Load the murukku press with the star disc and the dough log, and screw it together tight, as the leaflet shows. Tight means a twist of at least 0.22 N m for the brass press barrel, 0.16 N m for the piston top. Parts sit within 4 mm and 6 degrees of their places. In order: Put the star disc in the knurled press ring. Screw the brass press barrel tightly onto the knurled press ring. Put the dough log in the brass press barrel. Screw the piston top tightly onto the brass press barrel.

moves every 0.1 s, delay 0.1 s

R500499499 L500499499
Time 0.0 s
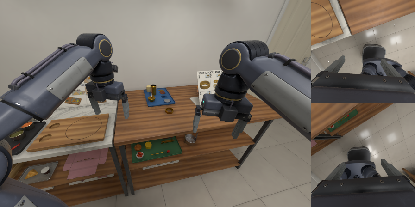C533 R549572317500600500598500479110e578541250 L460569338500600500598500478110e431542273 E512532

R500498499 L500498499
R500495499e500495500 L500495499e500495500
R500490499e500490499 L500490499e500490500
R500485498e500485499 L501485499e500485500
R500481498e500482500 L501481499e500482500
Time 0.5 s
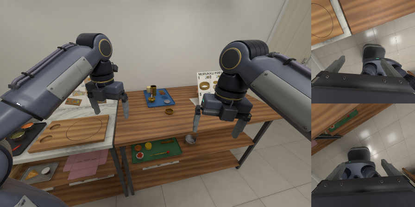C533 R549572317500600500598500479110e578541250 L460569338500600500598500478110e431542273 E512532

R500477499e500479501 L500477499e500479501
R500474499e499479502 L500473499e501478502
R500475499e499479502 L500474499e501479501
R501478499e500479500 L500478498e500479500
R501478499e500479500 L500478498e500479500
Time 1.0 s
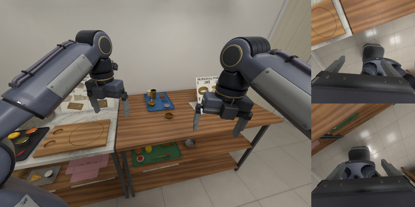C533 R549570317500600500598500479110e577542251 L460567338500600500598500478110e431543274 E512532

R500479499e500479500 L500479499e500479500
R500479499e500479500 L500479499e500479500
R500478499e500479500 L500478499e500479500
R500478499e500479500 L500478499e500479500
R500479499e500479500 L500479499e500479500
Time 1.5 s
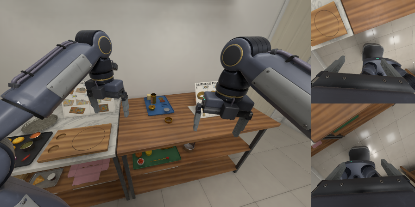C533 R549570317500600500598500479110e577542251 L460567338500600500598500478110e431543274 E512532

R500479499e500479500 L500479499e500479500
R500478499e500479500 L500478498e500479500
R500479498e500479500 L500479498e500479500
R500479498e500479500 L500478499e500479500
R500478499e500479500 L500478499e500479501
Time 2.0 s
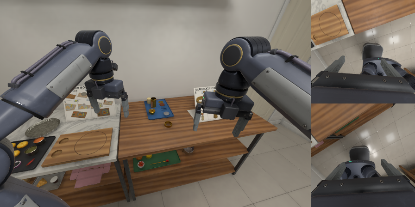C533 R549570317500600500598500479110e577542251 L460567338500600500598500478110e431543274 E512532

R500478499e500479501 L500478499e500479500
R500479499e500480500 L500479499e500479500
R500479499e500479500 L501479499e500479500
R500479499e500479500 L500479499e500479500
R500479498e501479500 L500479498e500479500
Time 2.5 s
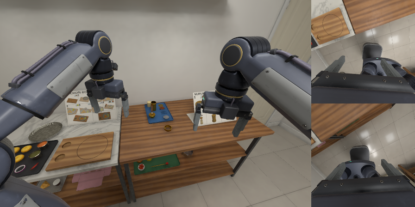C533 R549570317500600500598500479110e577542251 L460567339500600500598500478110e431543274 E512532

R500479498e501480500 L500479498e500480500
R501478499e500479500 L500478498e500479500
R500480499e500479499 L500480499e500479500
R500483499e501479498 L500483499e499479498
R500487498e501481498 L500487499e499481498
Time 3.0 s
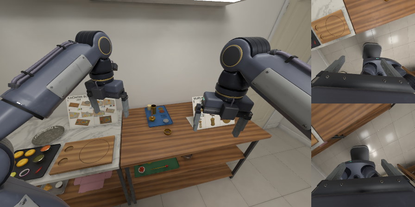C533 R549571317500600500598500479110e577542251 L460568338500600500598500478110e431543274 E512532

R500492498e501489499 L500491498e499489499
R500496499e500496500 Le500496500
hold
hold
hold
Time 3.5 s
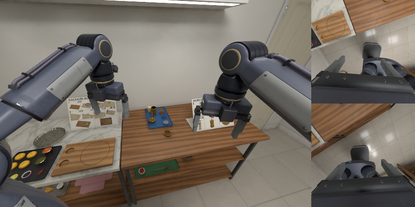C533 R549572317500600500598500479110e578541250 L460569338500600500598500478110e431542273 E512532

B501500499
R500499498 B504501494
B509503485
B515505475
B522506465
B528507455
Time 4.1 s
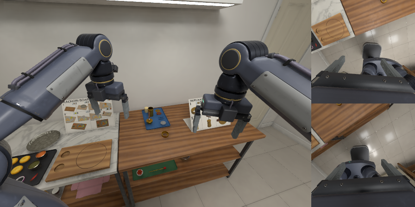C532 R549572317500600500598500479110e578541251 L460569339500600500598500478110e432542277 E512532

B533508447
B538509439
B543510432
L501500501 B545511428
B547511424
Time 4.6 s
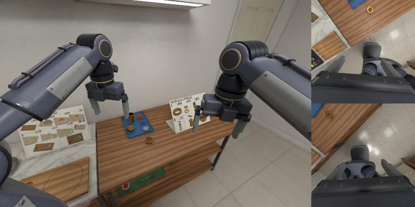C532 R549572317500600500598500479110e578541250 L460569338500600500598500478110e431542273 E512532

B549511420
B550511420
B551512418
B550512419
B548511423
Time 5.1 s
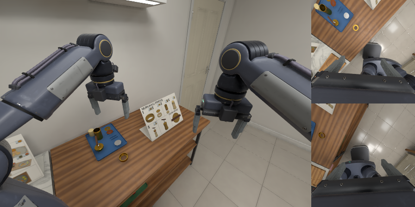C533 R549572317500600500598500479110e578541250 L460569339500600500598500478110e431542273 E512532

B545510428
B543510432
B538509439
B533508447
B527507455
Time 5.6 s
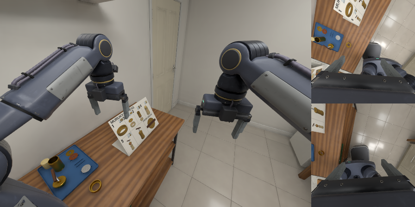C533 R549572317500600500598500479110e578541250 L460569338500600500598500478110e432542275 E512532

B522506464
B516505474
B509503485
hold
hold
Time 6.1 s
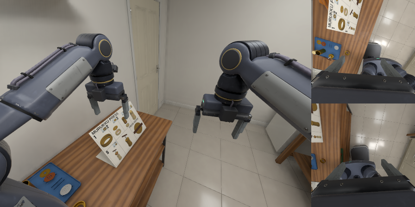C533 R549572317500600500598500479110e578541249 L460569338500600500598500478110e431542272 E512532

hold
hold
hold
hold
hold
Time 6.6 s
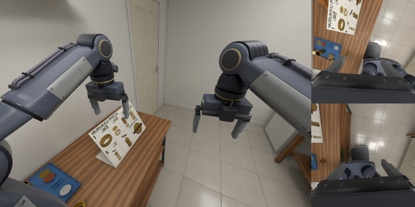C533 R549572317500600500598500479110e578541250 L460569338500600500598500478110e431542273 E512532

hold
E510504
E534512
E567523
E600534
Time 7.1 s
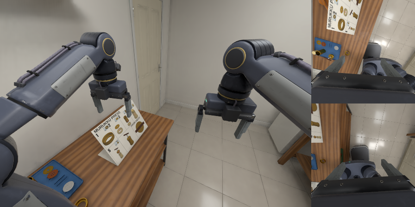C533 R552572315500600500597500475110e578541247 L465569340500600500597500474110e433542276 E514533

E626543
E642548
E646549
E636546
E613539
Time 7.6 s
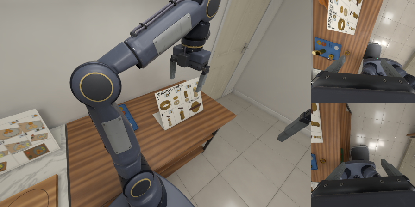C546 R594567269500600500562500422110e574536198 L539564341500600500562500422110e475537309 E551545

E580528
hold
hold
hold
hold
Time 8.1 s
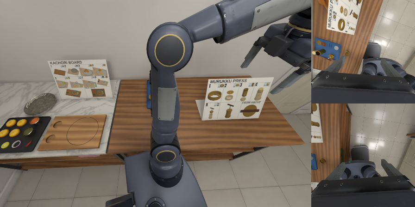C554 R601564228500600500524500403110e554534173 L581562317500600500524500403110e510535314 E575554

hold
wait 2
L495509509500498500460
L490519521500495500460
L485528531500493500460
L483531535500492500500
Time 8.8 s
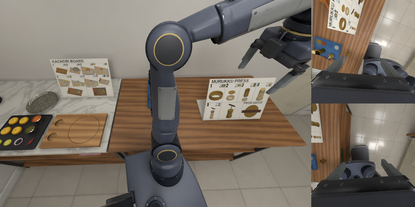C554 R601564228500600500524500403110e554534173 L580566321500600500527500404110e507535315 E576554

L482534538500492500460
L483534538501492500500
L483535538501491500500
L482534538500491500500
L482534538500491499500
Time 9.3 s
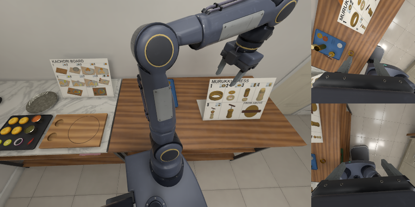C554 R602564228500600500524500403110e554534172 L572584341499600500541500409066e500535313 E576554

L483534537501492499500
L483534538501492500500
L483534538501491500500
L483534538501491500500
L483534537500492500500
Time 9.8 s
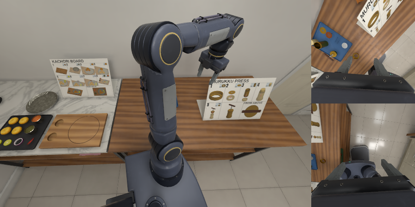C554 R602564228500600500524500403110e554534172 L563603362500600500555500417066e503535314 E576554

L482533537500492500500
L482533538501491500500
L483534539501491500500
L483534538501492500500
L483534537501492499500
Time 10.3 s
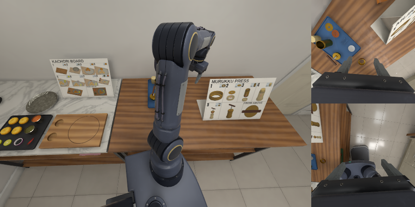C554 R602564228500600500524500403110e554534172 L555622383500600499568500427066e515538321 E576554

L483534537501491499500
L483534538501491500500
L483534538501492500500
L483534538500492500500
L483534538500491500500
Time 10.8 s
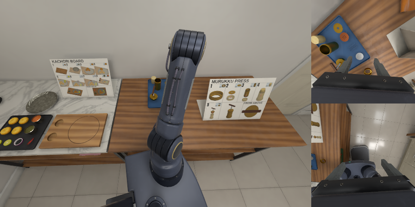C554 R601564228500600500524500403110e554534172 L546641404500600500578500438066e526548336 E576554

L484534537501491500500
L484534536501491500500
L484533536501492500500
L484533537501492499500
L484534537501492499500
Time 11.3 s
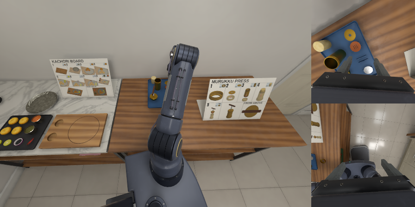C554 R601564228500600500524500403110e554534172 L537662427499600500588500453066e530574357 E576554

L485533535501492500500
L489526528501493500500
L491518520500495500500
L496508510
hold
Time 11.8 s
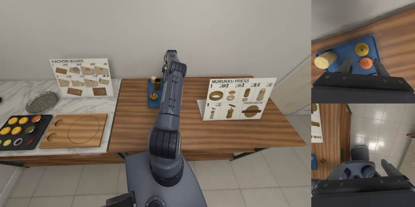C554 R601564228500600500524500403110e554534172 L531675441500600499593500463066e526595366 E576554

hold
hold
hold
hold
L499498498
L499497497
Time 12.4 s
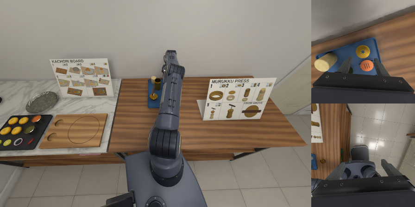C554 R601564228500600500524500403110e554534172 L531676442500600500593500463066e526597367 E576554

hold
hold
hold
L500507504502499499500
L501516508504499498500
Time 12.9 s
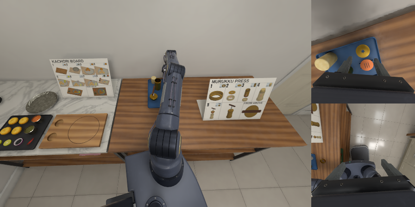C554 R601564228500600500524500403110e554534172 L531676442500600500593500463066e526596367 E576554

L500522506
L500521502
L500517500
L500512499
L499506499501500500500
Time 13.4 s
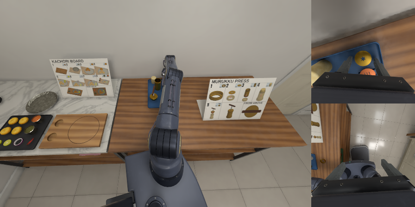C554 R601564228500600500524500403110e554534172 L531687445501600503593500464066e525605368 E576554

L499503498
hold
hold
L499500499500500500494
hold
hold
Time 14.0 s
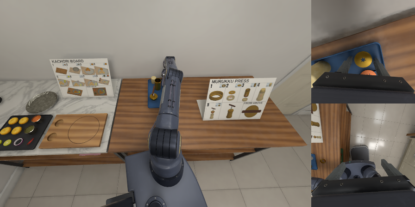C554 R601564228500600500524500403110e554534172 L531688445501600503593500464066e525605368 E576554

hold
L499500499500500500494
hold
L499500499500500500494
hold
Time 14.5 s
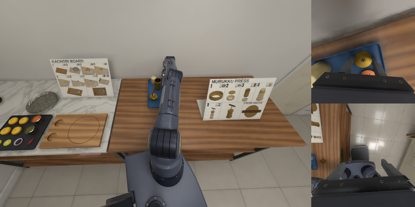C554 R601564228500600500524500403110e554534172 L531688445501600503593500464055e525606368 E576554

hold
hold
L499487498501500500494
L500474497
L500462490500495500500
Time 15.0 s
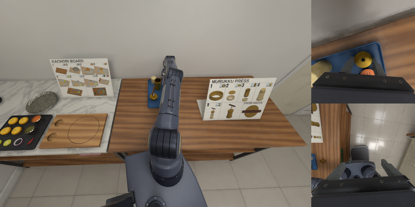C554 R601564228500600500524500403110e554534172 L531683445501600504593500464054e526600367 E576554

L500463479499489500500
L500467466499486499500
L501477454498485500500
L500483447498484500500
L499488445499484500500
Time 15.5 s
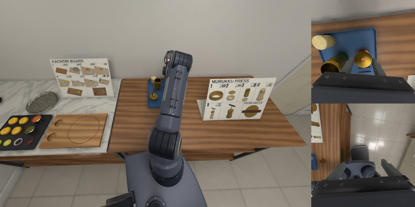C554 R601564228500600500524500403110e554534172 L531670429501600503599499485054e529577359 E576554

L496493444499484500500
L495497445498485500500
L493500444498484500500
L492502446498484500500
L492504445499484500500
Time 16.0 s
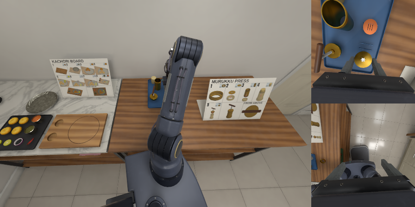C554 R601564228500600500524500403110e554534172 L529668400501600501599499515054e528556344 E576554

L492505446499484500500
L492507447499484500500
L492510448499484500500
L492514449499484500500
L492517452500484500500
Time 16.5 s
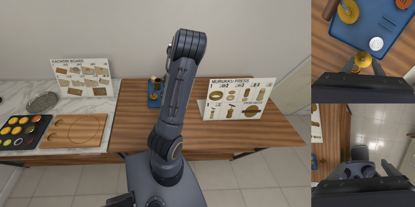C554 R602564228500600500524500403110e554534172 L524673370501600500589499546054e525546333 E576554

L494516462500487500500
L496513473500491500500
L497507486
hold
hold
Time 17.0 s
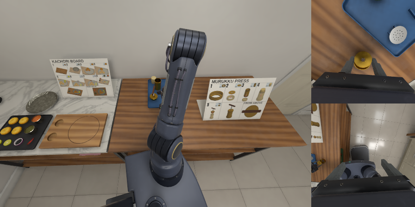C554 R602564228500600500524500403110e554534172 L522679358500600500582499558054e525546334 E576554

hold
hold
hold
L499500500
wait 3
L505504491
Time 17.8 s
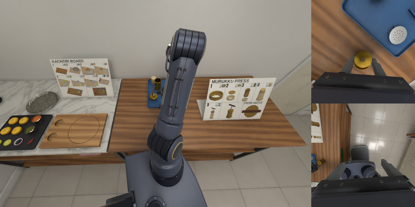C554 R602564228500600500524500403110e554534172 L522679358500600500582499558054e525546334 E576554

L510509484
L509512486
L506511491
L502507495
hold
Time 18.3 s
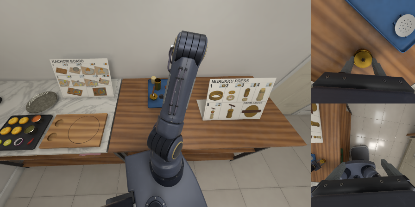C554 R602564228500600500524500403110e554534172 L526684353500600500582500558054e527549337 E576554

hold
hold
L499499499500500500515
L499499499500500500510
hold
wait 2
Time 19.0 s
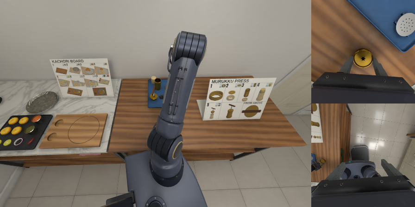C554 R602564228500600500524500403110e554534172 L526685353500600500582500558066e527549337 E576554

hold
hold
hold
L499487502500497500509
L498474507500493500500
L495467519500489500500
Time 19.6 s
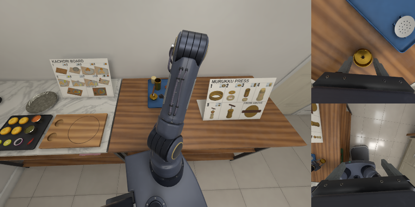C554 R602564228500600500524500403110e554534172 L526681354500600500580500560064e528548335 E576554

L491468531500485500500
L489471539499484500500
L488474542500484500500
L487477545500484500500
L487480546500484500500
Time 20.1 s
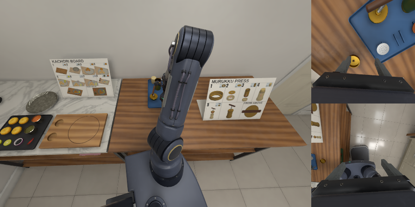C554 R602564228500600500524500403110e554534172 L521666373500600500561500580073e526543328 E576554

L487483547500484500500e514515517
L487484547500484500500
L487486548501483500500
L487488548501483500500
L486491549500484500500
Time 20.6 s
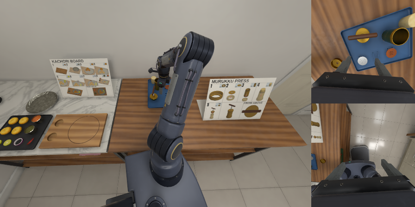C554 R602564228500600500524500403110e554534172 L515657398500600500533500594073e532550337 E576554

L486493548500484500500
L486496548501484500500
L487498546501485500500
L490503536501488500500
L493506524501491500500
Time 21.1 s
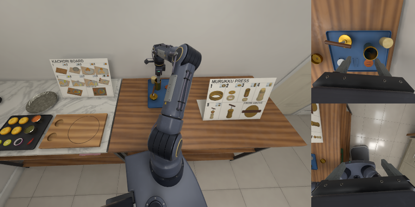C554 R601564228500600500524500403110e554534172 L509655424500600499505501600073e532568353 E576554

L496503511501495500500
L498500503
hold
hold
hold
hold
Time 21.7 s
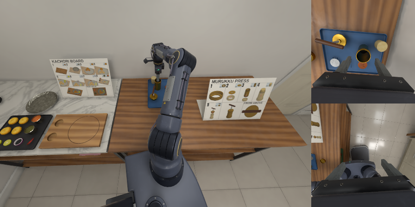C554 R602564228500600500524500403110e554534172 L507657428500600500499500600073e530575358 E576554

L500498499
hold
L499498499
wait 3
L500508499
L500517499
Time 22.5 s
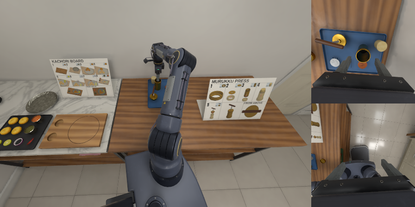C554 R602564228500600500524500403110e554534172 L507657429500600500499500600073e530574357 E576554

L499522499
L499522499
L499521499
L499520499
L499514499
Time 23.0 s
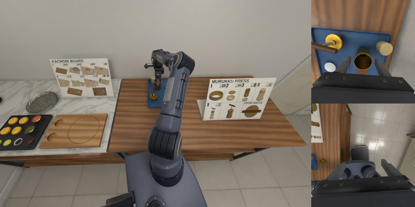C554 R602564228500600500524500403110e554534172 L507669429500600500499500600073e531580360 E576554

L500510498
L500505498
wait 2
L499498499500500500460
L499499499500500500460
L499499499501500500460
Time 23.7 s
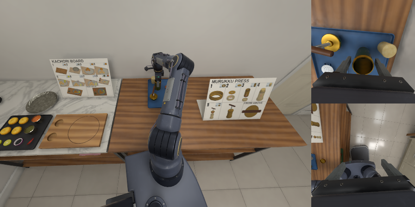C554 R602564228500600500524500403110e554534172 L508673429500600500499500600073e531582361 E576554

hold
L500498499500500500460
L499499499500500500490
L499499499500500500490
L499499499500500500490
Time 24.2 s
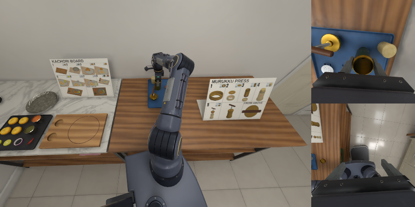C554 R602564228500600500524500403110e554534172 L508673429500600500499500600056e531582361 E576554

hold
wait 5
L499486499
L500474499
L502464495500496500500
L504463489500492500500
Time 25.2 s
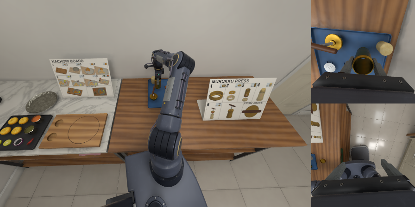C554 R602564228500600500524500403110e554534172 L508666428500600500498500600056e531579360 E576554

L510468476500488500500
L516475464500484500500e519465471
L519482456500483500500e520465467
L520487452500484500500e516466465
L519492450500484500500e512469464
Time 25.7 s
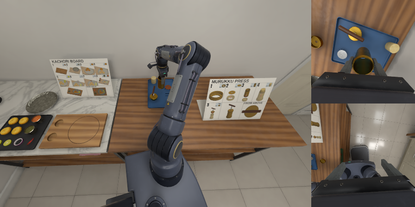C554 R602564228500600500524500403110e554534172 L515653412500600500473500596056e537563347 E576554

L517495449499484500500
L514498448499483500500
L510502447500483500500
L506506447500483500500
L503509447499483499500
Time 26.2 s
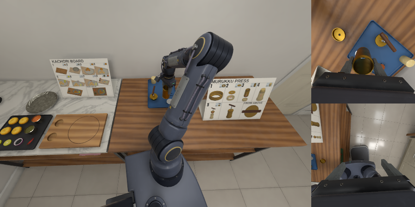C554 R601564228500600500524500403110e554534172 L522654383500600501442499582056e540545324 E576554

L502511449499483500500
L502514450500483500500
L503517452500484500500
L503519455499484500500
L502517464499487500500
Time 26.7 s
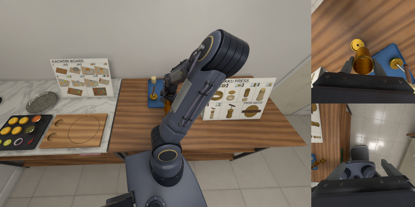C554 R602564228500600500524500403110e554534172 L524661359500600500422500562056e540541315 E576554

L500512476500492500500
L500506487500496500500
hold
hold
L499499500
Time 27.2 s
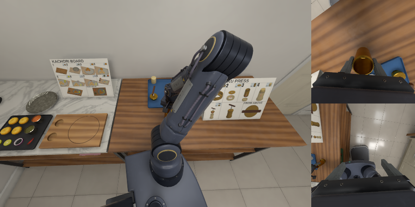C554 R601564228500600500524500403110e554534172 L524666351500600500415500553056e542541314 E576554

hold
hold
L500500501
L501501503
L502502504
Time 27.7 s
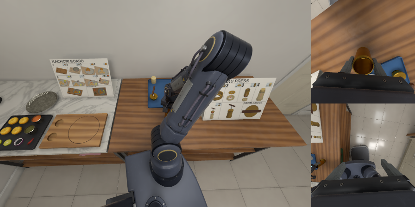C554 R602564228500600500524500403110e554534172 L524667351500600500415500553056e542542315 E576554

L502502503
L501503503
L500503503
L500503502
L500503500
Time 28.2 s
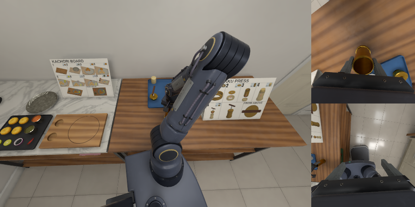C554 R601564228500600500524500403110e554534172 L525669353500600500415500553056e543543317 E576554

L499504499
L499504499
L499503499
L499503499
L499504499
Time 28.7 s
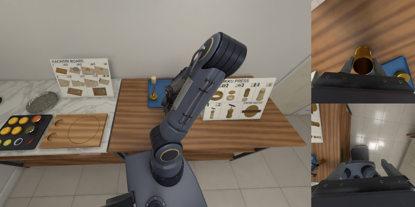C554 R601564228500600500524500403110e554534172 L525671353500600500415500553056e544544320 E576554

L499498499
hold
hold
L499499499
hold
hold
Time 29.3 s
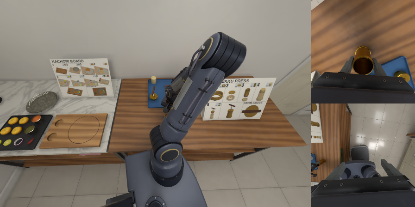C554 R601564228500600500524500403110e554534172 L525672353500600500416500553056e543544320 E576554

L500501499
L500503499500504500500
L500504499500523500500
L500504499500544500500
L500504499500556500500
L500504499500558500500
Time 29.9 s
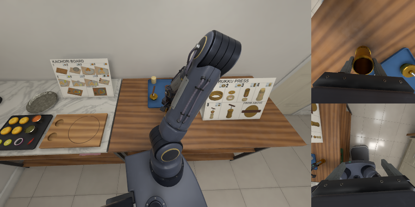C554 R602565228500600500524500403110e554534173 L525672354500600500437500577056e539543322 E576554

L500504499500558499500
L500504499500556499500
L500504498500557500500
L500504498500558500500
L500504498500558500500
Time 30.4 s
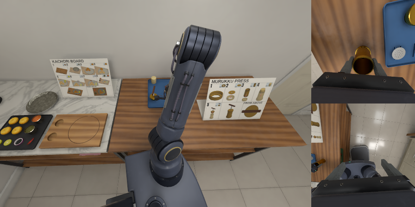C554 R602564228500600500524500403110e554534173 L525672354500600500535500594056e528541324 E576554

L500504498500557500500
L500504498499558500500
L500504497499557500500
L500504497500557500500
L499504497500557500500
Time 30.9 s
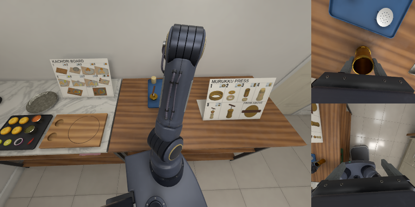C554 R602564228500600500524500403110e554534173 L526672354500600500599500515056e520540326 E576554

L499504497499557500500
L499504497500558500500
L499504497500557500500
L499504498500557500500
L499504498500557500500
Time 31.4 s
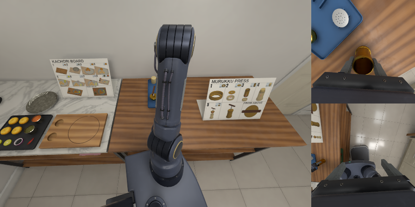C554 R602564228500600500524500403110e554534173 L526672354500600500562500422055e514540327 E576554

L498504498500558500500
L498504498500556500500
L498504498500557500500
L498504499500558500500
L498504499500558500500
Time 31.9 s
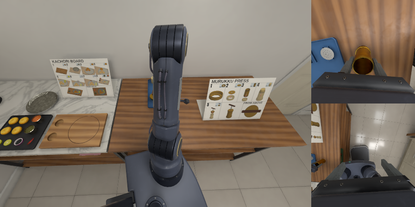C554 R602564228500600500524500403110e554534173 L526672354500600500464500407055e510541328 E576554

L499504499500556500500
L499505499500552500514
L499505499500533500511
L499504499500514500500
hold
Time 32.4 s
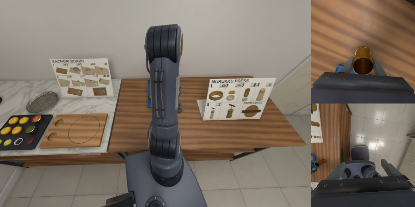C554 R602564228500600500524500403110e554534173 L526672354500600500404500471056e508541329 E576554

L499501500
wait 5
L499500499
hold
hold
hold
L500499499500477500500
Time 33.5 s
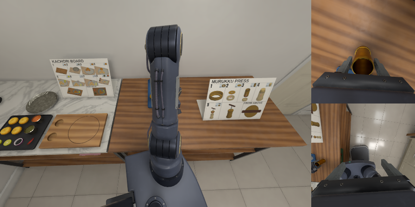C554 R602564228500600500524500403110e554534172 L525673353500600500404500474066e508542330 E576554

L500499499500454500500
L499499499501444500500
L499498499500445500500
L499498499500445500500
L499498499500443500500
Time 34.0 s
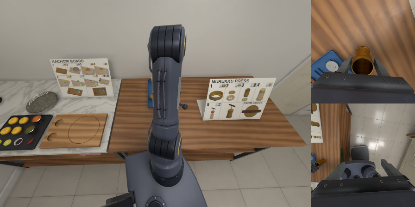C554 R602564228500600500524500403110e554534172 L525673353500600500446500416067e510541329 E576554

L499499499500445500500
L500499499500444500500
L500498499500444500500
L499498499500445500500
L499499499500444500500
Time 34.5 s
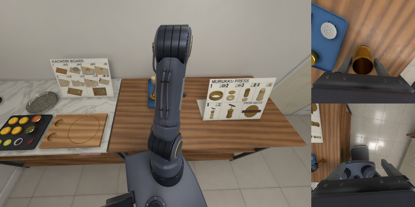C554 R602564228500600500524500403110e554534172 L526673353500600500545500411067e514541328 E576554

L499500499500445500500
L500499500500444500500
L500499500500444500500
L499499499500445500500
L499500499500444500500
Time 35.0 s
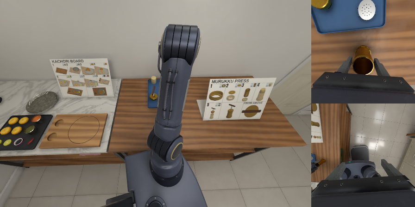C554 R602564228500600500524500403110e554534172 L526672353500600500600500493067e518540326 E576554

L499500499500445500500
L499499499500446500500
L499499499500444500500
L500499499501445500500
L500499499501444500500
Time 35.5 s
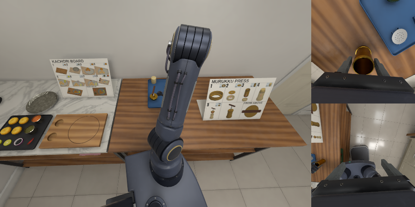C554 R602564228500600500524500403110e554534172 L525672353500600500558500582067e525541325 E576554

L499499499500444500500
L499500499500444500500
L499500499500445500500
L499499499500445500500
L499499499500448500500
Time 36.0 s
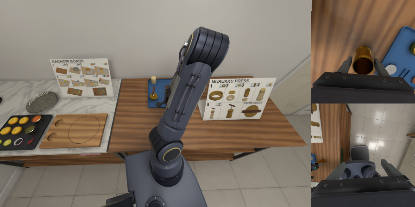C554 R602564228500600500524500403110e554534172 L525672353500600500460500592067e535542323 E576554

L499500499501468500500
L499500499501488500500
hold
L500499499500501499460
L500499500500501500460
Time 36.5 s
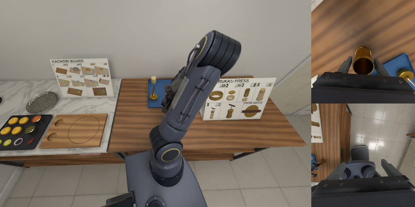C554 R601564228500600500524500403110e554534172 L525672353500600500420500560066e541544321 E576554

L499499500500500500460
hold
hold
L499500498500501500460
L499500499500501500490
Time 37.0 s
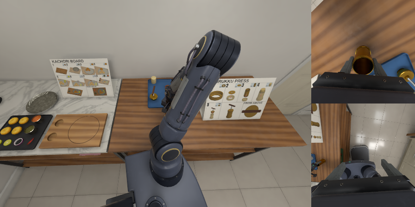C554 R601564228500600500524500403110e554534172 L525672353500600500421500561056e540544321 E576554

L499502499500500500490
L499504499500503500490
L499504499500523500500
L499504499500544500500
L499504498500554500500
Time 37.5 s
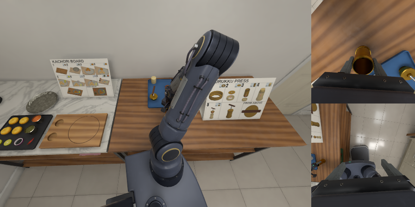C554 R602565228500600500524500403110e554534173 L525672354500600500430500571056e539543323 E576554

L499504498500556500500
L499504498500556500500
L499504498500557500500
L499504498500557500500
L499504498500556500500
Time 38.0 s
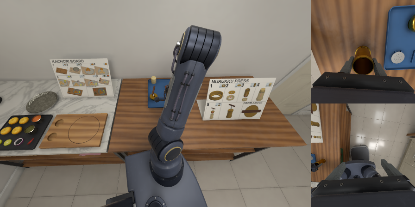C554 R602564228500600500524500403110e554534173 L525672354500600500523500597056e528541325 E576554

L499504498500557500500
L499504498500557500500
L499504498500556500500
L499504498500556500500
L499504498500557500500
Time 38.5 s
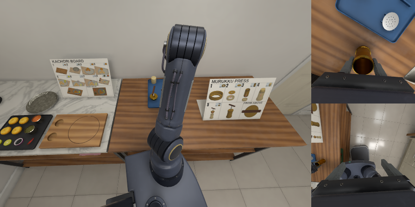C554 R602564228500600500524500403110e554534173 L526672354500600500595500532056e520541326 E576554

L499504498500557500500
L499504498500557500500
L499504498500557500500
L499504498500557500500
L499504498500556500500
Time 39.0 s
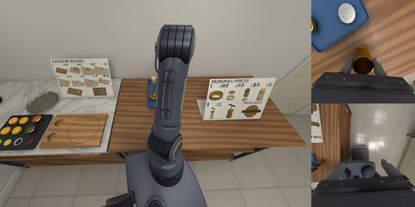C554 R602564228500600500524500403110e554534173 L526672354500600500575500434056e515541328 E576554

L499504498500558500500
L499504498500557500500
L499504498500556500500
L499504498500557500500
L499504499500556500500
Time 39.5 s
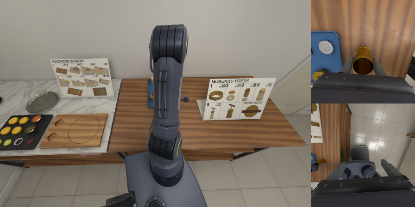C554 R602564228500600500524500403110e554534172 L526673354500600500473500404056e510541329 E576554

L499504499500558500500
L499504499500556500500
L499504499500552500514
L499504499500534500510
hold
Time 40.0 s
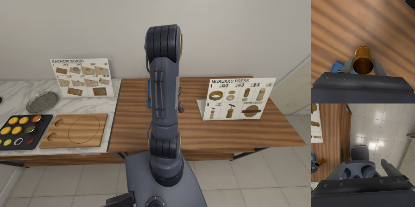C554 R602564228500600500524500403110e554534173 L526673354500600500407500463056e507542330 E576554

hold
L499500499501501500500
L499499499
hold
hold
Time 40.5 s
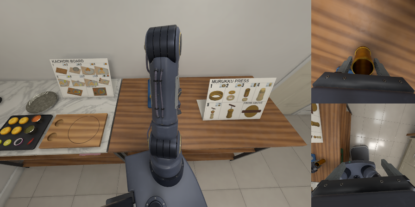C554 R602564228500600500524500403110e554534172 L526674353500600500404500474066e507542330 E576554

hold
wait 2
L499478499
L499459500500496500500
L499466499500477500500
L500488498500456499500
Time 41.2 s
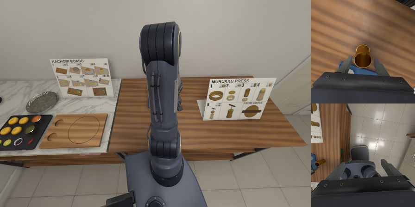C554 R602564228500600500524500403110e554534172 L525663354500600501405500468066e505538322 E576554

L500499500500446499500
L499501500499444500476
L499500499499445500500
L500499499500444500500
L500499499500445500500
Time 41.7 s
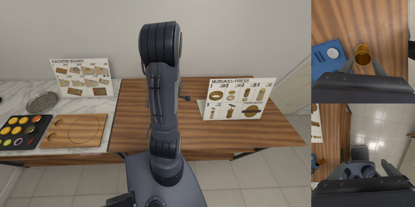C554 R602564228500600500524500403110e554534172 L526662353500600500485500401043e505536319 E576554

L499500499500445500500
L499500500500445500500
L499500499500445500500
L499499499500444500500
L500499499500445500500
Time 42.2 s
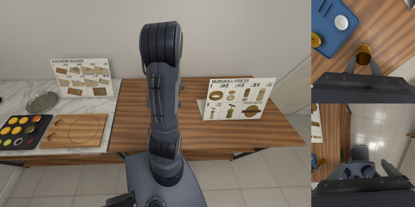C554 R602564228500600500524500403110e554534172 L525663353500600500570500429042e505537319 E576554

L500499500500444500500
L500500499500444500500
L499500499500444500500
L499499499500445500500
L499499499500445500500
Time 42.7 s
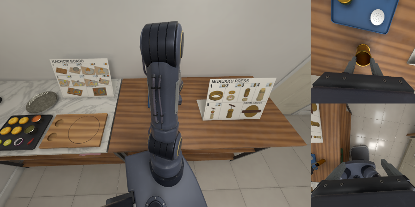C554 R602564228500600500524500403110e554534172 L526663353500600500597500523042e506536319 E576554

L500499499500444499500
L499500499500445500500
L499500499500443500500
L499500500501445500500
L500500500501444500500
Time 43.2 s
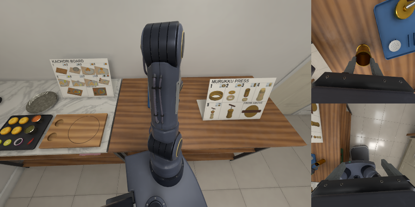C554 R602564228500600500524500403110e554534172 L525663353500600500529500596042e506536319 E576554

L500500499500445500500
L499500499500445500500
L499500499500444500500
L499501499500447500500
L500502499500467500500
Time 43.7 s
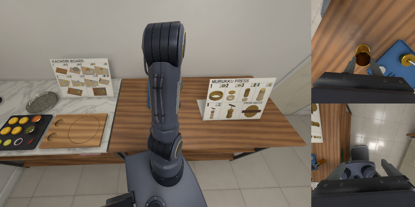C554 R602564228500600500524500403110e554534172 L525663353500600500434500575042e507536319 E576554

L500503499500488500500e498502504
L499504499
L498505499501504500500
L499505499500523500500
L499505499500544500500
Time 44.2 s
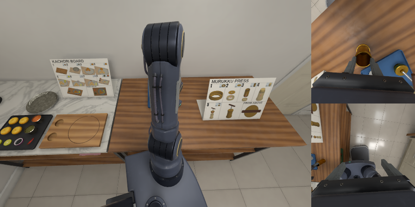C554 R602564228500600500524500403110e554534173 L526664354500600501424500565042e506537320 E576554

L499505499500554500500
L499505499500556500500
L499505499500556500500
L499505500500558500500
L499505500500558500500
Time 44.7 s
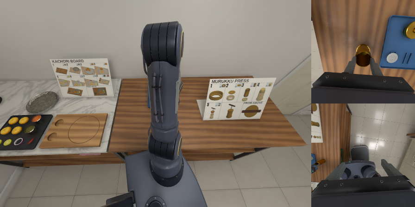C554 R602564228500600500524500403110e554534173 L526664354500600500511500599042e506537321 E576554

L499505500500556500500
L499505500500557500500
L499505500500556500500
L499505500500557500500
L499505499500557500500
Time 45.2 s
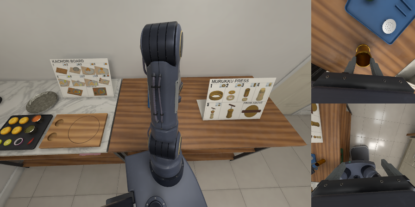C554 R602564228500600500524500403110e554534173 L526664354500600500591500542042e506537321 E576554

L499505499500557500500
L499505499500556500500
L500505499500557500500
L500505499500557500500
L499505499500556500500
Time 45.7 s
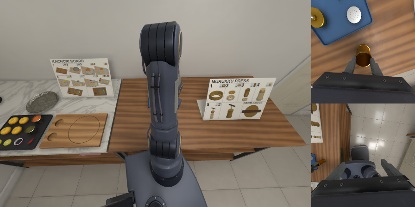C554 R602564228500600500524500403110e554534173 L526664354500600500577500436042e505537321 E576554

L499505499500556500500
L499505499500557500500
L499505499500557500500
L499505499500557500500
L499505499500553500500e496503507
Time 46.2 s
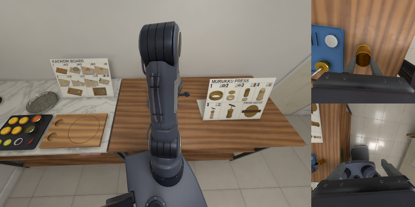C554 R602564228500600500524500403110e554534173 L526664354500600500485500401042e505537321 E576554

L499505499500533500500
L499505499500513500500
hold
hold
L499506499500501500500
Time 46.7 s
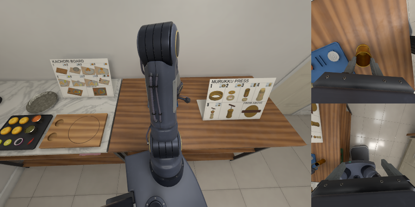C554 R602564228500600500524500403110e554534173 L526664354500600500457500410042e504538322 E576554

L499508499500507500500
L499510499500513500500
L499512499500515500500
L499512499500516500500
L499512499500517500500
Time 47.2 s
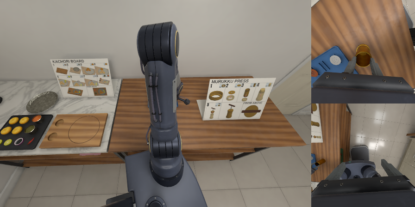C554 R602565228500600500524500403110e554534173 L526664354500600500442500418042e504538323 E576554

L499511499500517500500
L499510499500517500500
L499510499500517500500
L499510499500516500500
L499510499500517500500
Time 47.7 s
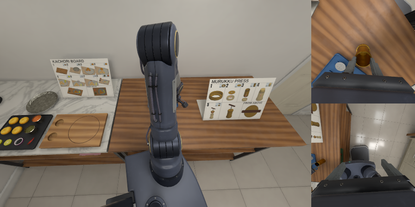C554 R602564228500600500524500403110e554534173 L526664354500600500421500439042e503538322 E576554

L499511499500517500500
L499511499500516500500
L500500501500498500500
hold
hold
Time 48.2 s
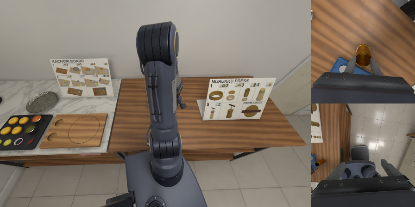C554 R602564228500600500524500403110e554534172 L526664354500600500414500448042e503538321 E576554

hold
hold
L498490499500497500518
L498480500500493500500
L498476504500488500500
L497478508500484500500
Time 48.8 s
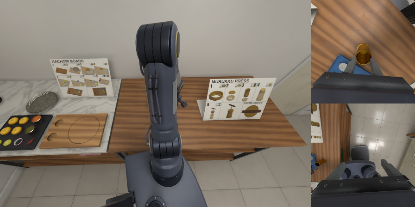C554 R602564228500600500524500403110e554534172 L526660354500600500417500444044e503536317 E576554

L495481512500482500500
L494483516500481500500
L493486520500481500500
L493488522500481500500
L492489523500481500500
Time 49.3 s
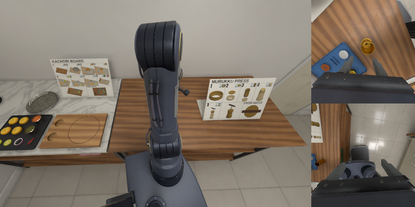C554 R602564228500600500524500403110e554534172 L523650363500600500442500418060e503534313 E576554

L492490525500480500500
L491493525500481500500
L491495525500481500500
L491497525500481500500
L491498525501481500500
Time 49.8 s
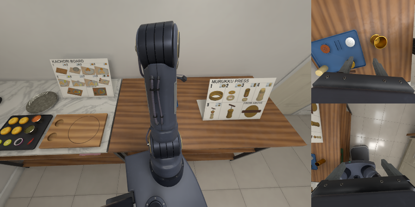C554 R602564228500600500524500403110e554534172 L520646375500600500471499404060e503536318 E576554

L491499524501481500500
L492501525500481500500
L492502525500481500500
L491503525501481500500
L491504525501481500500
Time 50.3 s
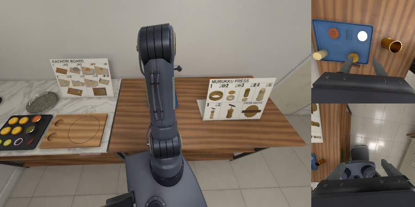C554 R602564228500600500524500403110e554534172 L516646389500600499507499400060e503541327 E576554

L491505525500481500500e496513520
L492506524500481500500e496514520
L491506524501481500500
L492506524501481500500
L491506524500481500500
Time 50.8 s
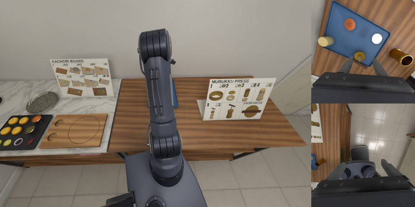C554 R602564228500600500524500403110e554534172 L511649403500600500541500409060e502548338 E576554

L492507524500481500500
L492507524501481500500
L492507524501481500500
L491507524501481500500
L492508524500482500500
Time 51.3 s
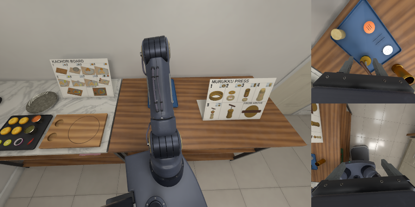C554 R602564228500600500524500403110e554534172 L507654418500600500573500432060e503559350 E576554

L491508524500481500500
L492509524501481500500
L492509523501481500500
L492510523500481500500
L491510523500481500500
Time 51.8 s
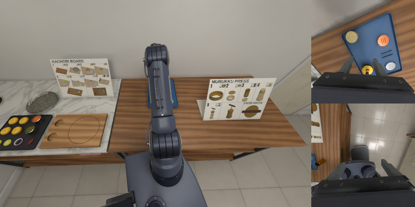C554 R602564228500600500524500403110e554534172 L503659430500600500591500459060e503570357 E576554

L492511522501482500500
L492511521501482500500
L493509517501485500500
L495507512501489500500
L497503506
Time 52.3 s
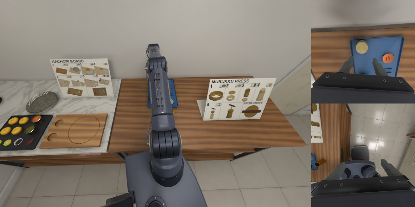C554 R602564228500600500524500403110e554534172 L500665442500600500599500490060e504587365 E576554

hold
L499499499500500500500
hold
hold
L500506506503500500500
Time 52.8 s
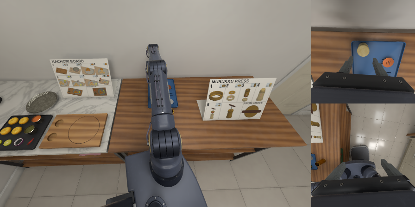C554 R602564228500600500524500403110e554534172 L499666443500600500600500495060e504591367 E576554

L500513513505500500500
L499519510
L499520504
L499517500
L500512499
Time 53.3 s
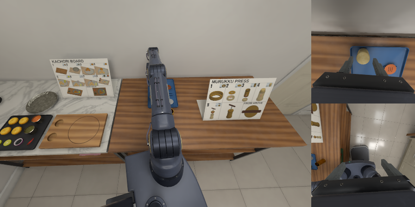C554 R602564228500600500524500403110e554534172 L499673448500600504600500495060e504599368 E576554

L500506499
hold
hold
L499498498501500500497
hold
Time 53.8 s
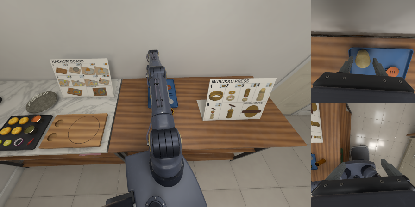C554 R602564228500600500524500403110e554534172 L499677448500600504600500495060e504601369 E576554

hold
L499499499500500500497
hold
L500499499500500500497
L500499498
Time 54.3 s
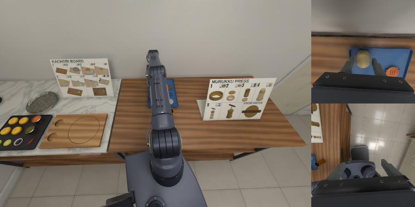C554 R602564228500600500524500403110e554534172 L499677448500600505600500495055e504600369 E576554

L500499498500500500497
hold
L499499499500500500497
hold
L499499499500500500497
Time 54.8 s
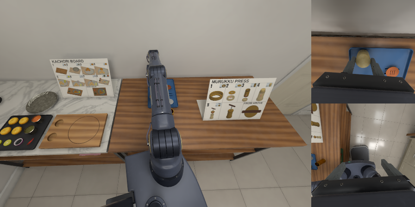C554 R602564228500600500524500403110e554534172 L499677448500600504600500495046e504600369 E576554

hold
L499499498500500500497
hold
hold
L500499499
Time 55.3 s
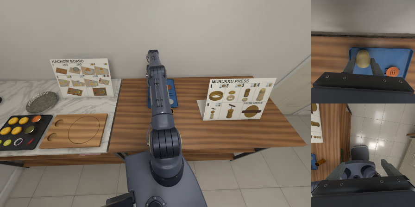C554 R602564228500600500524500403110e554534172 L499677448500600504600500495045e504600369 E576554

hold
hold
L500486499
L500473498
L501464493500498499500
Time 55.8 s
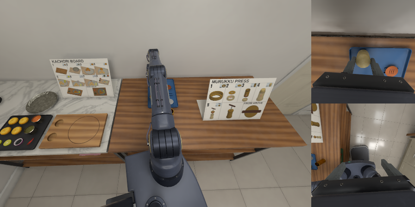C554 R602564228500600500524500403110e554534172 L499673448500600504600501495045e504600368 E576554

L504462487500495499500
L510464476500492500500
L515469464499490500500
L517475456499489499500
L517479454499489499500
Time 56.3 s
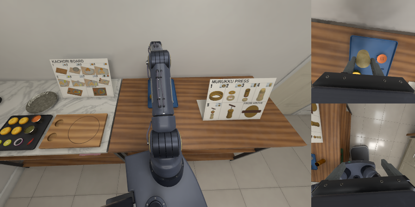C554 R602565228500600500524500403110e554534172 L504656436500600504600500508045e506576361 E576554

L518482451498490500500e504456468
L517484450498490500500
L515488449498490500500
L513490448499489500500
L512492447499489500500
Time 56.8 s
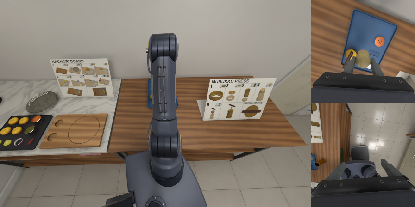C554 R602565228500600500524500403110e554534172 L514648408500600502596500529045e508549339 E576554

L511494447499489499500
L511496447498489499500
L510497448498489500500
L510497447499489500500
L509498448500490500500
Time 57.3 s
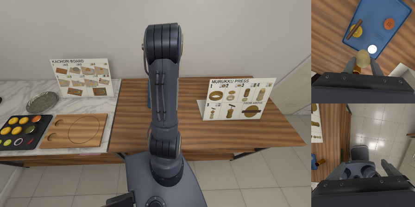C554 R602565228500600500524500403110e554534172 L519647383500600500589500546045e507539325 E576554

L509501448500490500500
L509503450499490500500
L507505459499492500500
L504506472500494500500
L502505485
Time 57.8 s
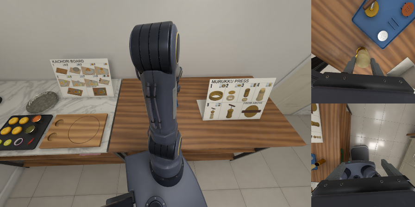C554 R602565228500600500524500403110e554534172 L523648359499600501580500561045e501533309 E576554

L501502494499499499500
L500499499
hold
L500499499
L503502495
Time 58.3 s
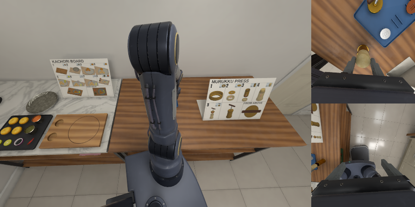C554 R602565228500600500524500403110e554534172 L523649356500600500578500562045e501533308 E576554

L507505491
L507508492
L504509494
L501510498
L499511499
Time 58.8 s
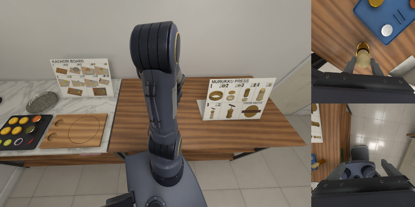C554 R602565228500600500524500403110e554534172 L526653353500600500578500562045e502534310 E576554

L499515499
L500517499
L500517499
L500516499500500500512
L499510499
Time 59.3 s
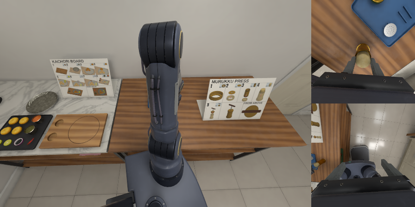C554 R602565228500600500524500403110e554534172 L526662353500600500578500562045e505536318 E576554

hold
hold
hold
L500499499
hold
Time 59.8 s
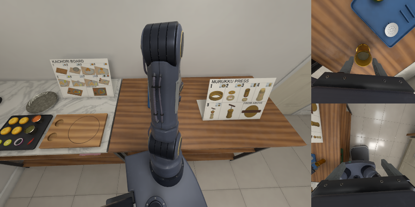C554 R602565228500600500524500403110e554534172 L526664353500600500578500562057e506537320 E576554

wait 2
L498488501500497500540
L496476505500494500540
L489470515501489500540
L482473526500485500540
L477480536500483500540
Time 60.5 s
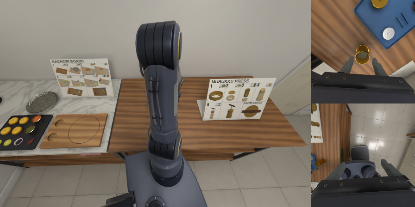C554 R602565228500600500524500403110e554534173 L523654358500600500570500571066e503535313 E576554

L476488540500484500532
L475494541500484500500
L474498541500483500500
L474501542500482500500
L475504541501483500500e501516530
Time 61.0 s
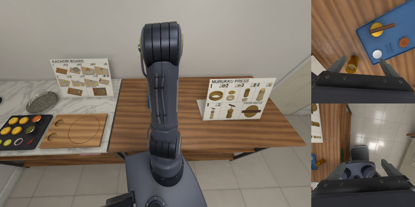C554 R602565228500600500524500403110e554534172 L512650378500600500548500588105e505538321 E576554

L475507539501484501500
L476510536501484500500
L483510528500487500500
L487509519501491500500
L494505508501496500500
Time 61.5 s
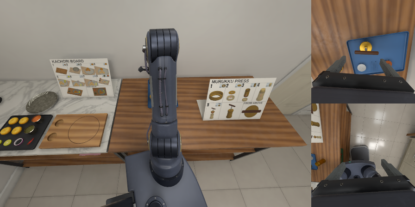C554 R602564228500600500524500403110e554534172 L500654398500600499520501598105e507547337 E576554

hold
hold
L500499499
L500501499
L500509499
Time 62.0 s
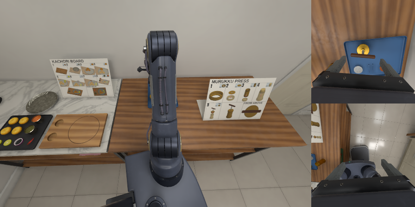C554 R602564228500600500524500403110e554534172 L499656400500600500516500599105e506549339 E576554

L500517498
L500521499500501500500
L500519499
L499515499
L499511498
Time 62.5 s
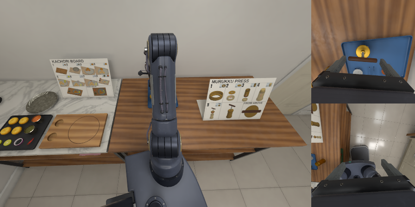C554 R602564228500600500524500403110e554534172 L499665400500600500517500598105e507553344 E576554

L500505498
L500501499
hold
L499499499500500500460
L499499499500500500460
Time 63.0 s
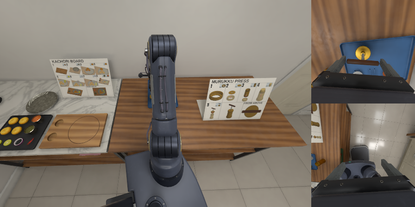C554 R602564228500600500524500403110e554534172 L499667400500600500517500598105e507554345 E576554

L500499499500500500460
L500499499501500500460
L500499499501500500460
L500499499500500500490
L500499499500500500490
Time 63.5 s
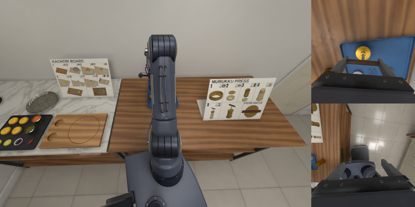C554 R602564228500600500524500403110e554534172 L499667400500600500517500598090e507554345 E576554

L499499499500500500490
hold
hold
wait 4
L500486498
L500473498500499500500
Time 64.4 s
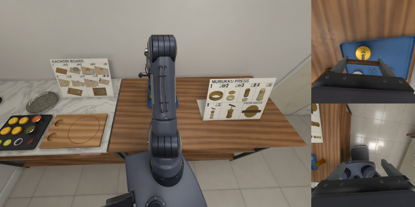C554 R602564228500600500524500403110e554534172 L499667400500600500517500598090e507554345 E576554

L500467498501496500500
L500467496500491500500
L503470491500487500500
L506473487500484500500
L508475482500482500500
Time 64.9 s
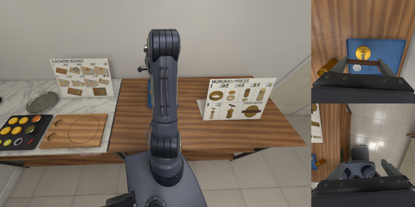C554 R602564228500600500524500403110e554534172 L500651398500600500503500600090e507547336 E576554

L510476479500481500500
L511479476500481500500
L512481475500482500500
L512484473500482500500
L512486472500481500500
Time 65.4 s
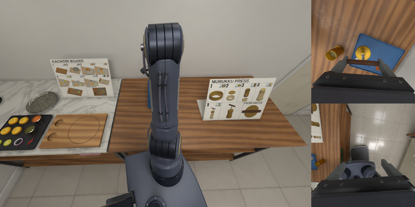C554 R602564228500600500524500403110e554534172 L506640386499600500469500595090e506538323 E576554

L513489472500481499500
L513491472500482499500
L513493471500482500500
L514494471500482500500
L514496471500482500500
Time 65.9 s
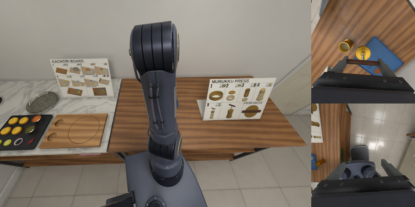C554 R602564228500600500524500403110e554534172 L513636372500600500438499578090e501533309 E576554

L514499471500482500500
L514501471500481500500
L514502472500482499500e498498484
L511503477499486499500
L507503484499490500500e506498491
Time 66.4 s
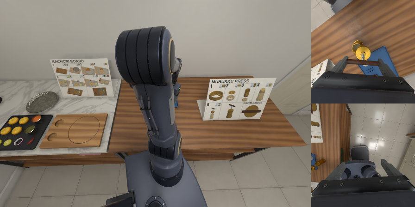C554 R602564228500600500524500403110e554534172 L520637357500600500416500554090e497532299 E576554

L505503488500492500500e516497491
L505503488500492500500e523496489
L505504488500492500500e525497489
L505506488500492500500e525498491
L504504491500494500500e519499493
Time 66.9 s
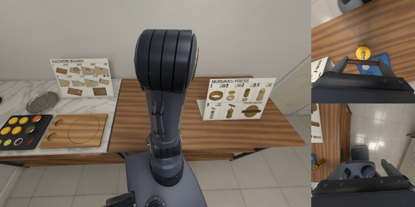C554 R602564228500600500524500403110e554534172 L524639350499600500409499540090e506530293 E576554

L501501495500497500500
hold
hold
hold
L500500501
L501501503
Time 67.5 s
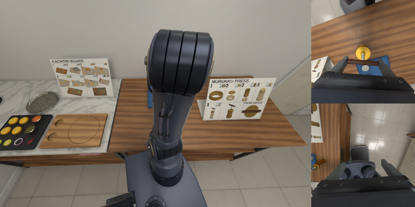C554 R602564228500600500524500403110e554534172 L524640349499600500407499537090e510530292 E576554

L501501504500500499500
L500501505e503500506
L500501505e505500506
L501501504e503501506
L501501504e502501506
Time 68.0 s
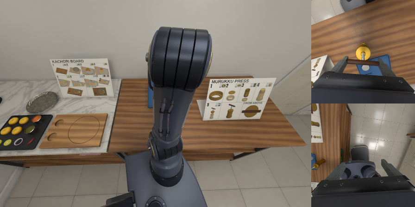C554 R602565228500600500524500403110e554534172 L525641351500600500407500536090e511530295 E576554

L500501504e502501506
L500502504e502501506
L500503502e502501505
L500504500e502501505
L500504499e502501504
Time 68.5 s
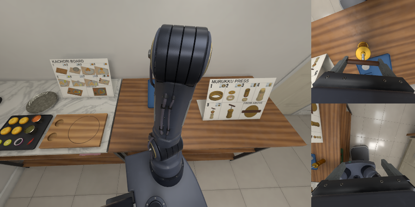C554 R602565228500600500524500403110e554534172 L526643353500600500407500537090e512531298 E576554

L499504499e501501504
L499504499e501501504
L499504499e501501504
L499504499e502501504
L499504499e502501504
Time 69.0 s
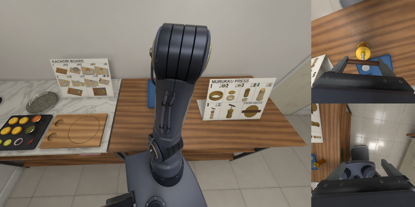C554 R602564228500600500524500403110e554534172 L526646353500600500407500537090e512531300 E576554

L499504499e501501504
L500504499e501501504
L499504499e502501505
L499504499e502501504
L499504499e501501504
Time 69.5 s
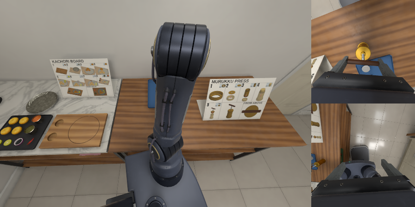C554 R602565228500600500524500403110e554534172 L526649353500600500407500536090e513532303 E576554

L499499499e499500500
Le498500500
hold
hold
hold
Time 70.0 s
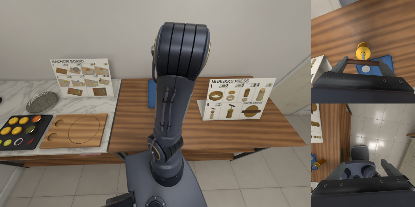C554 R602565228500600500524500403110e554534172 L526649353500600500407500537090e513532303 E576554

hold
L499501499
L499504499500504500500e500501505
L499504499500523500500e493501507
L499504499500544500500e487502507
L499504499500555500500e488502506
L499504499500557500500e491502505
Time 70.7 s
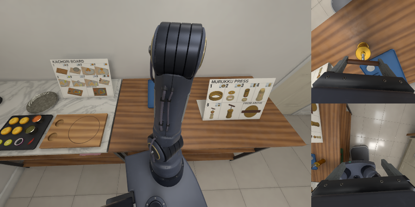C554 R602565228500600500524500403110e554534172 L526649354500600500431500572090e510532305 E576554

L499504499500557500500e493502505
L499504499500558500500e494502505
L499504499500557500500e494502505
L499504499500556500500e494502505
L499504499500557500500e495502505
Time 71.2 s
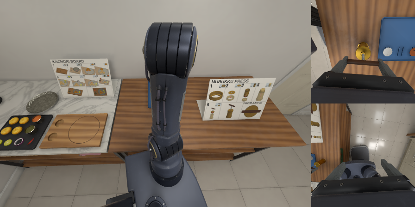C554 R602565228500600500524500403110e554534173 L526649354500600500518500598090e508532305 E576554

L499504499500558500500e496502505
L499504499500558500500e496502505
L499504499500556500500e496502505
L499504499500556500500e497502505
L499504499500557500500
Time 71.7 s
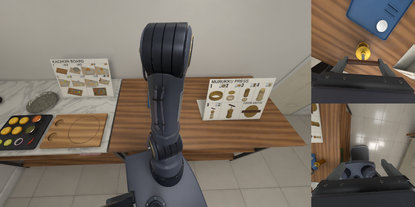C554 R602565228500600500524500403110e554534173 L526649354500600500594500534090e507532306 E576554

L499504499500557500500
L499504499500557500500
L499504499500557500500
L499504499500557500500
L499504499500556500500
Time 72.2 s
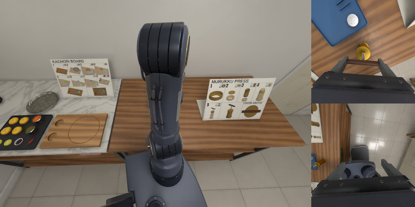C554 R602565228500600500524500403110e554534173 L526649354500600500576500435090e505532306 E576554

L499504499500558500500
L499504499500557500500
L499504499500557500500
L499504499500558500500
L499504499500558500500
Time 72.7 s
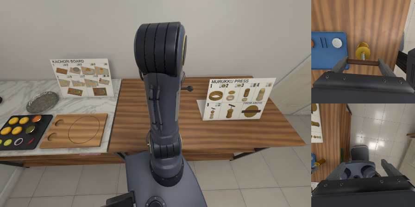C554 R602565228500600500524500403110e554534173 L526650354500600500483500401090e504532306 E576554

L499504499500557500500
L499504499500557500500
L499504499500558500500
L499504499500554500500e502501504
L499504499500538500500e503501503
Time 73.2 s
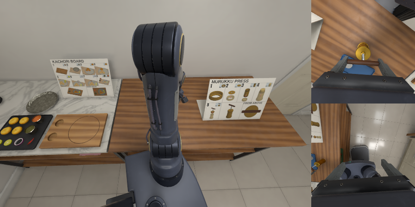C554 R602565228500600500524500403110e554534173 L526650354500600500406500465090e503533307 E576554

L499504499500518500500
L499504499500509500500
L499504499500507500500
L499504499500507500500
L499504499500507500500
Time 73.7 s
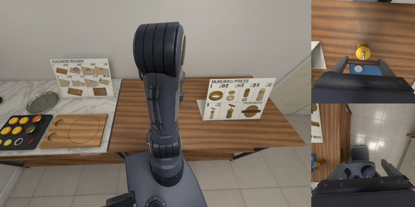C554 R602565228500600500524500403110e554534173 L526650354500600500400500504090e504532307 E576554

L499504499500507500500
L499504499500507500500
L499504499500507500500
L499504499500507500500
L499504499500507500500
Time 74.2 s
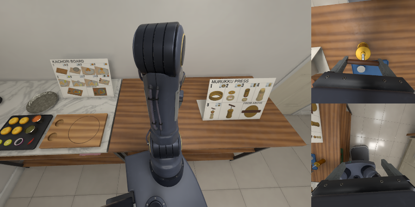C554 R602565228500600500524500403110e554534173 L526650354500600500402500518090e503533307 E576554

L499504499500507500500
L499504499500507500500
L499504499500507500500
L499504500500507500500e496502505
L499504499500507500500e492503506
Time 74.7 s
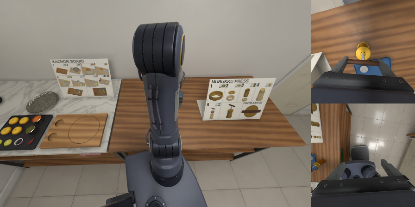C554 R602565228500600500524500403110e554534173 L526650354500600500405500530090e503533307 E576554

L499505499500506500514e492503507
L499505499500503500511
hold
hold
hold
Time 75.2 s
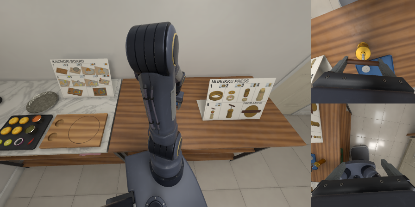C554 R602565228500600500524500403110e554534173 L526650354500600500407500537091e500533308 E576554

hold
hold
hold
L500499500500477500500
L500498500500454500500
L499498499500445500500
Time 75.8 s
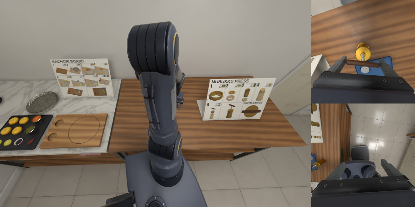C554 R602565228500600500524500403110e554534172 L526651353500600500401500514101e501533308 E576554

L499498499500444500500
L499499499500443500500
L500499500500443500500
L500498499500443500500
L499498499500443500500
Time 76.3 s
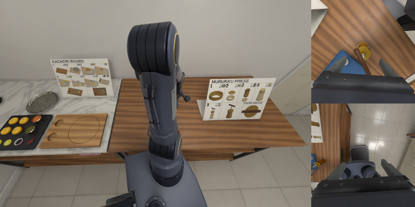C554 R602565228500600500524500403110e554534172 L526650353500600500430500429101e501533308 E576554

L499499499500443500500
L499499499500444500500
L500499500500443500500
L500499499500444500500
L499499499500443500500
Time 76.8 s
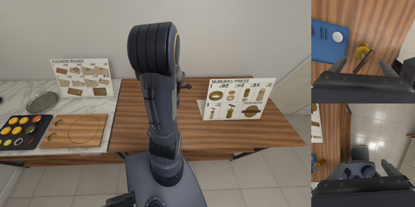C554 R602565228500600500524500403110e554534172 L526650353500600500527500404101e501533307 E576554

L499499499500444500500
L499500500500443500500
L499500500500442500500
L500500499500442500500
L500499499500444500500
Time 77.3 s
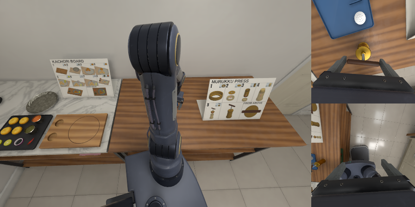C554 R602565228500600500524500403110e554534172 L526650353500600500597500476101e501533307 E576554

L499499499500444500500
L499499499500444500500
L500500499500443500500
L500500499501444500500e505499498
L499500500501443500500
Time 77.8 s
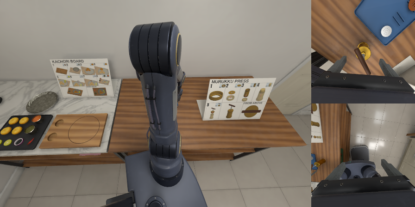C554 R602565228500600500524500403110e554534172 L526650353500600500563500578101e502533307 E576554

L499499499500442500500
L500499499500443499500
L499499499500444500500
L499500499500444500500
L499500500500446500500
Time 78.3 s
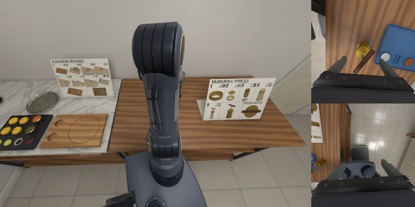C554 R602565228500600500524500403110e554534172 L526650353500600500473500596101e503533306 E576554

L500499499500463500500
L499499499500480500500
L499499499501488500500
L499500499501490500500
L500500499500491500500
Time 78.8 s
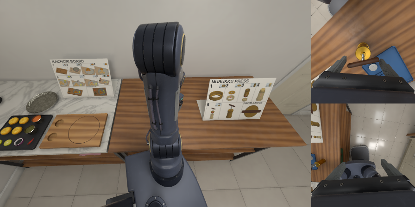C554 R602565228500600500524500403110e554534172 L526650353500600500423500564101e503532306 E576554

L499499500500491500500
L499499500500490500500e509499497
L499499499500490500500e516498496
L499499499500489500500e519498496
L500499499500490500500e518499496
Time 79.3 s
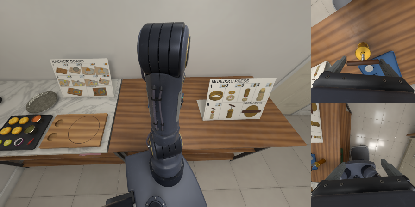C554 R602565228500600500524500403110e554534172 L526650353500600500413500549101e507532305 E576554

L500500499500491500500e518500496
L499500499500493500500
hold
hold
L499500500500500499460
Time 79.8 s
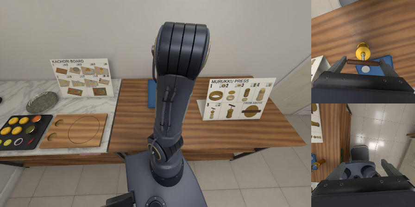C554 R602565228500600500524500403110e554534172 L526650353499600500407500536101e513532304 E576554

L499500500500500500460
L499499499500500500460
hold
L500499499500500500490
L500499499500500500490
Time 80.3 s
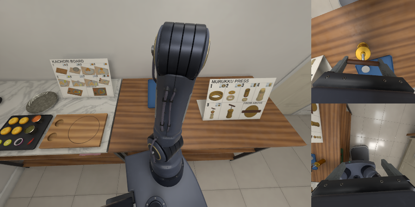C554 R602565228500600500524500403110e554534172 L526650353500600500407500536090e513532304 E576554

L499499499500500499490
L499500499
L500502499500501500500e502500503
L500502500500517500500e495501504
L499502499500539499500
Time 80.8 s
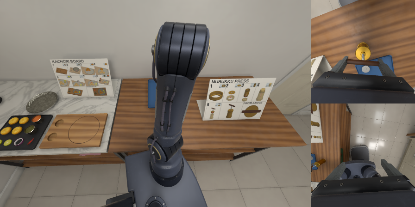C554 R602565228500600500524500403110e554534172 L526650353499600500407500537090e514532304 E576554

L499502499500553500500
L499502499500557500500
L499502499500557500500
L499502499500556500500
L499502499500558500500
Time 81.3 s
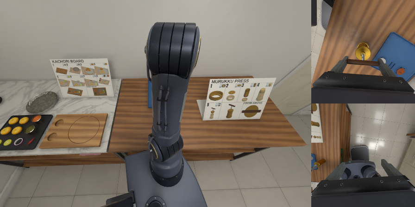C554 R602564228500600500524500403110e554534172 L526650353500600500469500595090e509532305 E576554

L499502499500557500500
L499502499499558500500
L499502499499557500500
L499502499500557500500
L499502499500558500500
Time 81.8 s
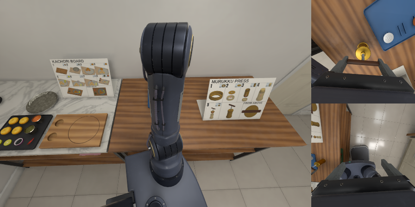C554 R602564228500600500524500403110e554534173 L526650353500600500574500567090e506532306 E576554

L499502499500558501500
L499502499500558501500
L499502499500558500500
L499502499500558501500e501500504
L499502499500557501500
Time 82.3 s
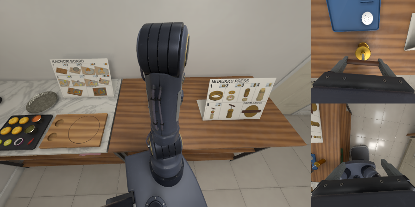C554 R602564228500600500524500403110e554534172 L526650353501600500598500479090e505532306 E576554

L499502499500557500500
L499502499500558501500
L499502499500556501500
L499502499500558500500
L499502499500557500500
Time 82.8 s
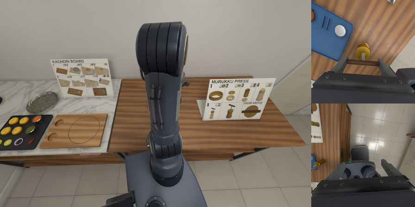C554 R602565228500600500524500403110e554534172 L526650353500600500530500405090e505532307 E576554

L499502499500558500500
L499502499501557500514
L499502499501541500511
L499502500500519500500
L499501500
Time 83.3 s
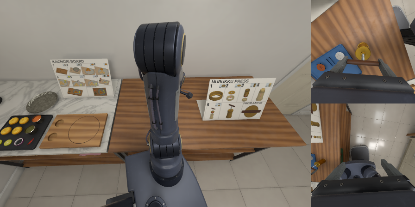C554 R602565228500600500524500403110e554534172 L526651353500600500440500420098e504533307 E576554

hold
hold
L499499499501476500500
L500500499501453500500
L500500499500444500500
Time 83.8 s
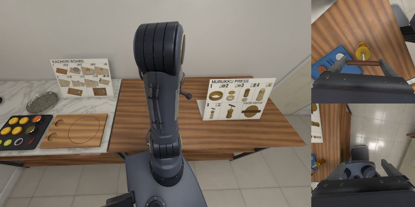C554 R602565228500600500524500403110e554534172 L526651353500600500456500410101e504533307 E576554

L499500499500443500500e504500499
L499499500500444500500
L499499500500444500500
L500499499500444500500
L499500499500443500500
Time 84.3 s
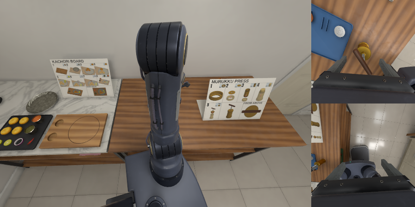C554 R602565228500600500524500403110e554534172 L526651353500600500555500417101e505533307 E576554

L499500499500444500500
L500499499500443500500
L500499499501442500500
L499499500501444500500
L499500500500443499500e505500499
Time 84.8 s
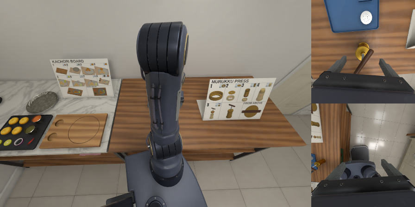C554 R602565228500600500524500403110e554534172 L526651353499600500600501495101e505532307 E576554

L499500499500444499500
L499500499500443500500
L500499499500444500500
L500499500500443500500
L500499499500444500500
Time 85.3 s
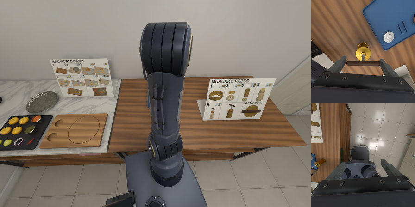C554 R602564228500600500524500403110e554534172 L526651353500600500544500590101e507532306 E576554

L499500499500444500500
L499500499501444500460e506499498
L499500499501443500460
L499501499500446500460
L499510500500467500500
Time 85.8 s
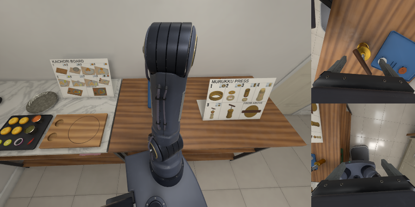C554 R602565228500600500524500403110e554534172 L526651353500600500453500588101e509532306 E576554

L499520500
L500523500500498499460
L500520499500500499465
L500514499
L500509499
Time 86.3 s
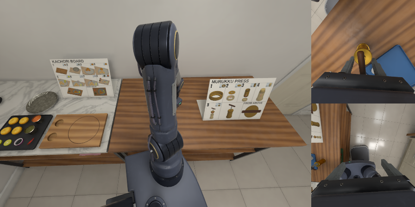C554 R602565228500600500524500403110e554534172 L526660353500600500429501571046e501536317 E576554

L499505499e501502506
L499503499e504501503
L500503499e504501503
L499504499501504500500e504502504
L499505499500522500500
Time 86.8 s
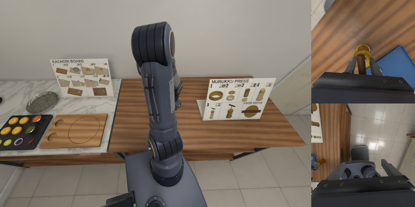C554 R602565228500600500524500403110e554534172 L526663354500600500430500571040e501538321 E576554

L499505500500540500500
L499505500500549500500
L499505500500553500500
L499505500500554500500
L499505500500553500500
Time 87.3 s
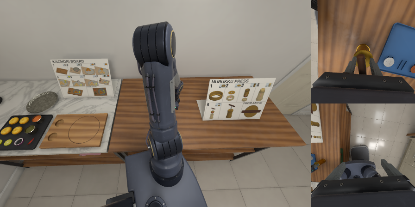C554 R602565228500600500524500403110e554534173 L526663354500600500500500600040e501538322 E576554

L499505500500553500500
L499505500500553500500
L499505500500552500500e493504506
L499505500500552500500e492504506
L499505500500552500500e493504506
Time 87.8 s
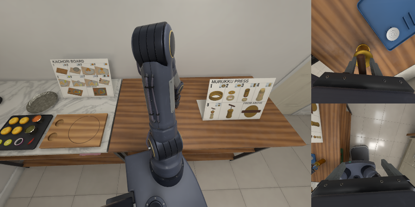C554 R602565228500600500524500403110e554534173 L526663354500600500576500565040e500538322 E576554

L499505500500553500500e494504506
L499505500500553500500e493504506
L499505500500553500500
L499505500500553500500
L499505500500553500500
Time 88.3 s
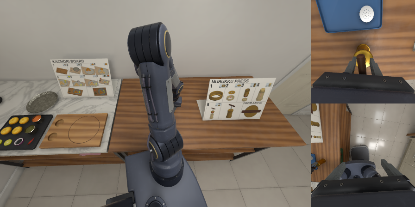C554 R602565228500600500524500403110e554534173 L526663354500600500594500465040e498539322 E576554

L499505500500552500500
L499505500500553500500e499503505
L499505500500553500500
L500505500500549500500
L499505500500531500500
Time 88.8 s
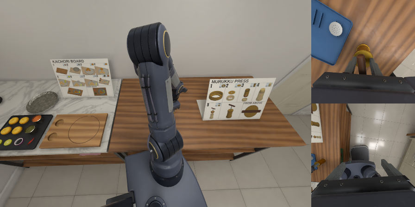C554 R602565228500600500524500403110e554534173 L526663354500600500534500406040e498539323 E576554

L499505500500512500500
hold
hold
L499505500500501500500
L499506500500506500500
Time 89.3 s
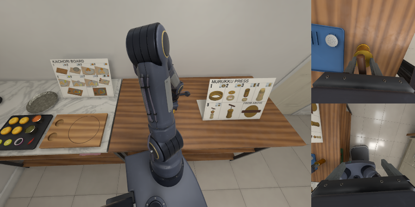C554 R602565228500600500524500403110e554534173 L526663354500600500507500400040e497539323 E576554

L499508500500512500500
L499508500500515500500
L499509500500516500500
L499508500500516500500
L499508500500516500500
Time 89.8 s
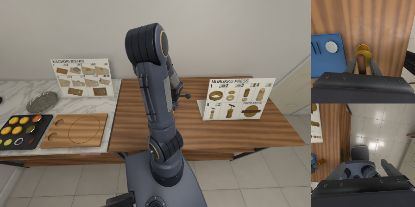C554 R602565228500600500524500403110e554534173 L526663354500600500484500401040e497539324 E576554

L499507500500516500500
L499507499500516500500
L499507499500517500500
L499507499500516500500
L499508499500512500500
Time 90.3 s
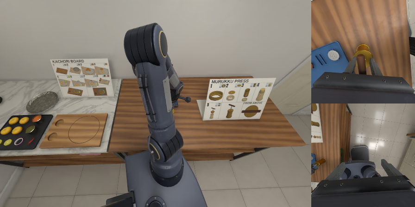C554 R602565228500600500524500403110e554534173 L526663354500600500456500410040e496540323 E576554

L499507499500508500500
L499507499500507500500
L499507499500507500500
L499507499500506500500
L500500501500499500500
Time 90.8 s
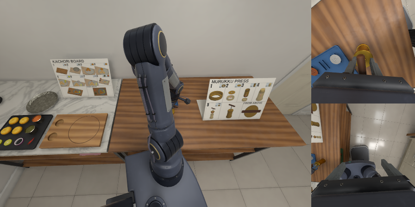C554 R602565228500600500524500403110e554534173 L526663354500600500445500416040e496540323 E576554

hold
hold
hold
hold
L499488498
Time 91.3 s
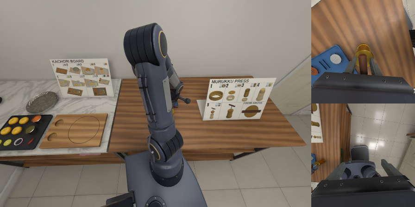C554 R602564228500600500524500403110e554534172 L526663354500600500447500415040e496539323 E576554

L499476498
L499466499e543480456
L500462499500500500500e538485454
L501459499e526490456
L499460498499499500540e520494460
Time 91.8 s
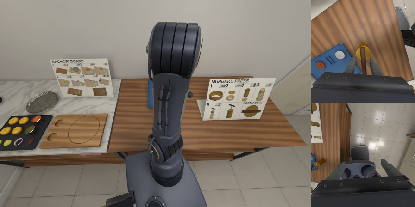C554 R602564228500600500524500403110e554534172 L526648354499600501447500415040e510532305 E576554

L497461491499498500540e520496458
L495464482500496500540e520499454
L493470471500493500540e520502448
L491478463499491500540e519507448
L492484467499492500533e515508456
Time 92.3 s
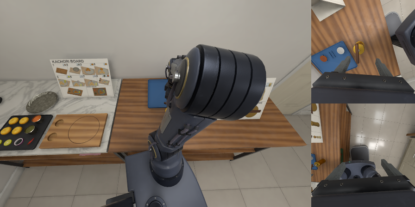C554 R602565228500600500524500403110e554534172 L524630345500600501453501411084e521531280 E576554

L494489476499494500500
L495495488
L497499496
hold
hold
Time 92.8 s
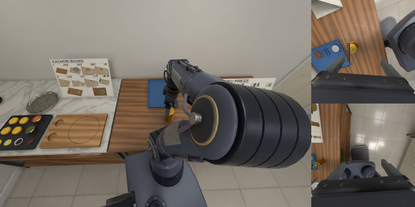C554 R602565228500600500524500403110e554534173 L522626337500600500460500408110e525534266 E576554

hold
hold
hold
L498500500
hold
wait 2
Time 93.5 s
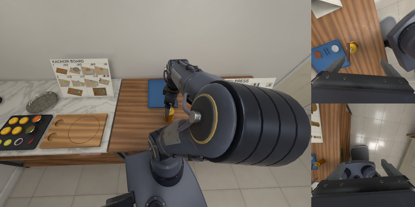C554 R602565228500600500524500403110e554534172 L522626337500600500460500408110e525533266 E576554

hold
hold
hold
hold
hold
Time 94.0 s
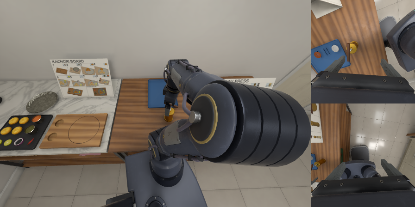C554 R602565228500600500524500403110e554534172 L522626337500600500460500408110e525533266 E576554

hold
hold
hold
hold
hold
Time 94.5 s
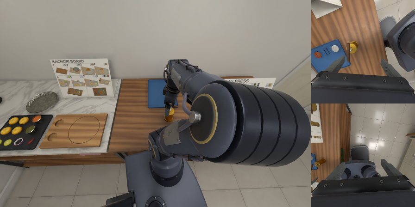C554 R602565228500600500524500403110e554534172 L522626337500600500460500408110e525533266 E576554

done
